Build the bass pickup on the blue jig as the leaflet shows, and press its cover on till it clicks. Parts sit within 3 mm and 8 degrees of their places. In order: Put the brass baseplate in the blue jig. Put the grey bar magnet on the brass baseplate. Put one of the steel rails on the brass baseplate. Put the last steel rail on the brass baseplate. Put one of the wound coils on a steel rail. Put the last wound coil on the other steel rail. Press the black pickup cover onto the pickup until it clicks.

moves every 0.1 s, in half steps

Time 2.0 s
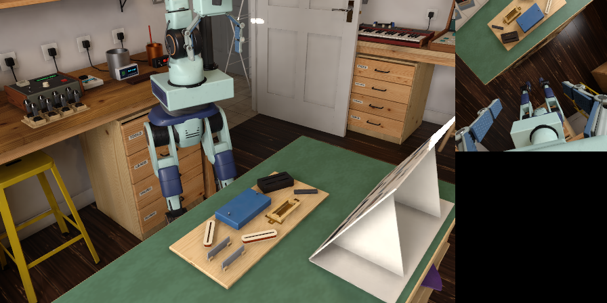C530 R490577527500600500410500457138e454493605

hold
hold
hold
Re490500495
hold
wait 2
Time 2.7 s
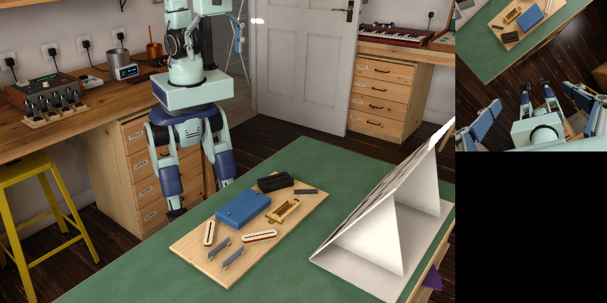C530 R490577527500600500410500457138e453493605

hold
B501499501
B502496503
B504491506
B506487509
B508484511
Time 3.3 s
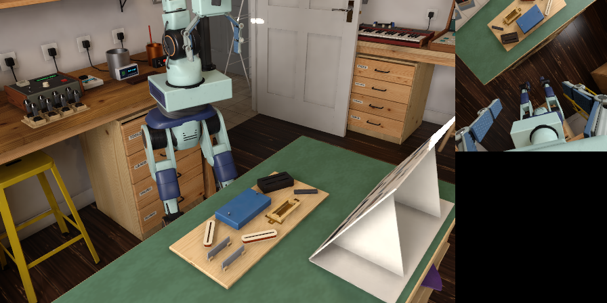C530 R489577524500600500411500455138e450493602

B510480513
B511477516
B513474518
B514471520
B515469522
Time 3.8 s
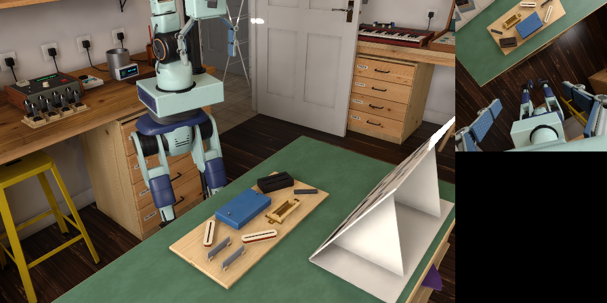C530 R485577515500600500414500450138e442493590

B516467523
B518466524
B518464525
B519463526
B519463525
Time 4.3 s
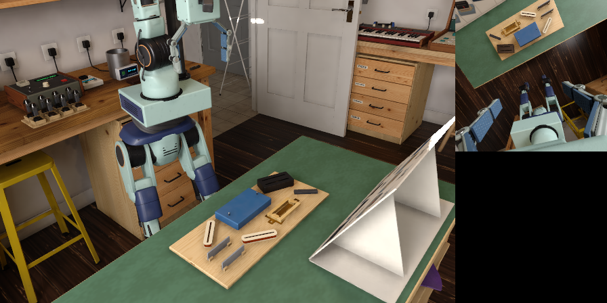C530 R481577500500600500419500442138e431493571

B518463525
B518463525
B518465525
B517466524
B516468523
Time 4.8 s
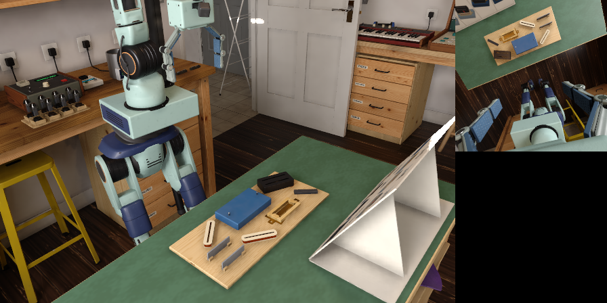C530 R478577485500600500425500434138e421493551

B515469521
B514471520
B513475518
B511478516
B509481513
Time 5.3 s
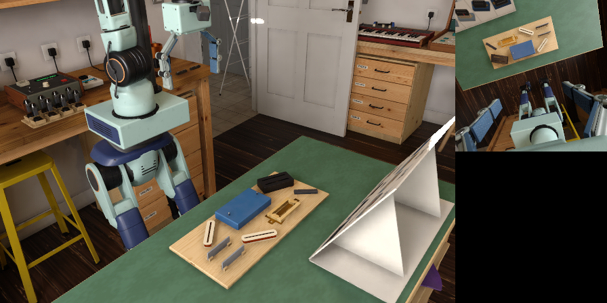C530 R477577474500600500430500429138e416493535

B507484510
B506488508
B504492506
hold
hold
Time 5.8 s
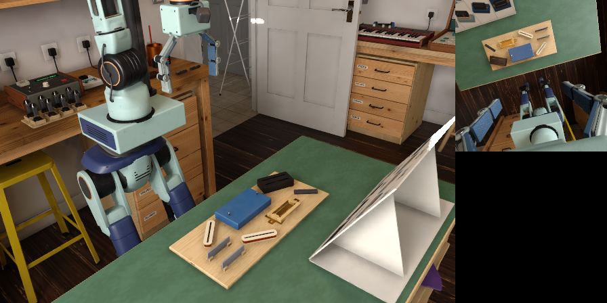C530 R477577469501600500432500427138e414493529

hold
hold
hold
R516520495500486500460
R534538490500474500460
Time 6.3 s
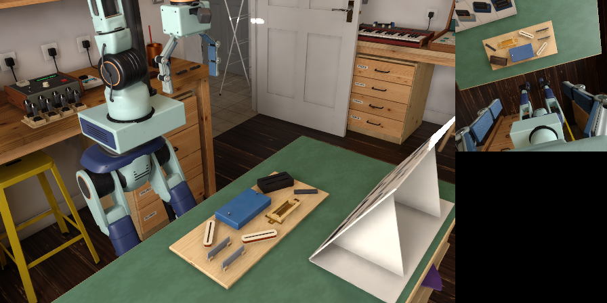C530 R478578469501600500435500424137e415493528

R541546488500470500460
R537546488500468500460
R533544488500468500460
R535542486500470498460
R537544486500470498463
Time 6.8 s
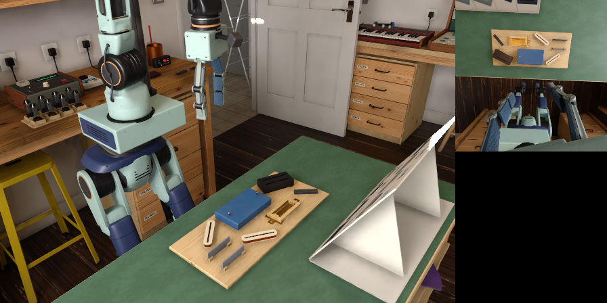C530 R489591465500600501460501408074e427494521

R537544488498468498500
R537544488498468498500
R537542488500470498500
R537544488500470500500
R537546488498468500500
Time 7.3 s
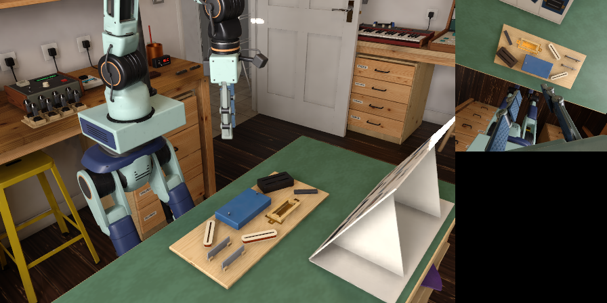C530 R499603462500600501490501401052e440496515

R539546486498468498500
R537542486500470498500
R535542486500470498500
R533540488500472498500
R520524493500482500500
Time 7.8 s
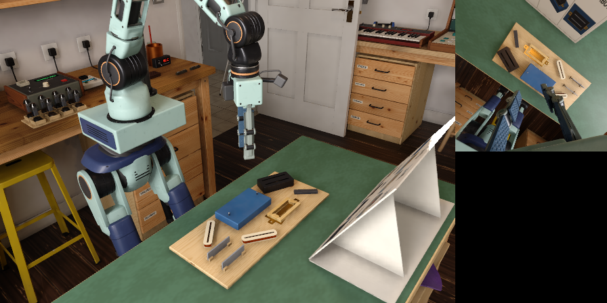C530 R509615458500600501519501402052e452501508

hold
hold
hold
R518520495500488498500
R535540488500474500500
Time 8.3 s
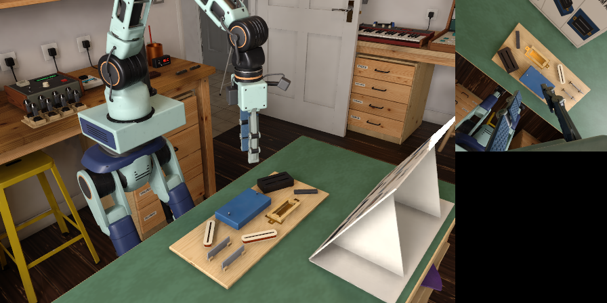C530 R511618458501600501526500403052e454502506

R541550486498468500500
R543548486498468498500
R541546486500470498500
R539546484500470500500
R539548486500468500500
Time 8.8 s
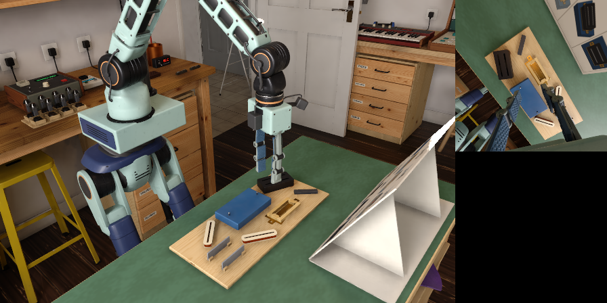C530 R523631453500600501553501415052e466511498

R539546486498468498500
R541546486498470498500
R539542486500472498500
R524526493500482498500
hold
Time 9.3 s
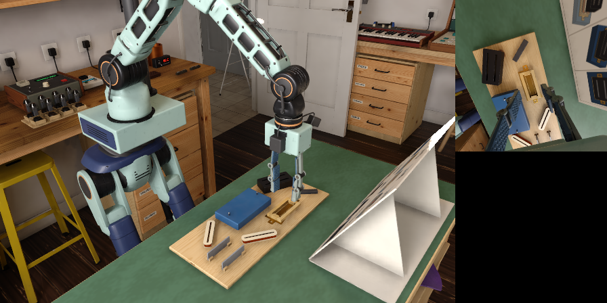C530 R533642450500600501573500432052e474521490

R500498500
hold
hold
hold
hold
hold
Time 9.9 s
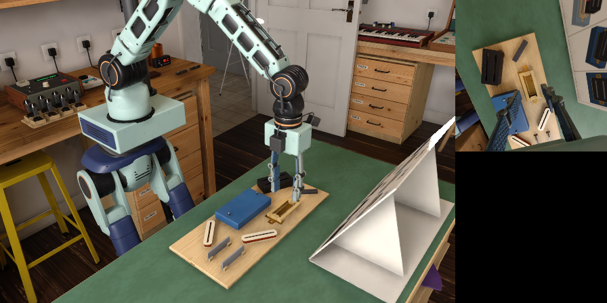C530 R533642450501600500573500432052e474520491

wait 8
R500500500500500500503
R498504500
R498508502500500502496
R498512502
R498512500
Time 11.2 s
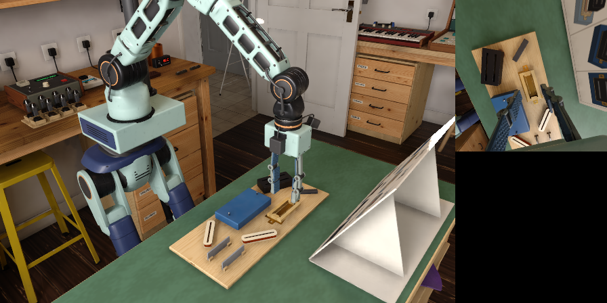C530 R532644450500600500573500432050e475521490

R498510500500498500500
R498510502
R498512502
R500512500
R500512500
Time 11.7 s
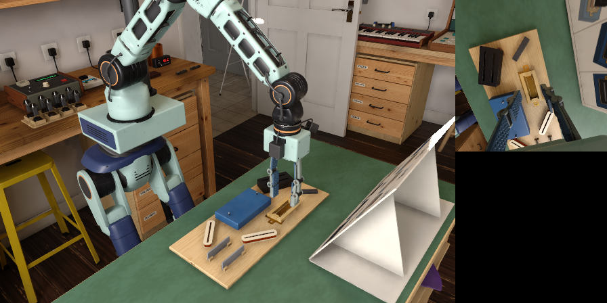C530 R532647450500600500574500432050e475522490

R500510500
R498510500
R498512500
R500512500
R500510498
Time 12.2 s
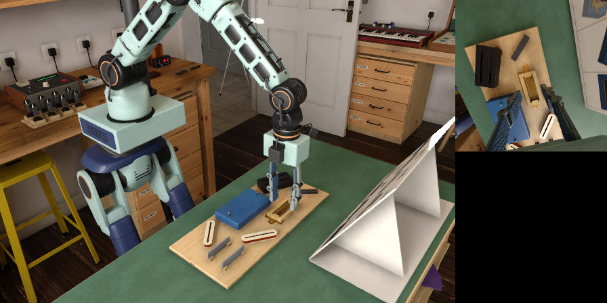C530 R532650450500600500574500432050e476524489

R500510498
R500512500
R500512500
R500512500
R500512500
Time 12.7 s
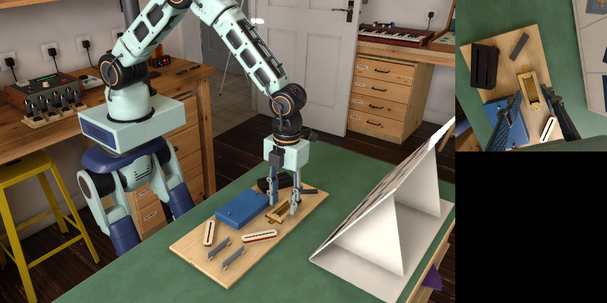C530 R532653450500600500574500432050e478525488

R500510500
R498510500
R498508500
hold
hold
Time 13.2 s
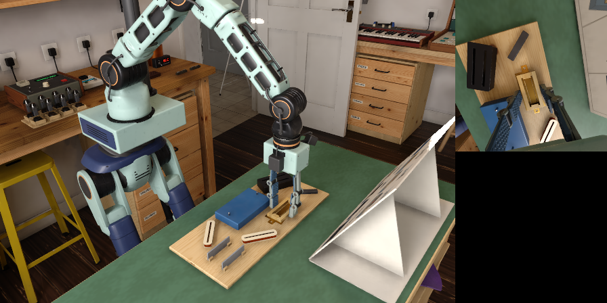C530 R532655450500600500574500432050e478526487

hold
hold
R500500500500500500489
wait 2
R500500500
hold
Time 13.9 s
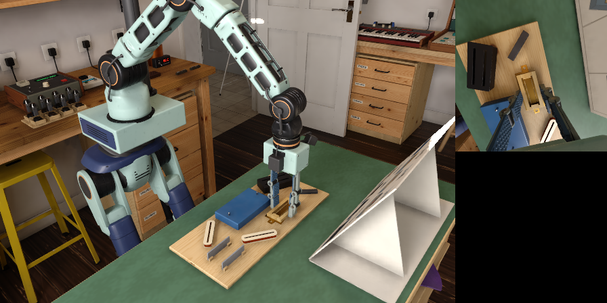C530 R532655450500600500574500432043e478526487

R500500500500500500494
hold
hold
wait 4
R500488500
R500476502
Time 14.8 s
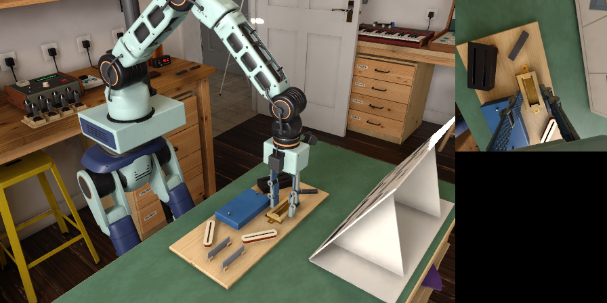C530 R532654450500600500574500432043e478526487

R500466502
R500464500e493484514
R496462500
R490460500
R474472501
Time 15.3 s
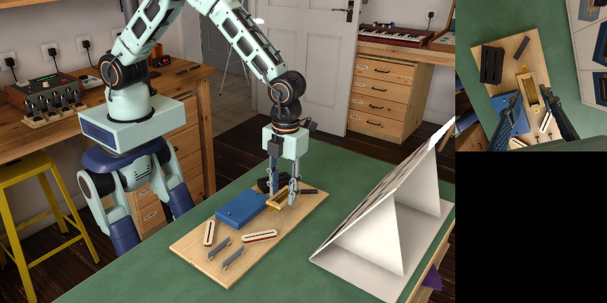C530 R531644450500600500574500432043e474520491

R460486502
R452494502
R450496502
R450498502
R452498500500500502500
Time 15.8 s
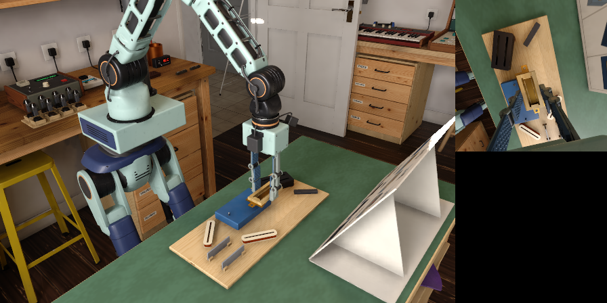C530 R518642451500600500574500432043e466514492

R452500502
R456502502
R460504500
R466506500
R478514499
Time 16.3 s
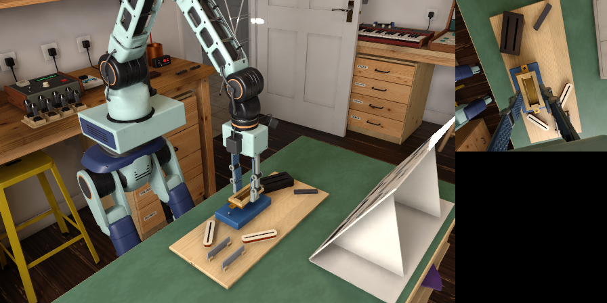C530 R506643451500600500574500432043e461510493

R490520500
R498516500
hold
hold
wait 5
R500502498
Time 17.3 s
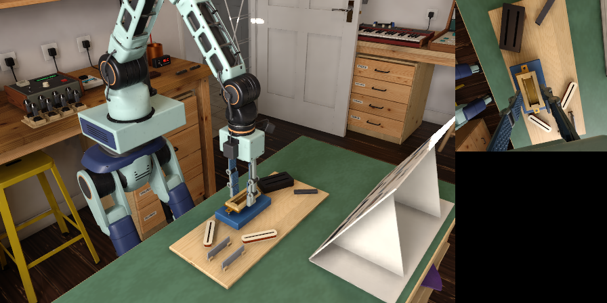C530 R505646451499600500574501432043e462511491

R500504496
R500508498500500498500
R500510500
R500508500
R502508498
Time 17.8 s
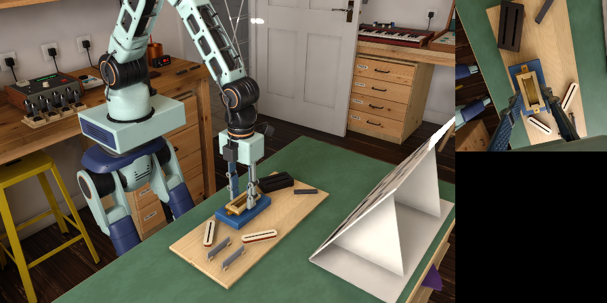C530 R505648451500600500574500432043e462512490

R500510498
R500508500
R500504500
R500500500
hold
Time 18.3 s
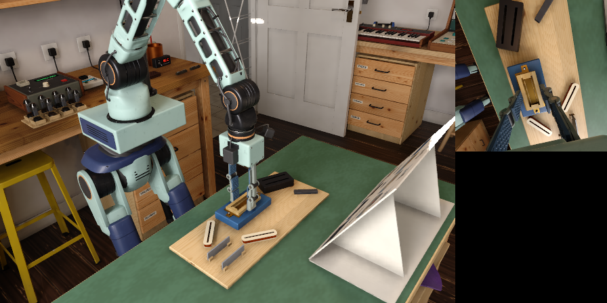C530 R505649451500600500574500432043e463513490

hold
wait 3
R500500500500500500514
R500500500500500500509
hold
hold
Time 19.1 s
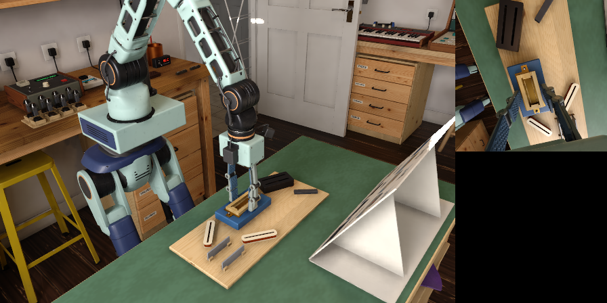C530 R505649451500600500574500432052e463513490

hold
R500496500
R500490500
R500480500
R502472500
R502476500
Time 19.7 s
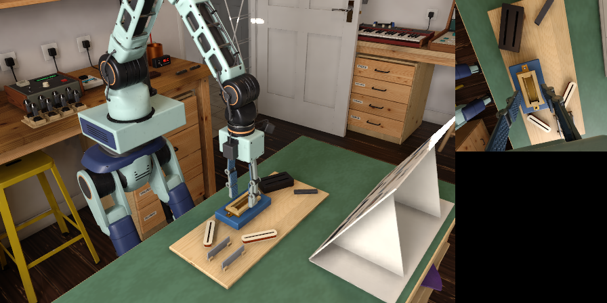C530 R505645451500600500574500432052e461511491

hold
hold
R502498500
R506490502
R512482505500502500469
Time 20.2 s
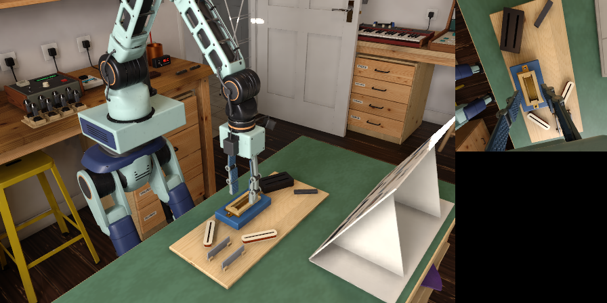C530 R506643451500600501574500432052e460510492

R521484511500510500500
R529490515500518500500
R537498514500522500500
R541502516500522500500
R543504518500524500500
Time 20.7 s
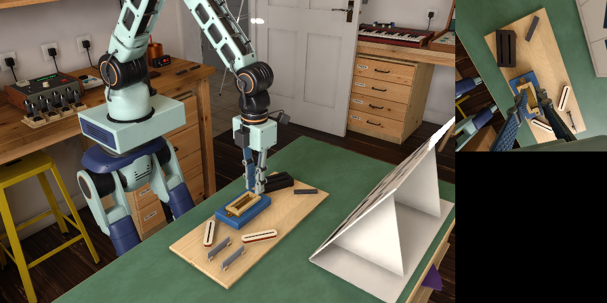C530 R514641455500600500562500422021e464511495

R545504520500526500500
R547502522500528500500
R551502523500528500500
R551502521500528500500
R551504521500528498500
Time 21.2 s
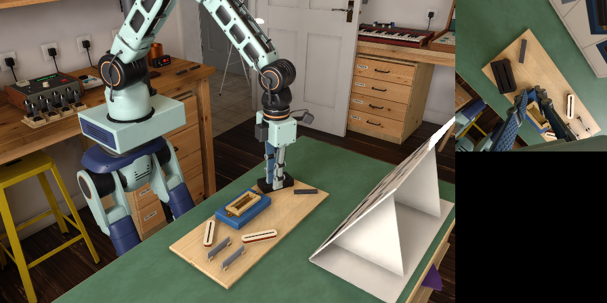C530 R528641460500600500539500408021e473515499

R551504521500528498500
R551502521500528500500
R549504522500528500500
R547508520500528500500
R543514516500526500500
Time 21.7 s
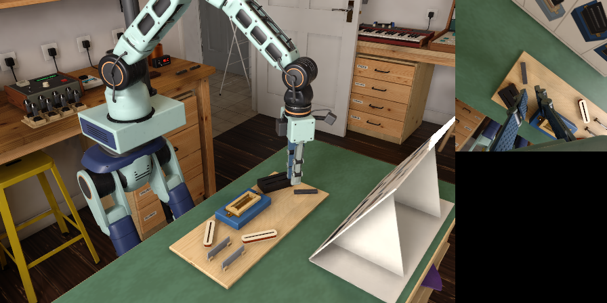C530 R542643466500600500513500401021e481521503

R537522516500522498500
R529526513500516498500
R520528509500510498500
R516528507500506500500
R512522507
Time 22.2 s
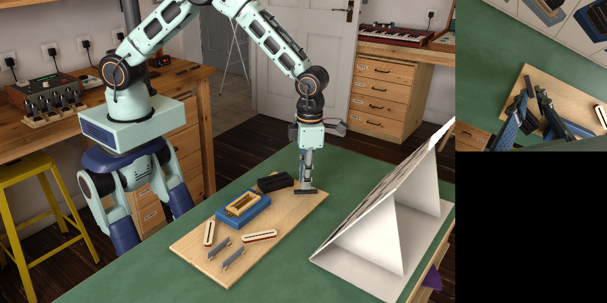C530 R549650470500600500499500400021e488528504

R506514504
hold
R500500500
hold
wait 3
R500504500
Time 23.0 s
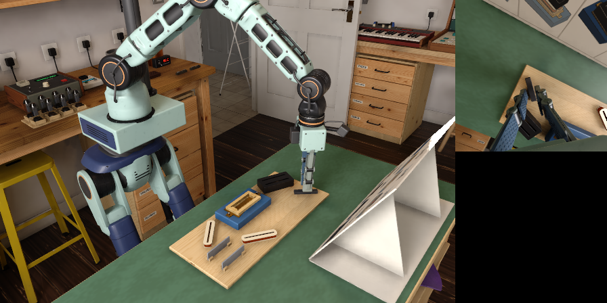C530 R550651470500600500499500400021e489529504

R500510500
R500514500500500498500
R500512500
R500510500
R500510500
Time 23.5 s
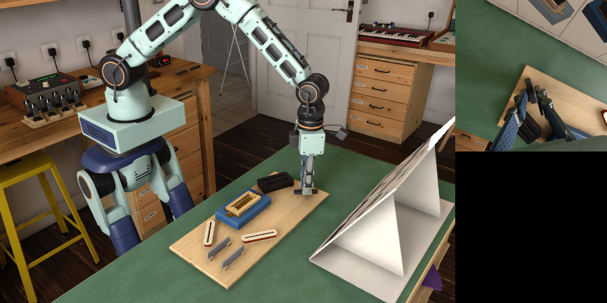C530 R550654470501600500499500400021e489530503

R500508500
hold
hold
hold
R500500500500500500489
hold
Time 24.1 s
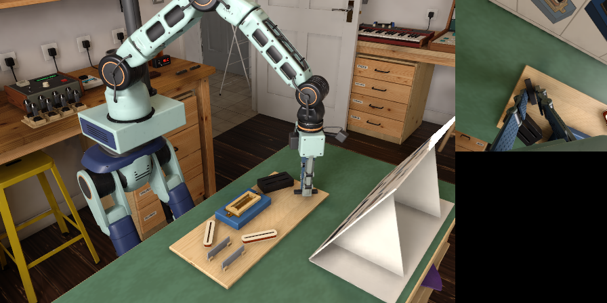C530 R550655470501600500499500400020e490531503

hold
hold
R500500500500500500495
hold
hold
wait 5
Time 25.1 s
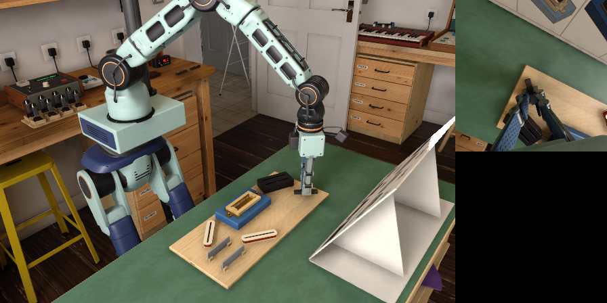C530 R550655470501600500499500400013e490531503

R500488500
R500478502e497488512
R500470502
R500468500
R498466498
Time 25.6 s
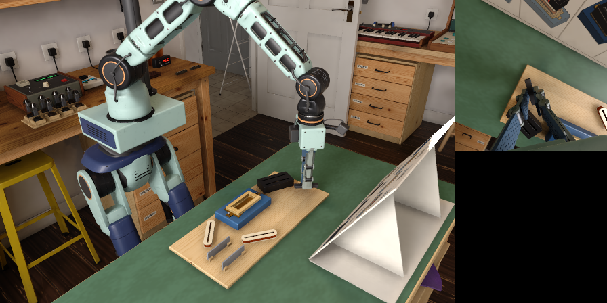C530 R550650470501600500499500400013e488527505

R496464498
R486468495500494500500
R475474489500486500500
R465486484500480502500
R459494482500476502500
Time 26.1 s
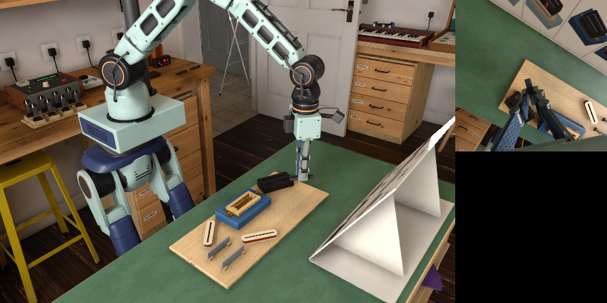C530 R545642468501600500508500400013e483522505

R457500480500472500500
R455500480500470500500
R455500480500470500500
R455498480500472502500
R453500482500472502500
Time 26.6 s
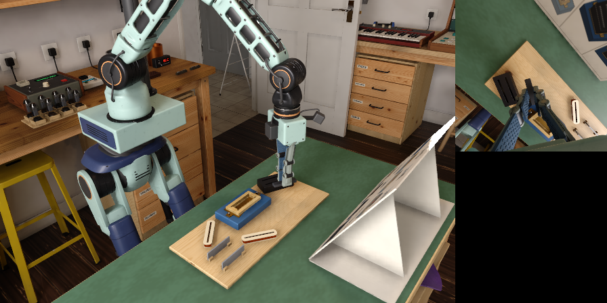C530 R532642463501600500535500406013e475517500

R453500482500470500500
R455500482500470500500
R457498480500472502500
R457500482500472502500
R457500482500472500500
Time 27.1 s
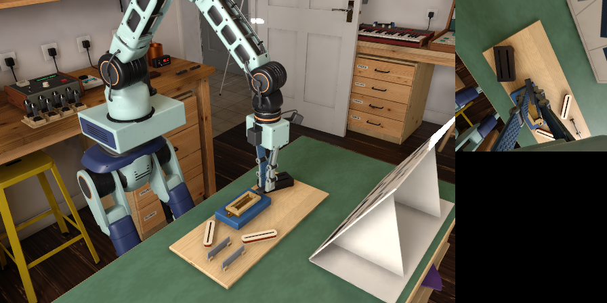C530 R520642458500600501560500420013e468513496

R459500482500474500500
R461500484500476500500
R463500484500484502500
R465500484500492500500
R467506488
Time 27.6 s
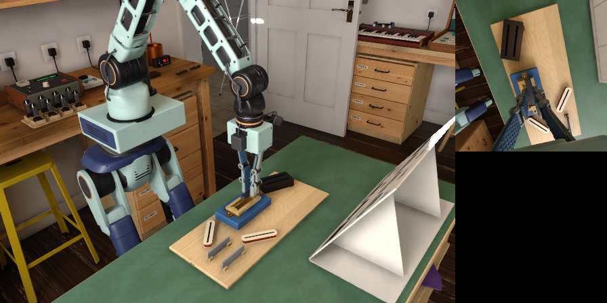C530 R509642453500600501574500432013e461510493

R473510489
R486516495500500502500
R496520498
R500514500
hold
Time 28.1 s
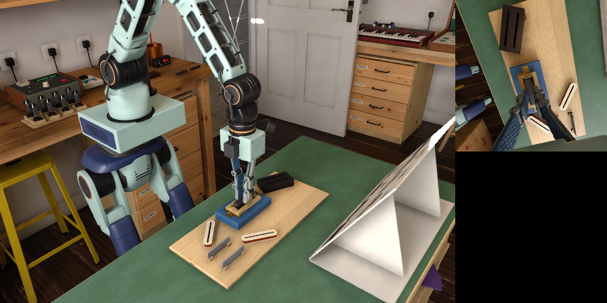C530 R506646452500600501574501432013e461511491

hold
hold
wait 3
R500500500500500498500
R500500498502500498500
R500502498
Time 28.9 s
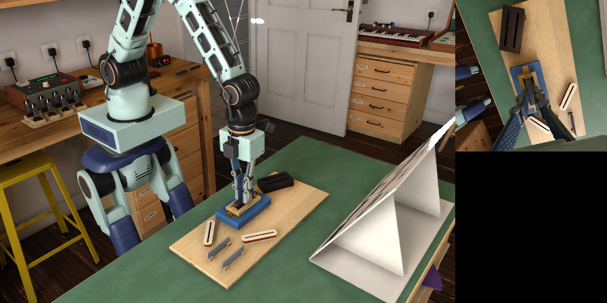C530 R505646451501600501574500432013e461511490

R500506498
R500506500
R500504500
R500504500
R500506500
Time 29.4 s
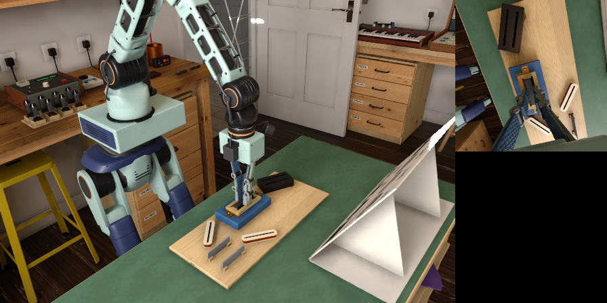C530 R505648451501600501574501432013e461512489

R500500500
hold
hold
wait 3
R500500500500500500514
hold
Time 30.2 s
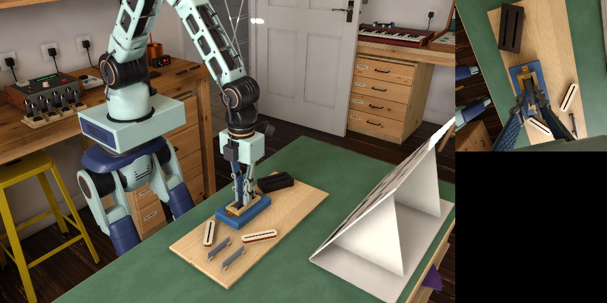C530 R505648451501600501574500432014e461512489

hold
R500502500500500500493
R500502500
hold
hold
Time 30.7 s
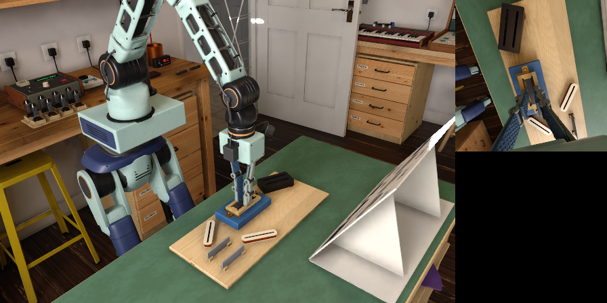C530 R505647451501600501574500432015e461512489

hold
R500484496
R498470490
R493474472
R490488452500500500496
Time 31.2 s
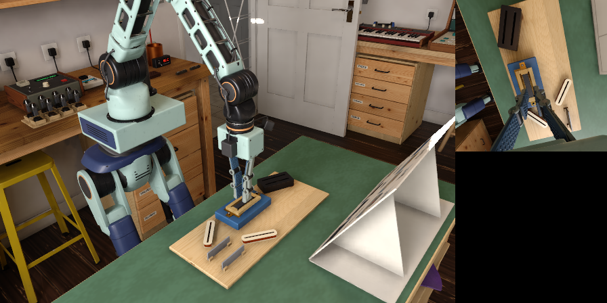C530 R504643447501600501574500432015e459511490

R489496440
R489500436
R489502434
R488502428
R488500426
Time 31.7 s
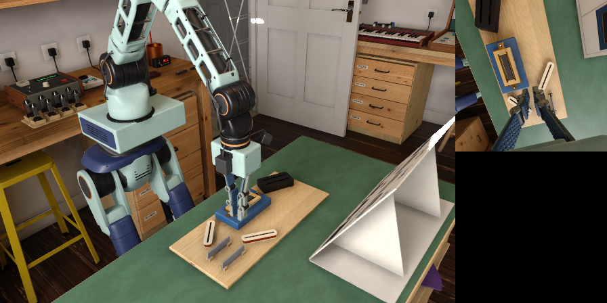C530 R501643428501600502574501432011e458516481

R488498426498500502500
R487500431
R487502437
R489508440
R493514448
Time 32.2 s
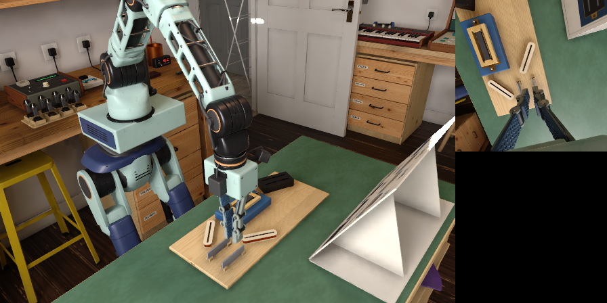C530 R498644410500600501574501432011e458523471

R497526470
R500532490
R500522498
hold
hold
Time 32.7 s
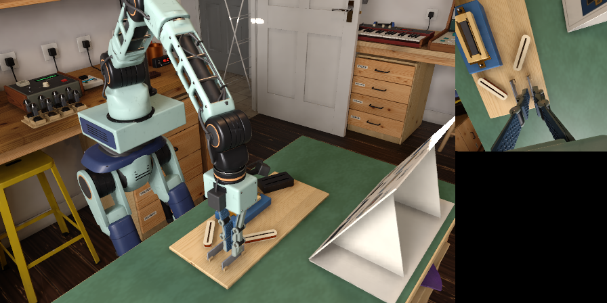C530 R498649408500600501574501432011e459528467

hold
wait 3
R500506500
R500512500
R500516500
R500514500
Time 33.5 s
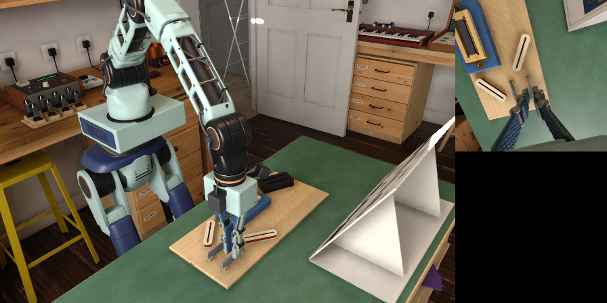C530 R498651408500600501574501432011e459529466

R500514500
R500514498
hold
R500502500
R500500500498500498500
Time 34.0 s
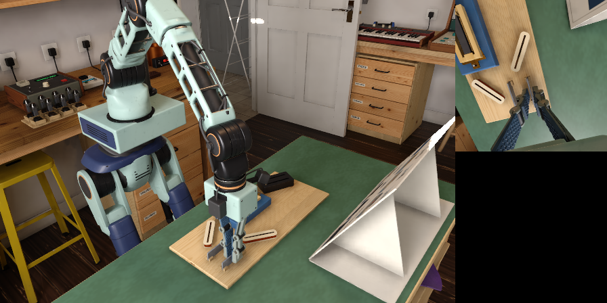C530 R498653408500600501574501432011e459530465

hold
hold
hold
R500500500500500500488
hold
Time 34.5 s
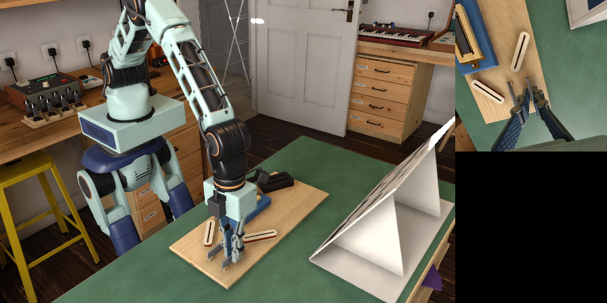C530 R498653408501600500574500432006e459530466

hold
hold
hold
hold
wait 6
R500486502
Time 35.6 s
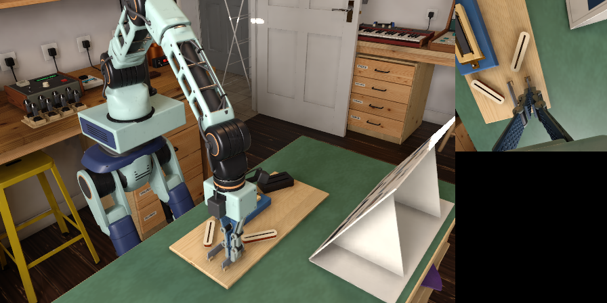C530 R498653408501600500574500432002e459530466

R500470502
R498460502
R500458502
R503460514
R507466530
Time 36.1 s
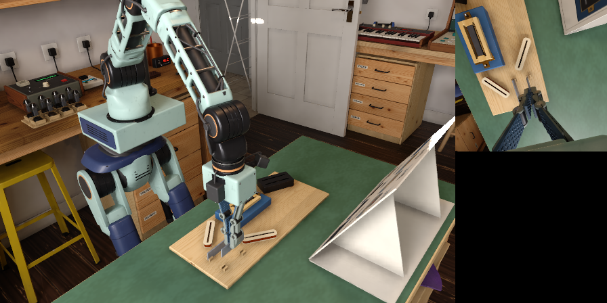C530 R498643409501600500574499432002e457524470

R512480543e508476532
R515492551
R515500557
R515500561
R515500559502500500500
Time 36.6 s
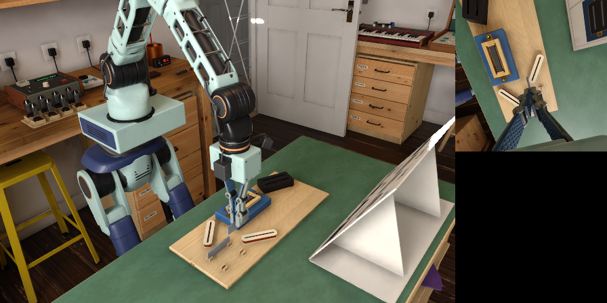C530 R502641423501600500574499432002e458517479

R515500557
R515502559
R513500557
R511500556
R511498552
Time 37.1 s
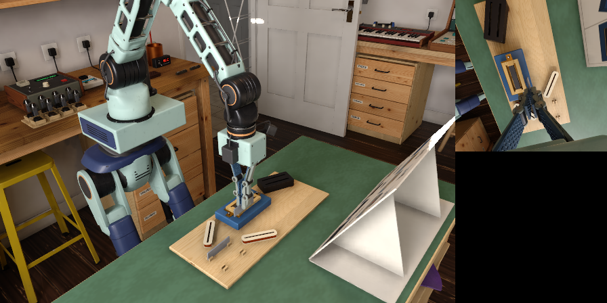C530 R505641439501600500574500432002e459513486

R512500547
R512504543
R505514530
R503520514
R500516506
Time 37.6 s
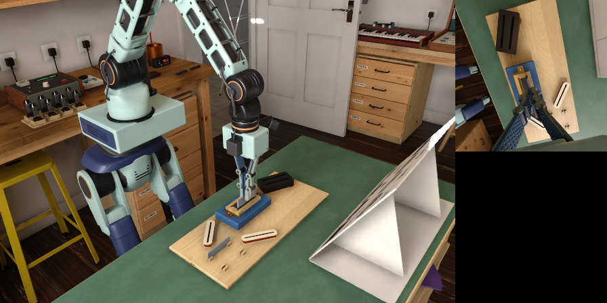C530 R508644449501600500574500432002e461512490

hold
hold
hold
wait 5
R498502500
R498506500
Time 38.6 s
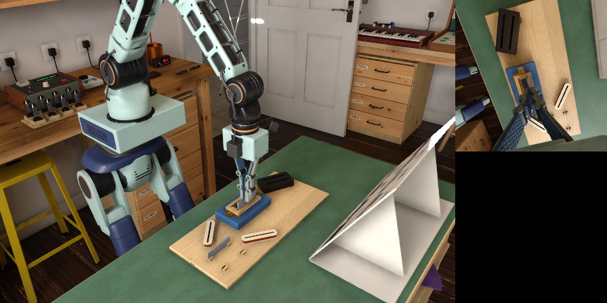C530 R508645449501600501574500432002e461512490

R500510498
R502510498
R500508500498500500500
R500508500
R500508500
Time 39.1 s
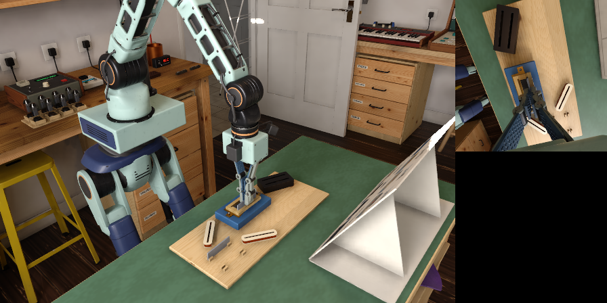C530 R507647449501600500574499432002e462513489

hold
R500500500
hold
hold
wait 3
R500500500500500500514
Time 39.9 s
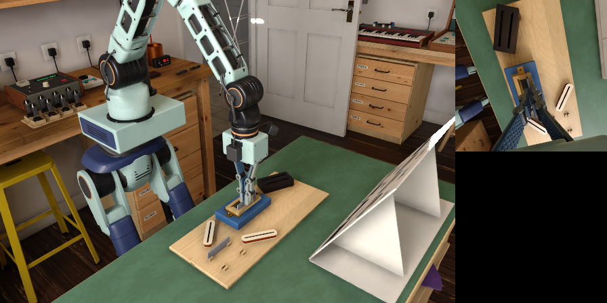C530 R507647449501600500574499432002e462513489

R500500500500500500505
hold
hold
hold
hold
R500486500
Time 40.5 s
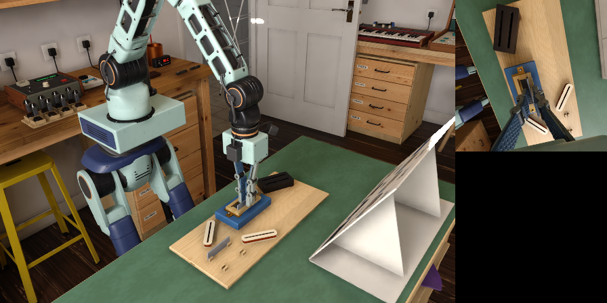C530 R507647449501600500574500432011e462513489

R500472498
R495468488
R489472477
R480486465
R476498457
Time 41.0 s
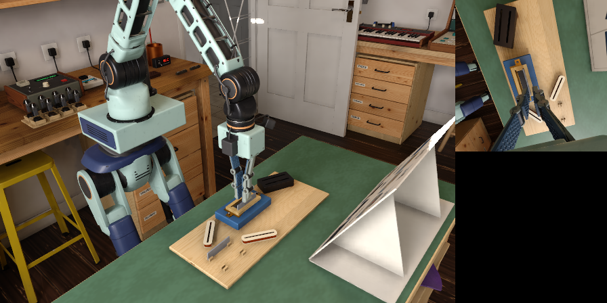C530 R504640443501600500574499432011e458510489

R473504449
R471504447
R471504447
R473502445
R473502445
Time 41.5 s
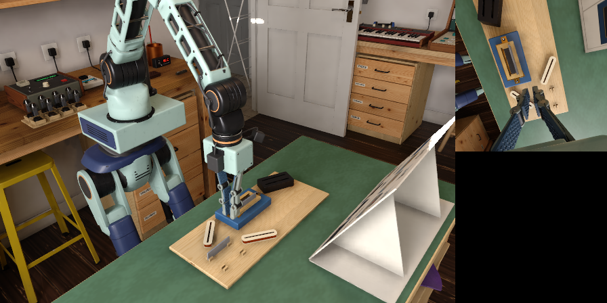C530 R497641428501600500574500432011e455513482

R471502445
R473502449500500500500
R476506453
R480516463
R487526475
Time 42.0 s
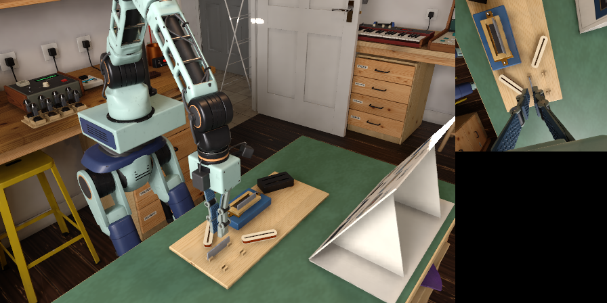C530 R490644416501600501574500432011e453518474

R495530486
R498532496
R500518500
R500506500
hold
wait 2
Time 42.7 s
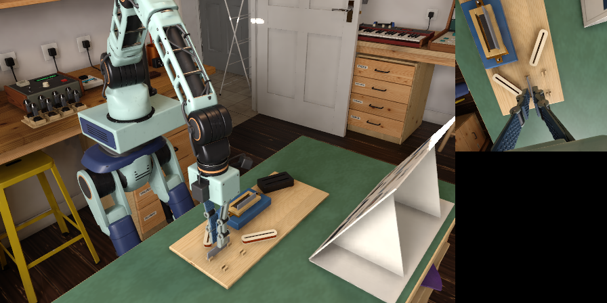C530 R490649415501600500574500432011e454521471

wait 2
R500506500
R498512502500500502500
R500514502
R502512500
R500512500
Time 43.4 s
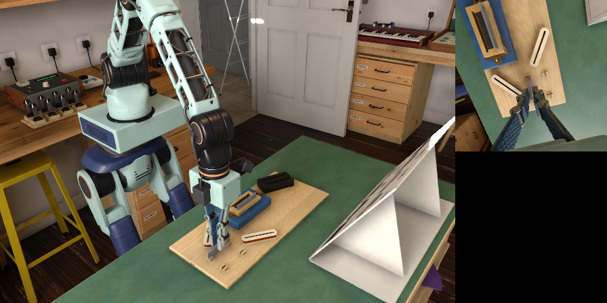C530 R490651415500600500574500432011e455522470

R498512500
hold
hold
hold
R500500500500500500489
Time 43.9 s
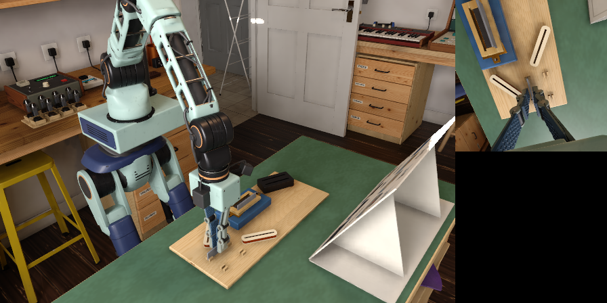C530 R489653415500600500574500432011e455523469

hold
hold
hold
hold
hold
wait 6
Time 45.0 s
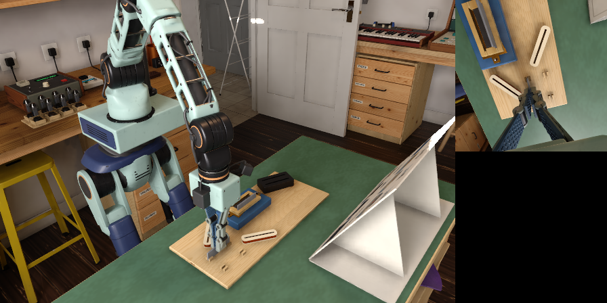C530 R489653415500600500574500432002e455523469

R500486502
R500470502
R500458500
R500454500
R500452506
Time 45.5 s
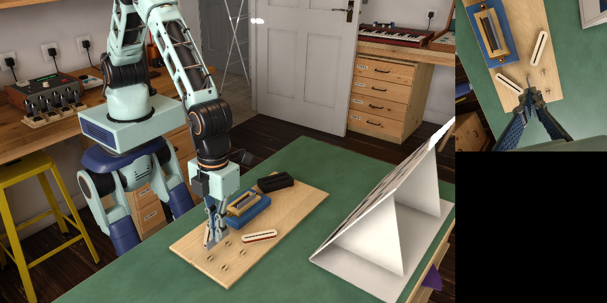C530 R489645415500600500574500432002e453519473

R503454516
R512470535
R519488551e510482534
R523498559502500502500
R525500561
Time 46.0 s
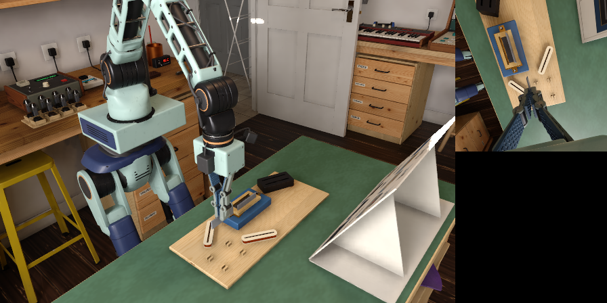C530 R493638426499600500574501432002e453513481

R523500561
R521500559
R521500557
R523500557
R523500557
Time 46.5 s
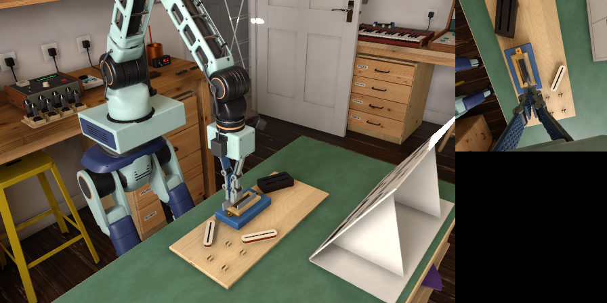C530 R499638442499600501574501432002e455509489

R521502553
R518508545502500500500
R514518535
R507526520
R502530506
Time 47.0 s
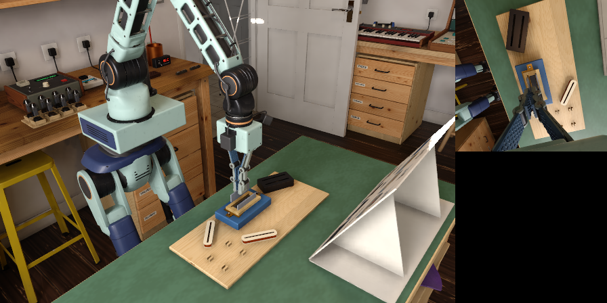C530 R504642453499600501574502432002e458509492

R498520498
R498506498
hold
hold
hold
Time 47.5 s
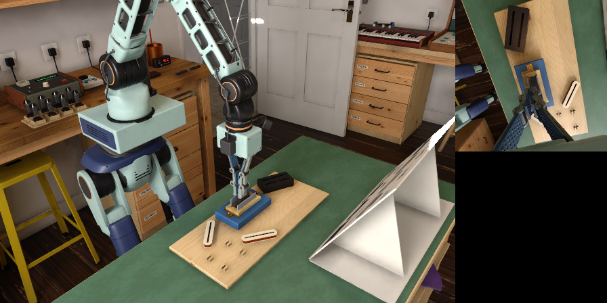C530 R503644453499600502574502432002e458510491

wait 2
R500500500498500500500
R502500500
R502502500
R500504500
R500506500
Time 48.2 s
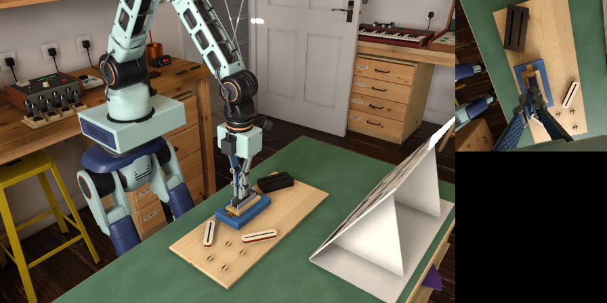C530 R504645453499600501574501432002e459510491

R500508500
R500508500
R500506500
R498504500
hold
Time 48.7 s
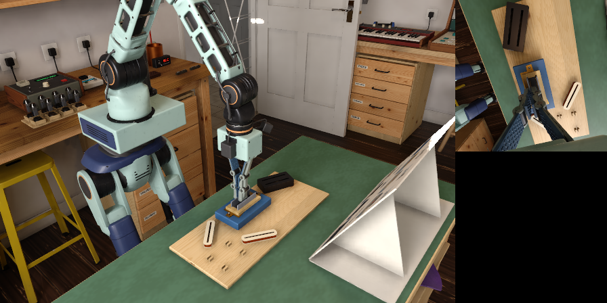C530 R504647453499600501574501432002e460511490

R500502500
hold
hold
R500500500
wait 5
R500500500500500500514
hold
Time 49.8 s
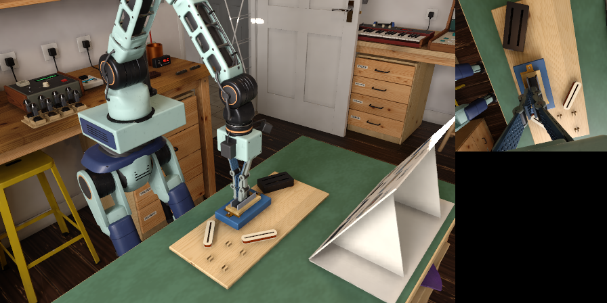C530 R503647453499600501574501432003e460511490

hold
R500500500500500500496
hold
hold
hold
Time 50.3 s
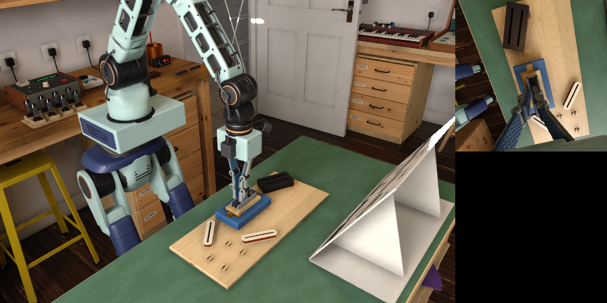C530 R503647453499600501574501432007e460511490

hold
hold
R500488500
R500476500
R502470496
R503472490500502500523
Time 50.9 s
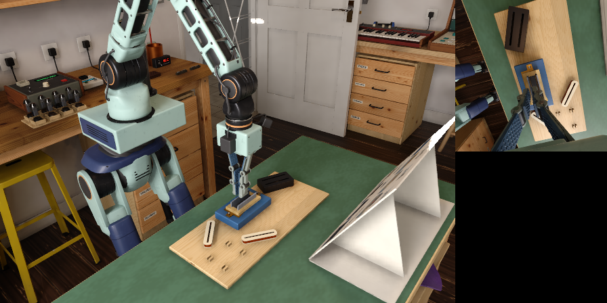C530 R504642453499600501574501432007e458509492

R509482478500506500500
R512492465500512500500
R516500457500520500500
R516502457500526500500
R516502455500528500500
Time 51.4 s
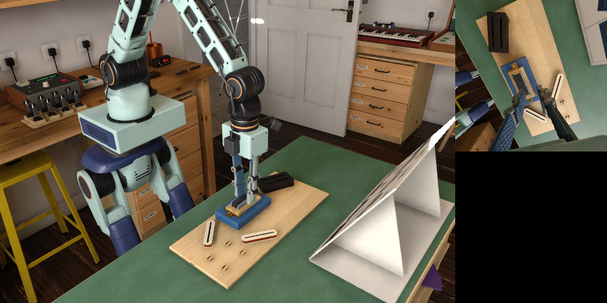C530 R507640443499600501563501422030e460512489

R516504455500528500500
R516504453498528498500
R516502453498530498500
R516502453500530500500
R516506457500528500500
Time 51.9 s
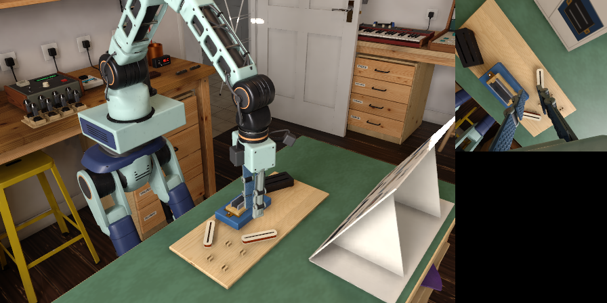C530 R511641431500600501539501408030e465519483

R512516465498526498500
R509526478498524498500
R503532490498514500500
R502534498
R500532502
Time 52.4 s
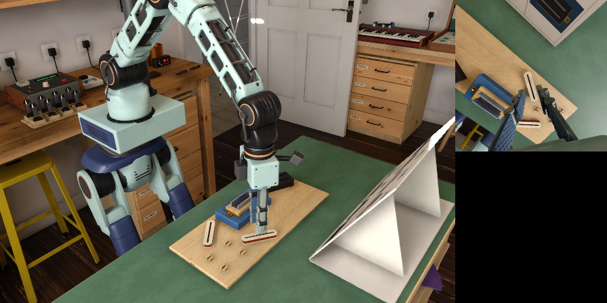C530 R513648425500600500523500403030e469524479

R500526500
R500514500
hold
hold
R500500500
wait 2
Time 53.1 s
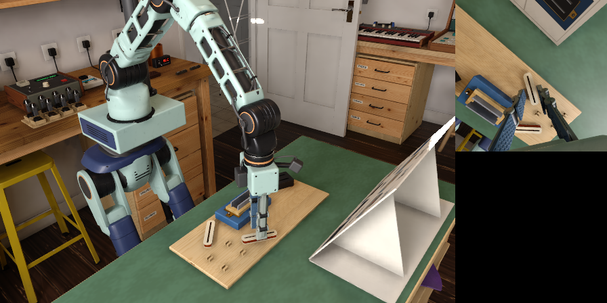C530 R513651425500600500523500403030e470526478

hold
R502504500
R502506500
R502508500502502500500
R500510498
R500510498
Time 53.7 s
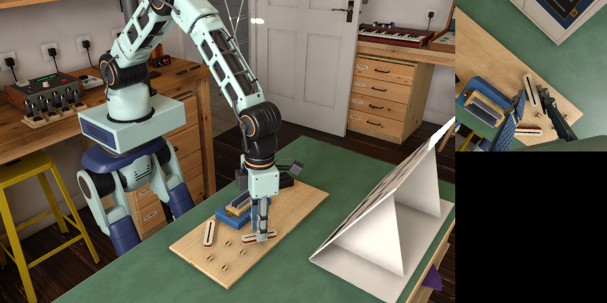C530 R514653425500600501522501403030e470527477

R502510498
hold
hold
hold
R500500500500500498486
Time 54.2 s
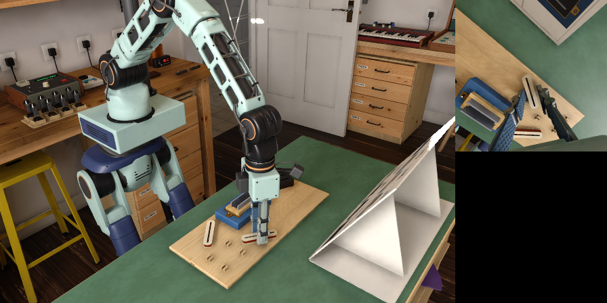C530 R514654425500600501522501403030e471528476

R500500500
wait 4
R500500500500500500495
hold
hold
hold
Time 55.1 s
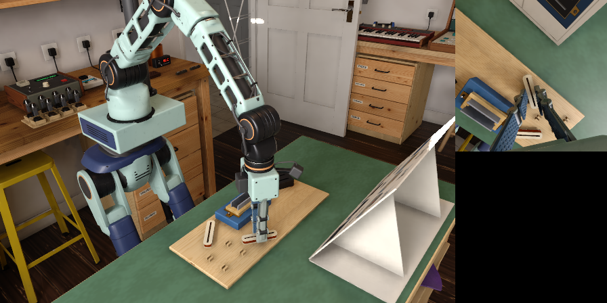C530 R514654425501600501522501403020e470528476

R500488500
R498478500
R498472502
R500468502500498502500
R502462500500494502500
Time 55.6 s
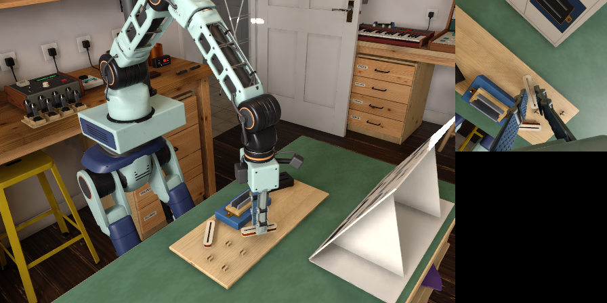C530 R514647425500600501524501403020e469525478

R500460500500488500500
R498460504500480500500
R497460510500474500500
R493472524500472500500
R490488539502470500500
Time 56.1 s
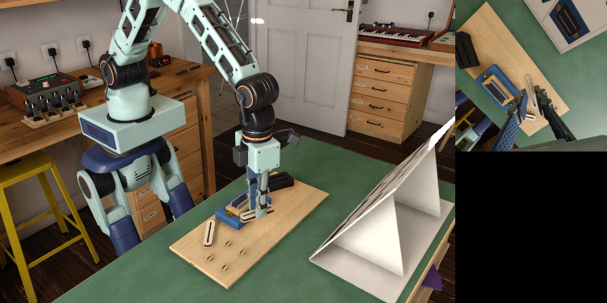C530 R513638429501600501544500410020e464519482

R490498545502470500500
R488502545500470502500
R488502545500472502500
R490500543500472500500
R490500543502472500500
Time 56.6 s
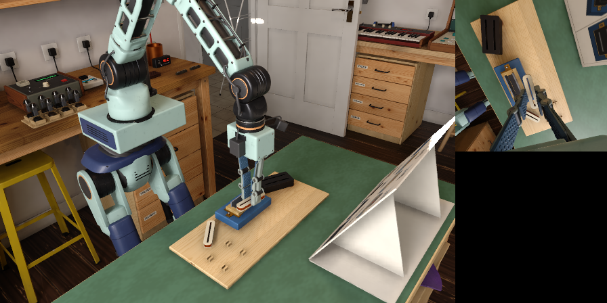C530 R510638441500600501567500426020e460513486

R490500539502476500500e493484520
R490502535502486500500
R492506530
R495514518
R498518508
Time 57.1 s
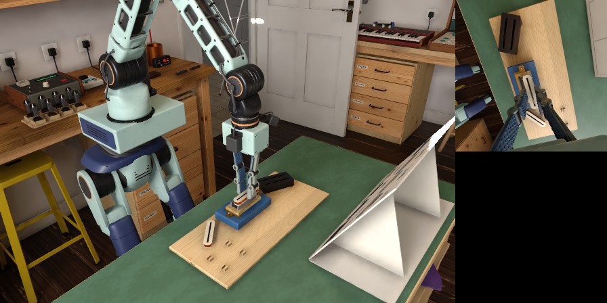C530 R507641449500600502574501433020e459510490

R502512502
R500504502
hold
R500500500
hold
hold
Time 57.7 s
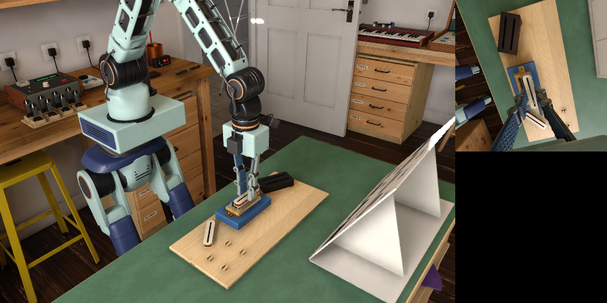C530 R508642449500600502574501432020e459511490

hold
R500500500498500500500
R502500500
R502500500
hold
R500502500
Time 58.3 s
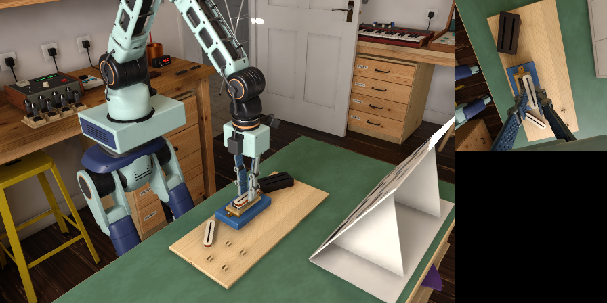C530 R508642449500600501574501432020e460511490

R500504500
R500506500
R500506500
R500504500
R500504502
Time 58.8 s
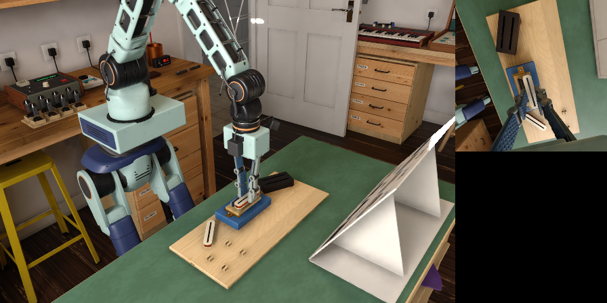C530 R508643449500600501574501432020e460512489

hold
R500502502
hold
hold
hold
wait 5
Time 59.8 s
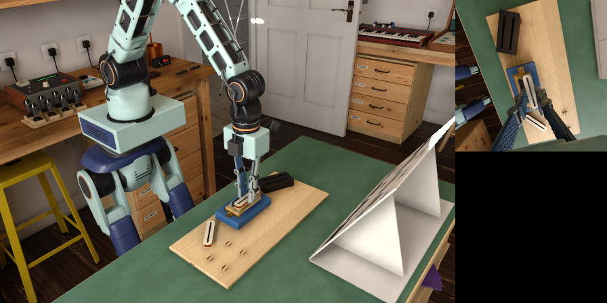C530 R508644449500600501574501432020e460512489

R498500500
hold
R496500500
hold
hold
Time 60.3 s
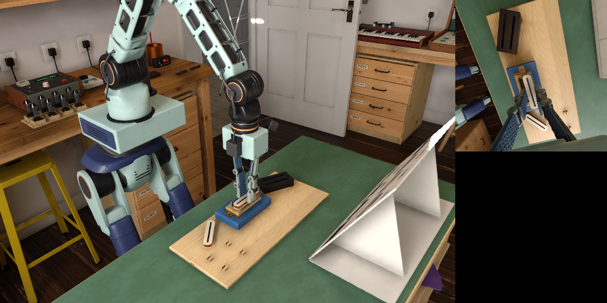C530 R507644449500600501574500432020e460512489

hold
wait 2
R500500502500500500515
R500500502500500500506
R500500500
hold
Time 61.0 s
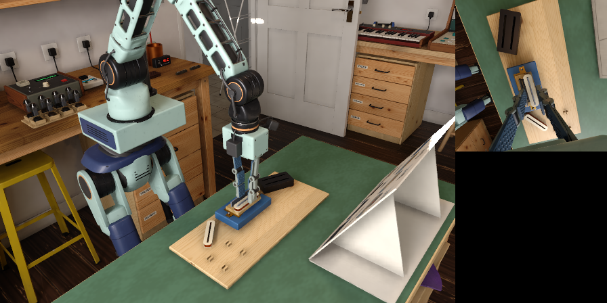C530 R507644450500600501574500432026e460512490

hold
hold
hold
hold
R500490498
R496480496500498500504
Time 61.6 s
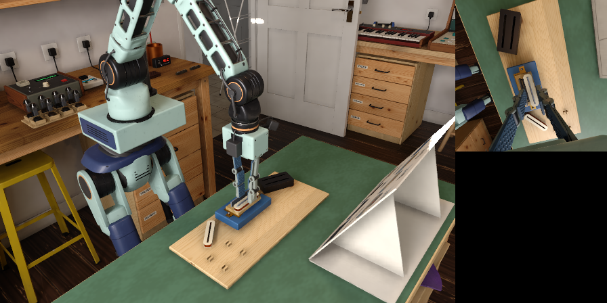C530 R507643449500600501574501432026e460511490

R485484487500492500500
R475494479500486500500
R469500474500480500500
R465502472500474500500
R464504470500472500500
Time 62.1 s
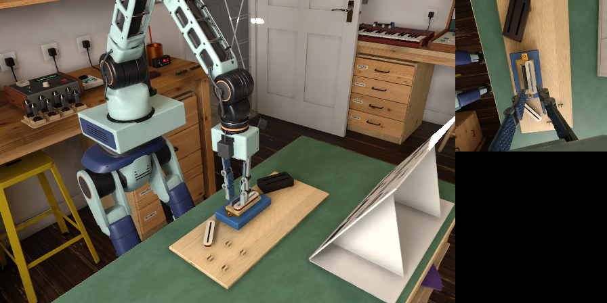C530 R500641444500600501583500445030e455510487

R464504470500470500500
R462504468500468500500
R460502466498470500500
R460502466498470500500
R462504468500470500500
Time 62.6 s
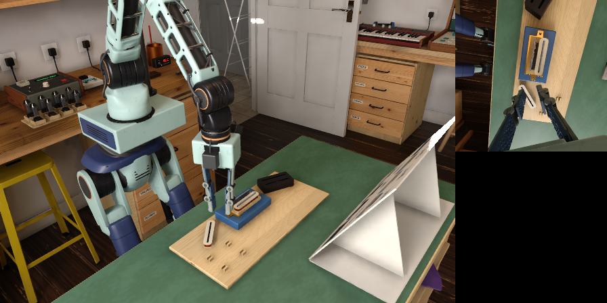C530 R490642435500600500596500471030e448510482

R466510470500470500500
R471518475500474500500
R481528485500482500500
R492536492500490500500
R498534498
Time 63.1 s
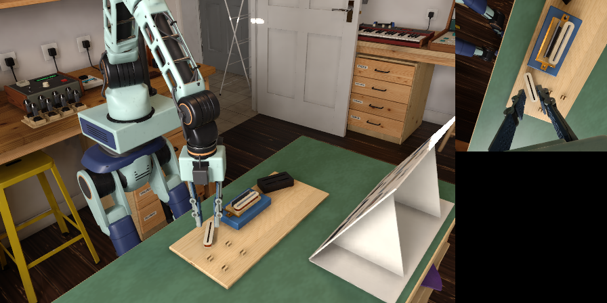C530 R483648429500600501600500492030e445514475

R498526502
R500514502
hold
R500500500
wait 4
R500502500
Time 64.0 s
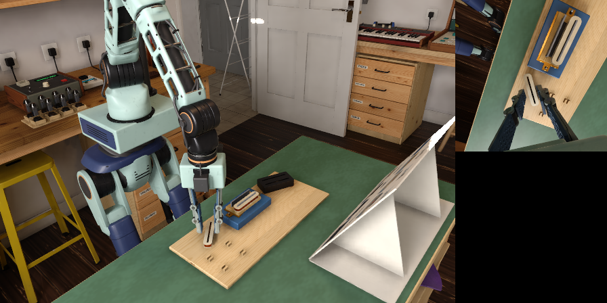C530 R483652429500600500600500492030e446515474

R500506500
R500508500
R500506498
R502506498
R502506500
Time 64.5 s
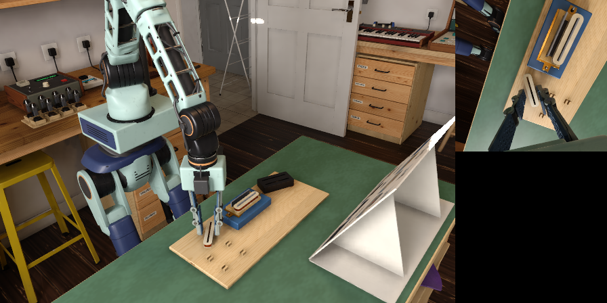C530 R483653429500600501600500492030e447516473

hold
R500502500
hold
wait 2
R500500500500500500487
hold
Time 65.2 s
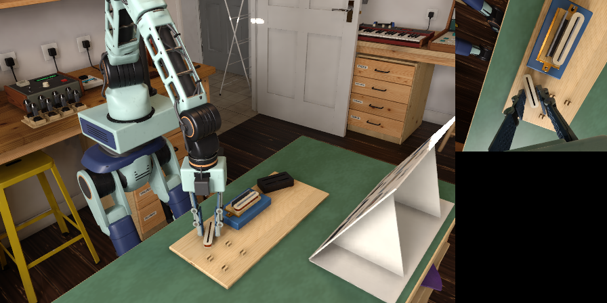C530 R484654429500600500600500492027e447517472

hold
R498502500500500502495
hold
hold
R500504500500500500500
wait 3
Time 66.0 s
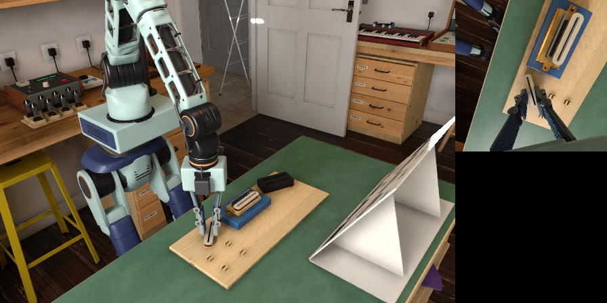C530 R484653429500600500600500492018e447517473

R500500500
hold
R500502500500500500508
hold
R500500500
hold
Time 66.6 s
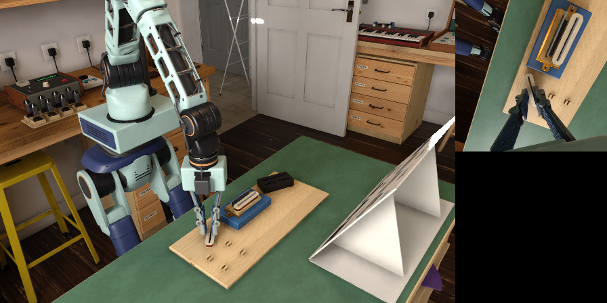C530 R484653429500600500600500492015e447516473

hold
hold
R500500500500500500512
hold
hold
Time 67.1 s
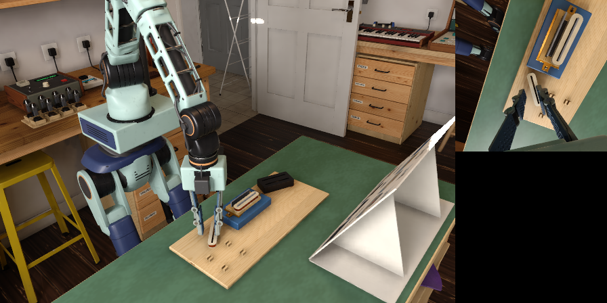C530 R484653429500600500600500492028e447516473

hold
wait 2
R500506500
R498510500
R498510500
hold
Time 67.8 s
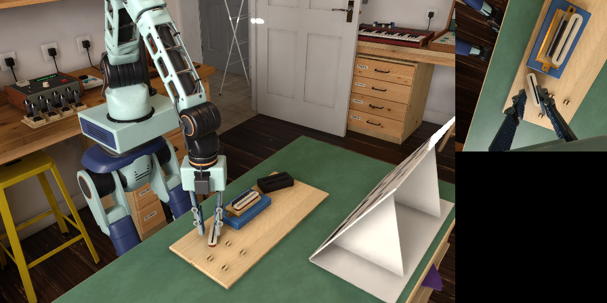C530 R484653429500600500600500492028e447516473

hold
hold
hold
R496502500
R498496500500500502505
R504494500500500502500
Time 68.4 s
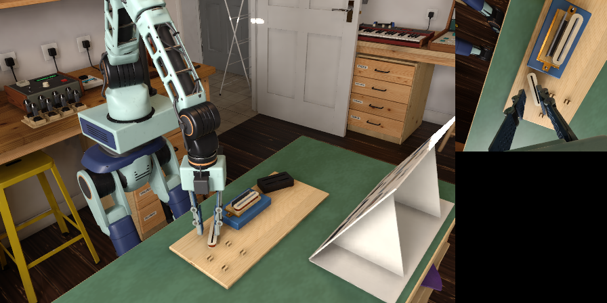C530 R484653429500600500600500492033e447516473

R510494500500500502503
R510498500
R508500500500500502500
hold
hold
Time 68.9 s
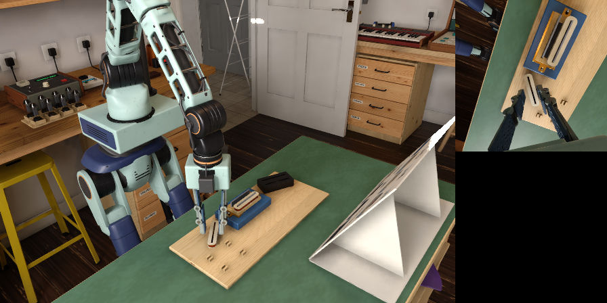C530 R486652429499600501600501492032e448517473

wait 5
R502502500
R502504500
R502506500500500498500
R502506500
R502506500
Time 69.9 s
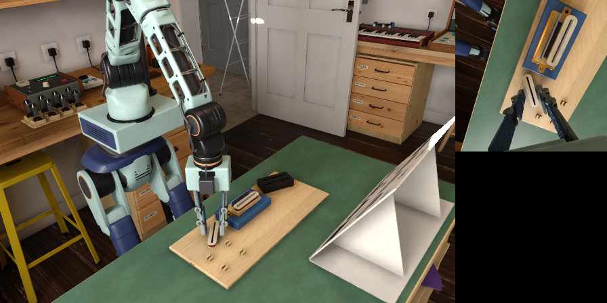C530 R486653429500600500600501492032e448517473

R502506500
R502506500
hold
R500500500
hold
hold
hold
R500500500500500500484
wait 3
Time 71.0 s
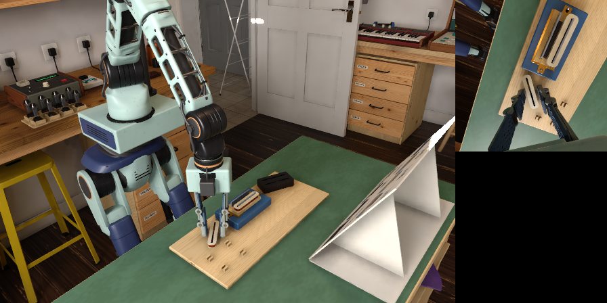C530 R486654429500600500600501492032e449518472

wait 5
R500500500500500500495
hold
hold
hold
hold
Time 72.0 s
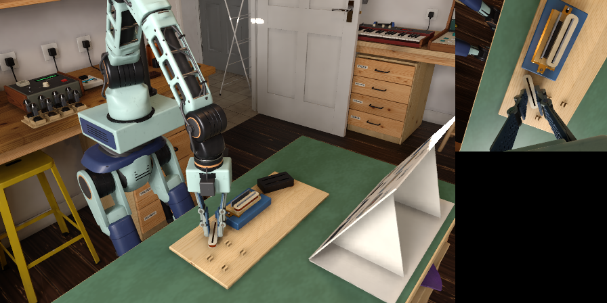C530 R486654429500600501600501492020e449518472

R500490500
R500480500
R500472500
R500470500
R500466500
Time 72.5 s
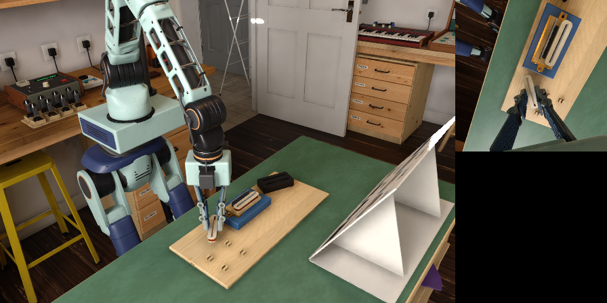C530 R486649429500600500600500492020e447515475

R500460500502502500500
R502460504500510500500
R504464508500518500500
R513474519500524500500
R521488529500528500500
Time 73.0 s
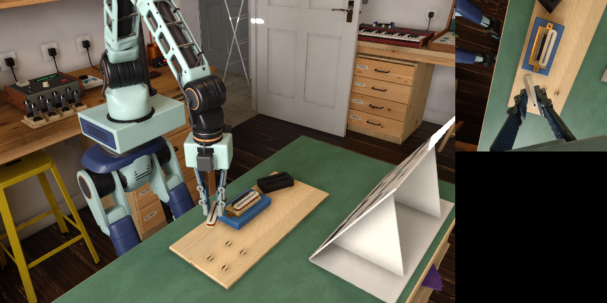C530 R488639431500600501598500479020e445510481

R528496537500530500500
R528500539502532500500
R528500539502530500500
R528498537500528500500
R528498537500530500500
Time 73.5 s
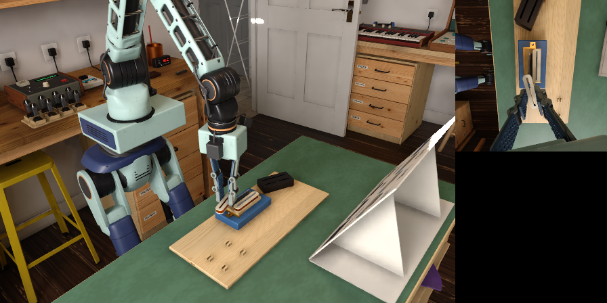C530 R495639442500600501588500452020e450508487

R526500537500528500500
R524500533500526500500
R522500531500524500500
R521502529502516500500
R519506525500508500500
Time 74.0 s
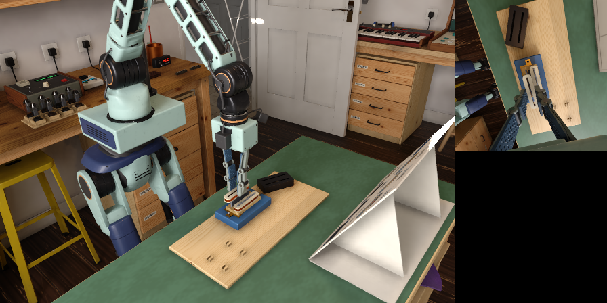C530 R502639451500600501574500433020e454508491

R513514515
R504518508
R500512502
hold
hold
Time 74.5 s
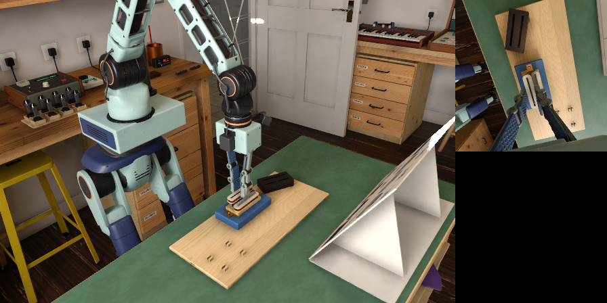C530 R504642453500600501574500432020e456509491

hold
R500500500
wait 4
R498500500
R498502500
R500502500
R500504502
hold
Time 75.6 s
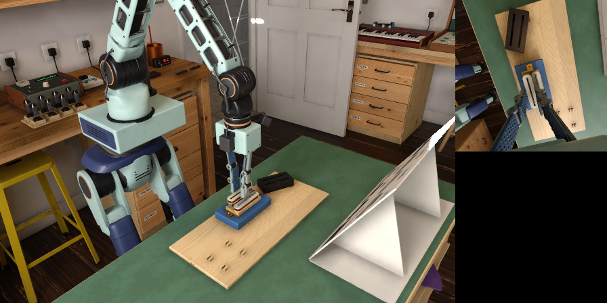C530 R503642453500600500574500432020e456509491

R498504500
R500504498
R500504498
R500504500
hold
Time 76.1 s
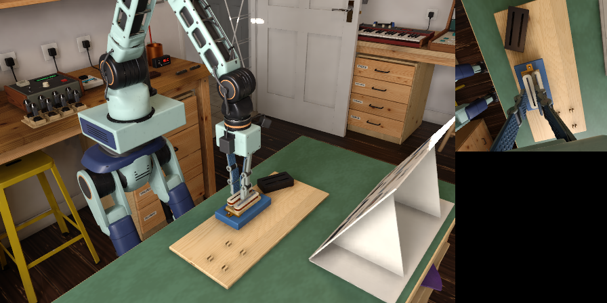C530 R503643453500600501574500432020e457509491

R500500500
hold
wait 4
R500500500500500500515
R500500500500500500506
hold
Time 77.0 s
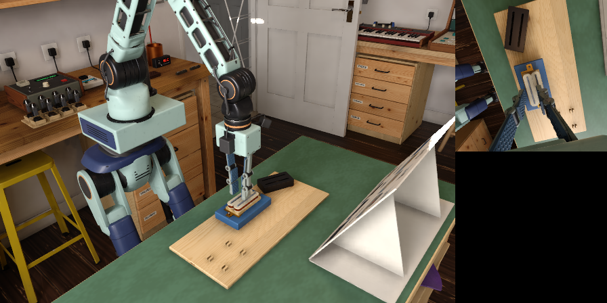C530 R503643453500600500574500432026e457509491

hold
hold
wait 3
R502486504
R508474510500500500536
R521480521500506500500
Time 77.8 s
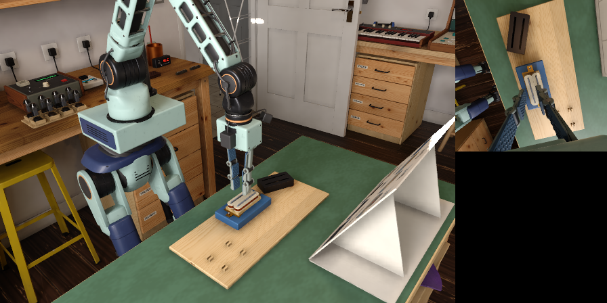C530 R505640454501600500573500432028e456508492

R532494532500514500500
R538502540500518502500
R540504542500520500500
R540502544500522500500
R540500546502524500500
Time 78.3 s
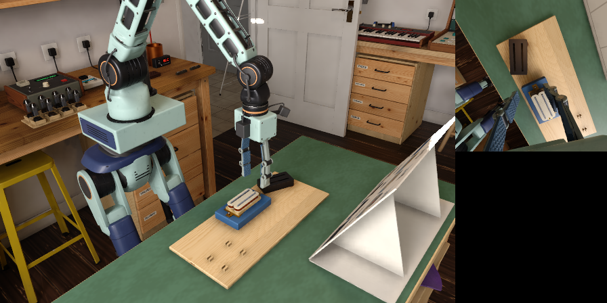C530 R515640466500600500559500419062e461508497

R544502548502524500500
R544502546500524500500
R544504546500522500500e529508529
R542506544500520500500
R534516534500516500500
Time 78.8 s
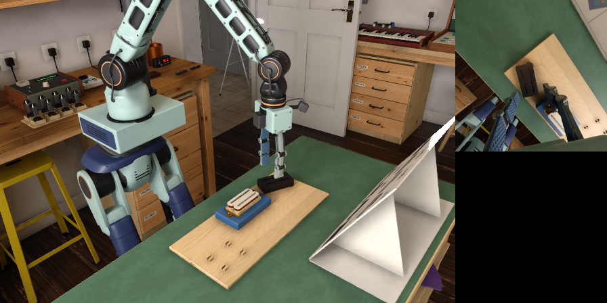C530 R527641478500600501541501409062e469511504

R523526525500510498500
R513532513500504498500
R504532504
R500520500
hold
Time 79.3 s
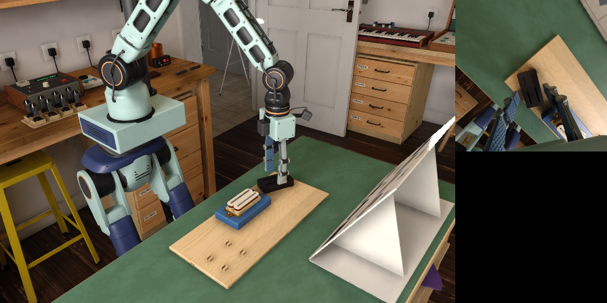C530 R530648481500600500538500407062e474515504

hold
hold
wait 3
R500502500
R500508500
R500512500
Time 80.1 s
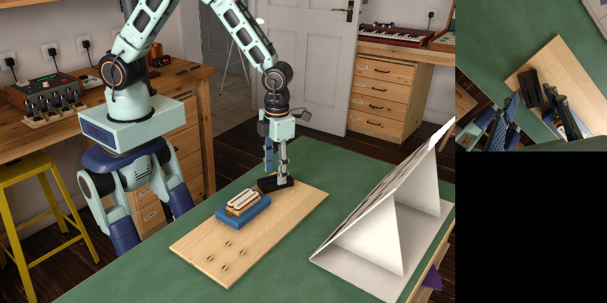C530 R530649481500600501538500407062e475515504

R500512500
R502512500
R502512500
R502512500
R500510500
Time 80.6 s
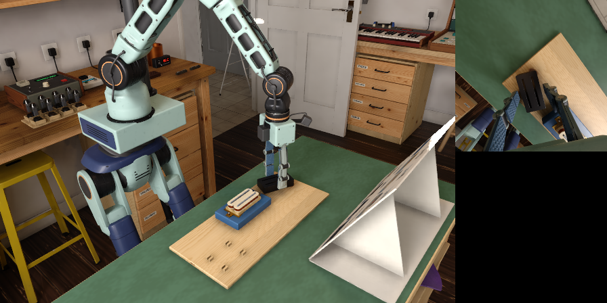C530 R530653481500600501538500407062e477517503

R500510500
R500510500
R500506500
hold
hold
hold
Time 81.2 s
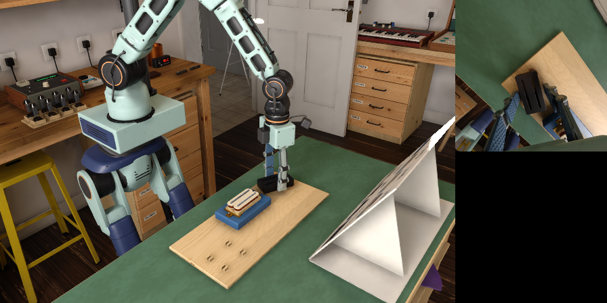C530 R530654481500600501538500407062e477518503

R500500500500502500478
hold
hold
hold
hold
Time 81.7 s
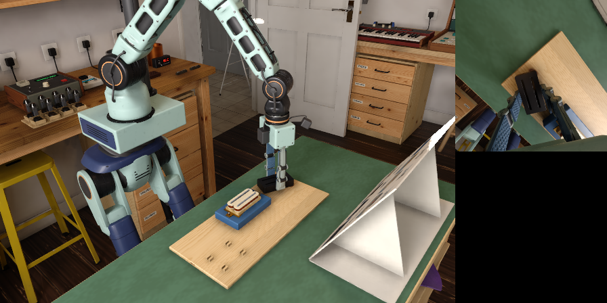C530 R530654481500600501537500407048e477518503

hold
R500500500500500500490
hold
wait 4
R500486500
R500472500
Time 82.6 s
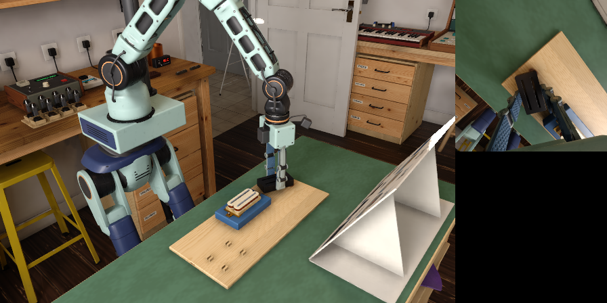C530 R530653481500600500537500407048e477517503

R500462500
R500458500
R498454498502498500500
R496454496502496500500
R483466481500490502500
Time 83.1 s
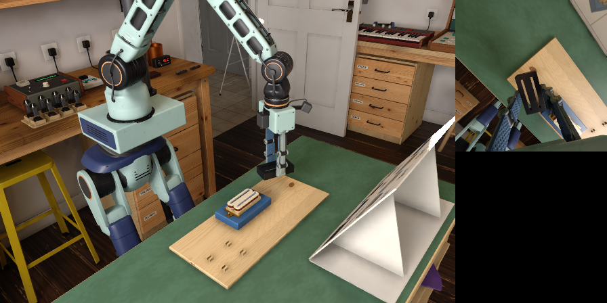C530 R529641480501600501538501408048e470511505

R472480465500482502500
R466492456500478500500
R464498452500476500500
R462502454500476500500
R462502454500476500500
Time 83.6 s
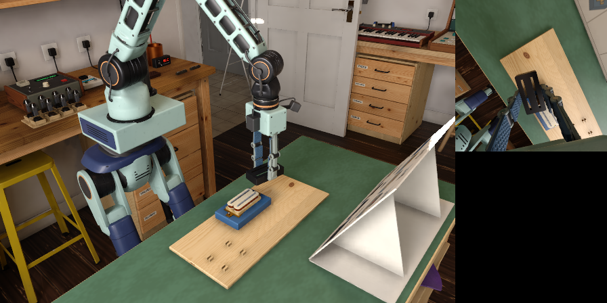C530 R520639469500600501557501418048e464509499

R464500454500478500500
R464500454500478500500
R466500456498478500500
R466500458498482500500
R468500460500490502500
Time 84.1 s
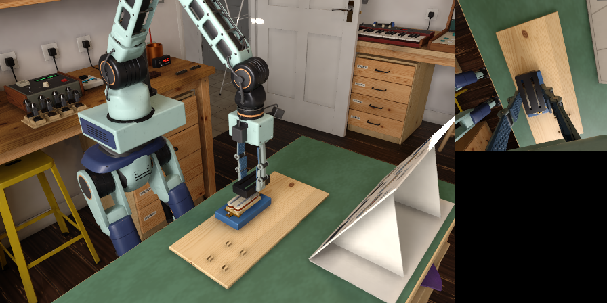C530 R510639456500600501572500431048e458509493

R472504465500496502500
R483514477
R489520489
R496516496
hold
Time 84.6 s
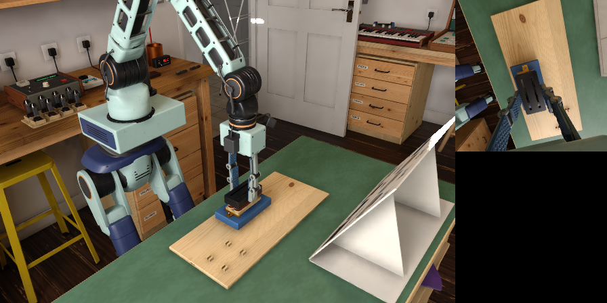C530 R506642451499600501573501432048e458510490

hold
hold
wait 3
R500500500500500498500
R498502502
R498504502502500498500
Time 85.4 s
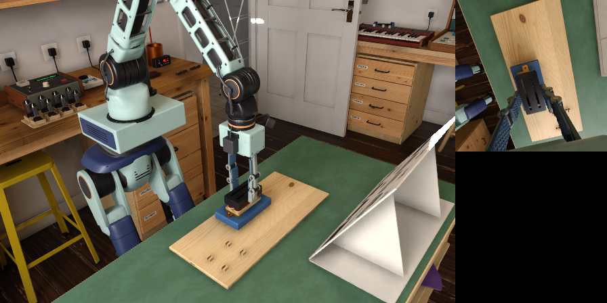C530 R505643451500600501573500432048e457510490

R500506502
R500508500
R500508500
R502508500
R502508500
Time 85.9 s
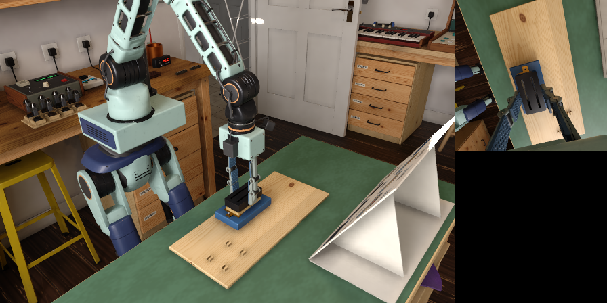C530 R506645451501600502573500432048e458511488

R500506500
hold
hold
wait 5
R500502502
R502504502
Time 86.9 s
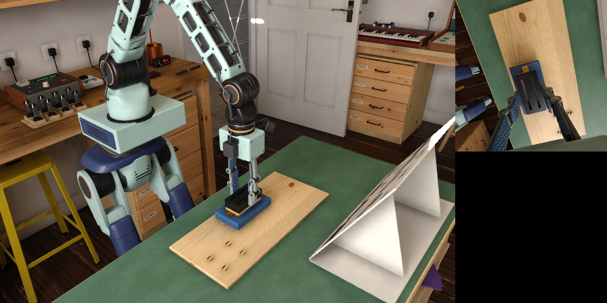C530 R506645451501600502573500432048e458511488

R502506500
R500506498
R500508500
R500500500500500500500
hold
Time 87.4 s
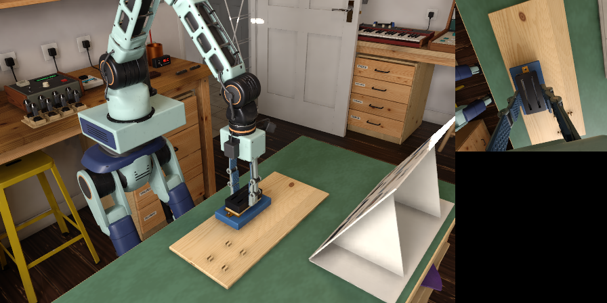C530 R506646451500600501573500432048e459511488

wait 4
R500500500
hold
R500502498500498500500
R498504498
hold
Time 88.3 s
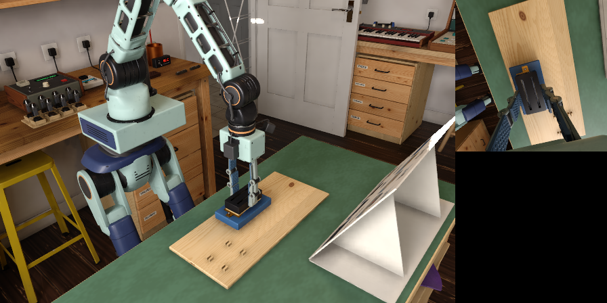C530 R506646451500600501574501433048e459512488

R500502500
hold
R500502500
hold
R500502500
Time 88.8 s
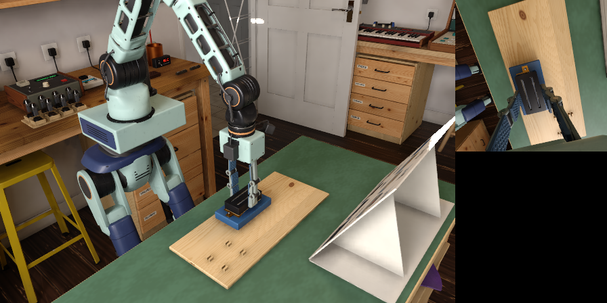C530 R505647451500600501574500433048e459512488

R500502500
R500504500
hold
R500502500
R500502500
hold
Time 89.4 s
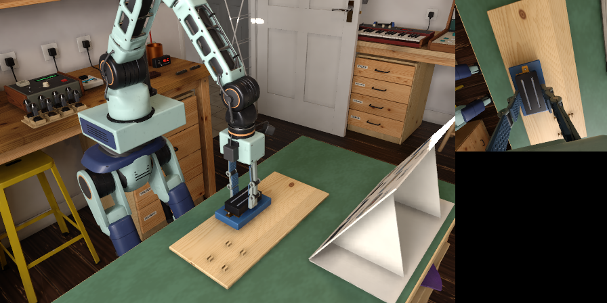C530 R505648451500600501574500433048e459512487

R500502500
hold
hold
R500506500
R500510500
R500512500
R500514500
R500516500
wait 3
R500518500
hold
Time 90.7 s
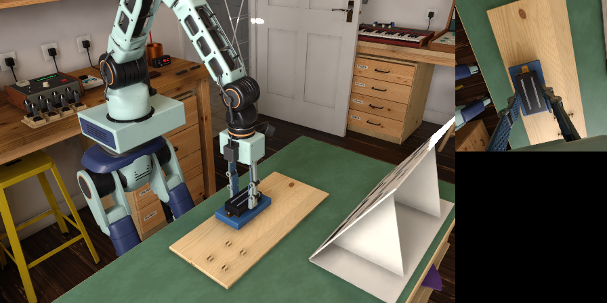C530 R505648451500600501574500433048e460513487

hold
R500516500
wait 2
R500506498
R500510498
R500508498
R500506498
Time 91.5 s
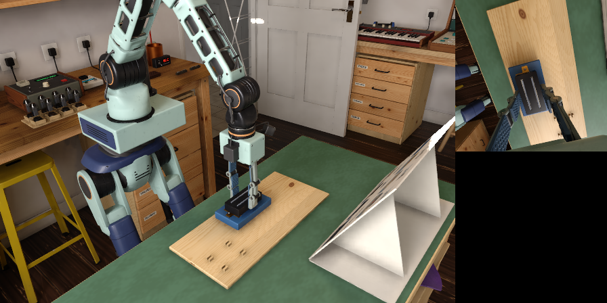C530 R505648451500600501574500433048e460513487

R500504500
R500502500
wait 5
R500500500
R498498500
R498494500
hold
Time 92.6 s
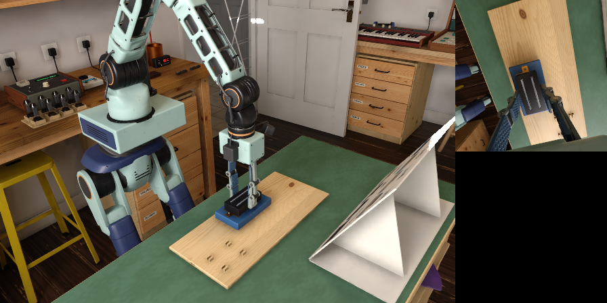C530 R505647451500600501574501433048e459512487

hold
R500496498
hold
hold
R500498500
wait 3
R500502500
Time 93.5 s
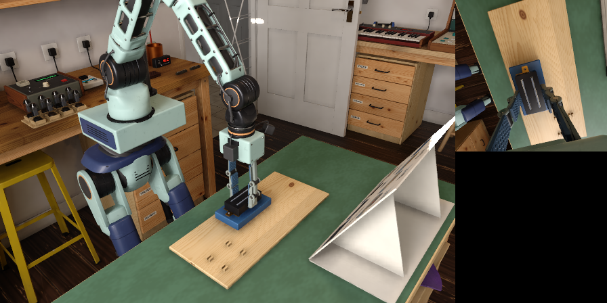C530 R505647451500600501574500433048e459512487

hold
R502504500
hold
R500504500
R500506500
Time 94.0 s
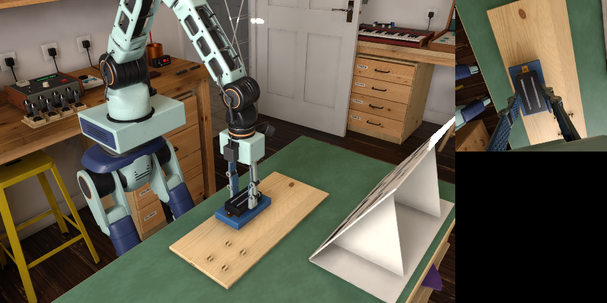C530 R505648451500600501574500433048e460512487

hold
R500508500
hold
R500500500
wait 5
R500500500500500500518
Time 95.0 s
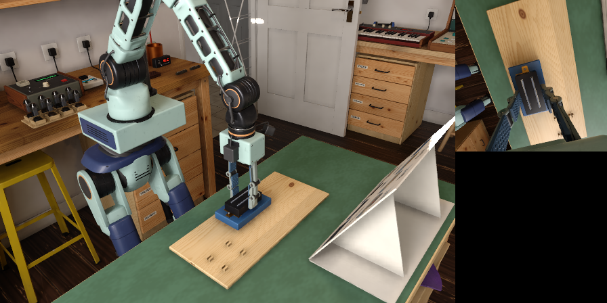C530 R505648451500600501574500433048e459512487

hold
hold
hold
hold
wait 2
R500498500
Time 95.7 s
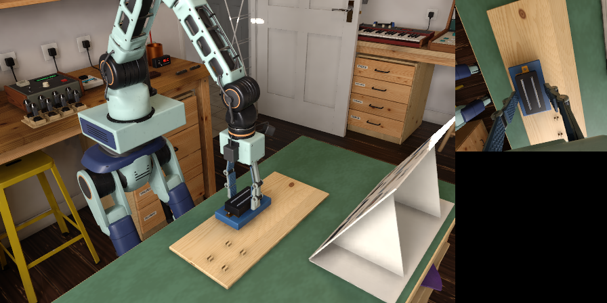C530 R505648451500600501574500433066e459512487

R500492500
R500478500
R502464500500500500524
R500454500
R498448502
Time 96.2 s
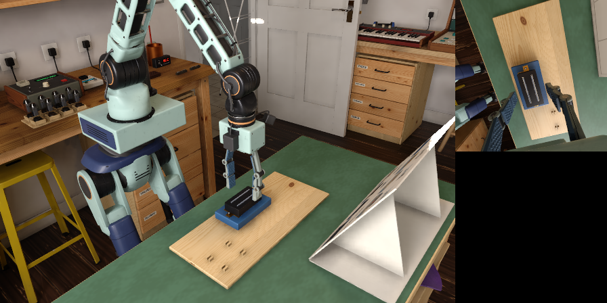C530 R506639451500600501574500433079e456509490

R494442504
R488436509
R479438517
R471442525
R469448528
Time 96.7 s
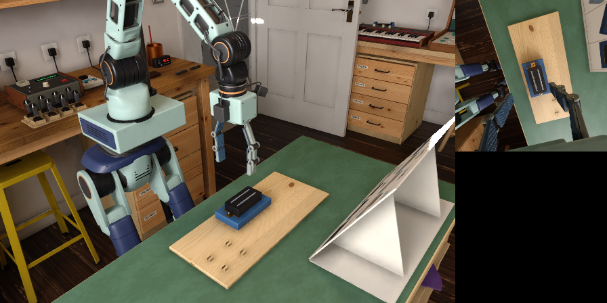C530 R500622456501600501574500433090e446501500

R469454528
R469458526
R473460523
R477466521
R481476515
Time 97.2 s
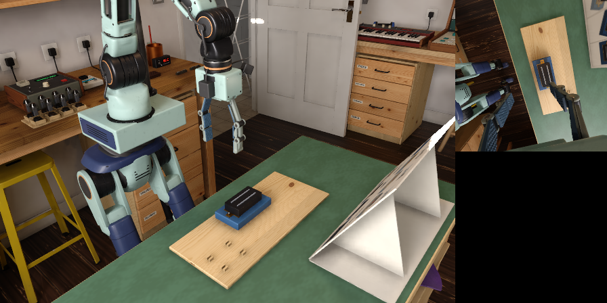C530 R493611462501600501574500433090e436496511

R490488506
hold
hold
hold
hold
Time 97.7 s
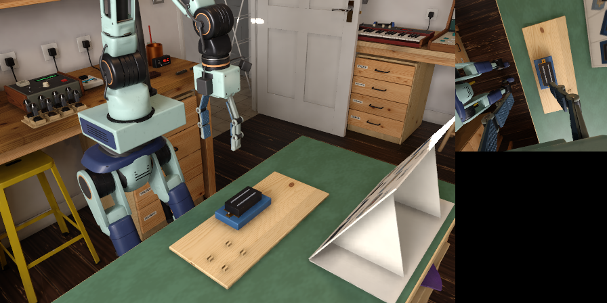C530 R492610463500600501574500433090e435496512

hold
hold
hold
hold
hold
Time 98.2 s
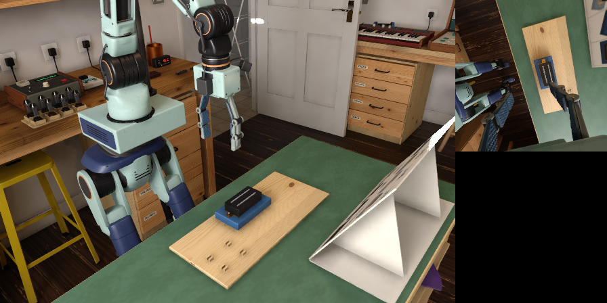C530 R492610463500600501574500433090e435496512

done
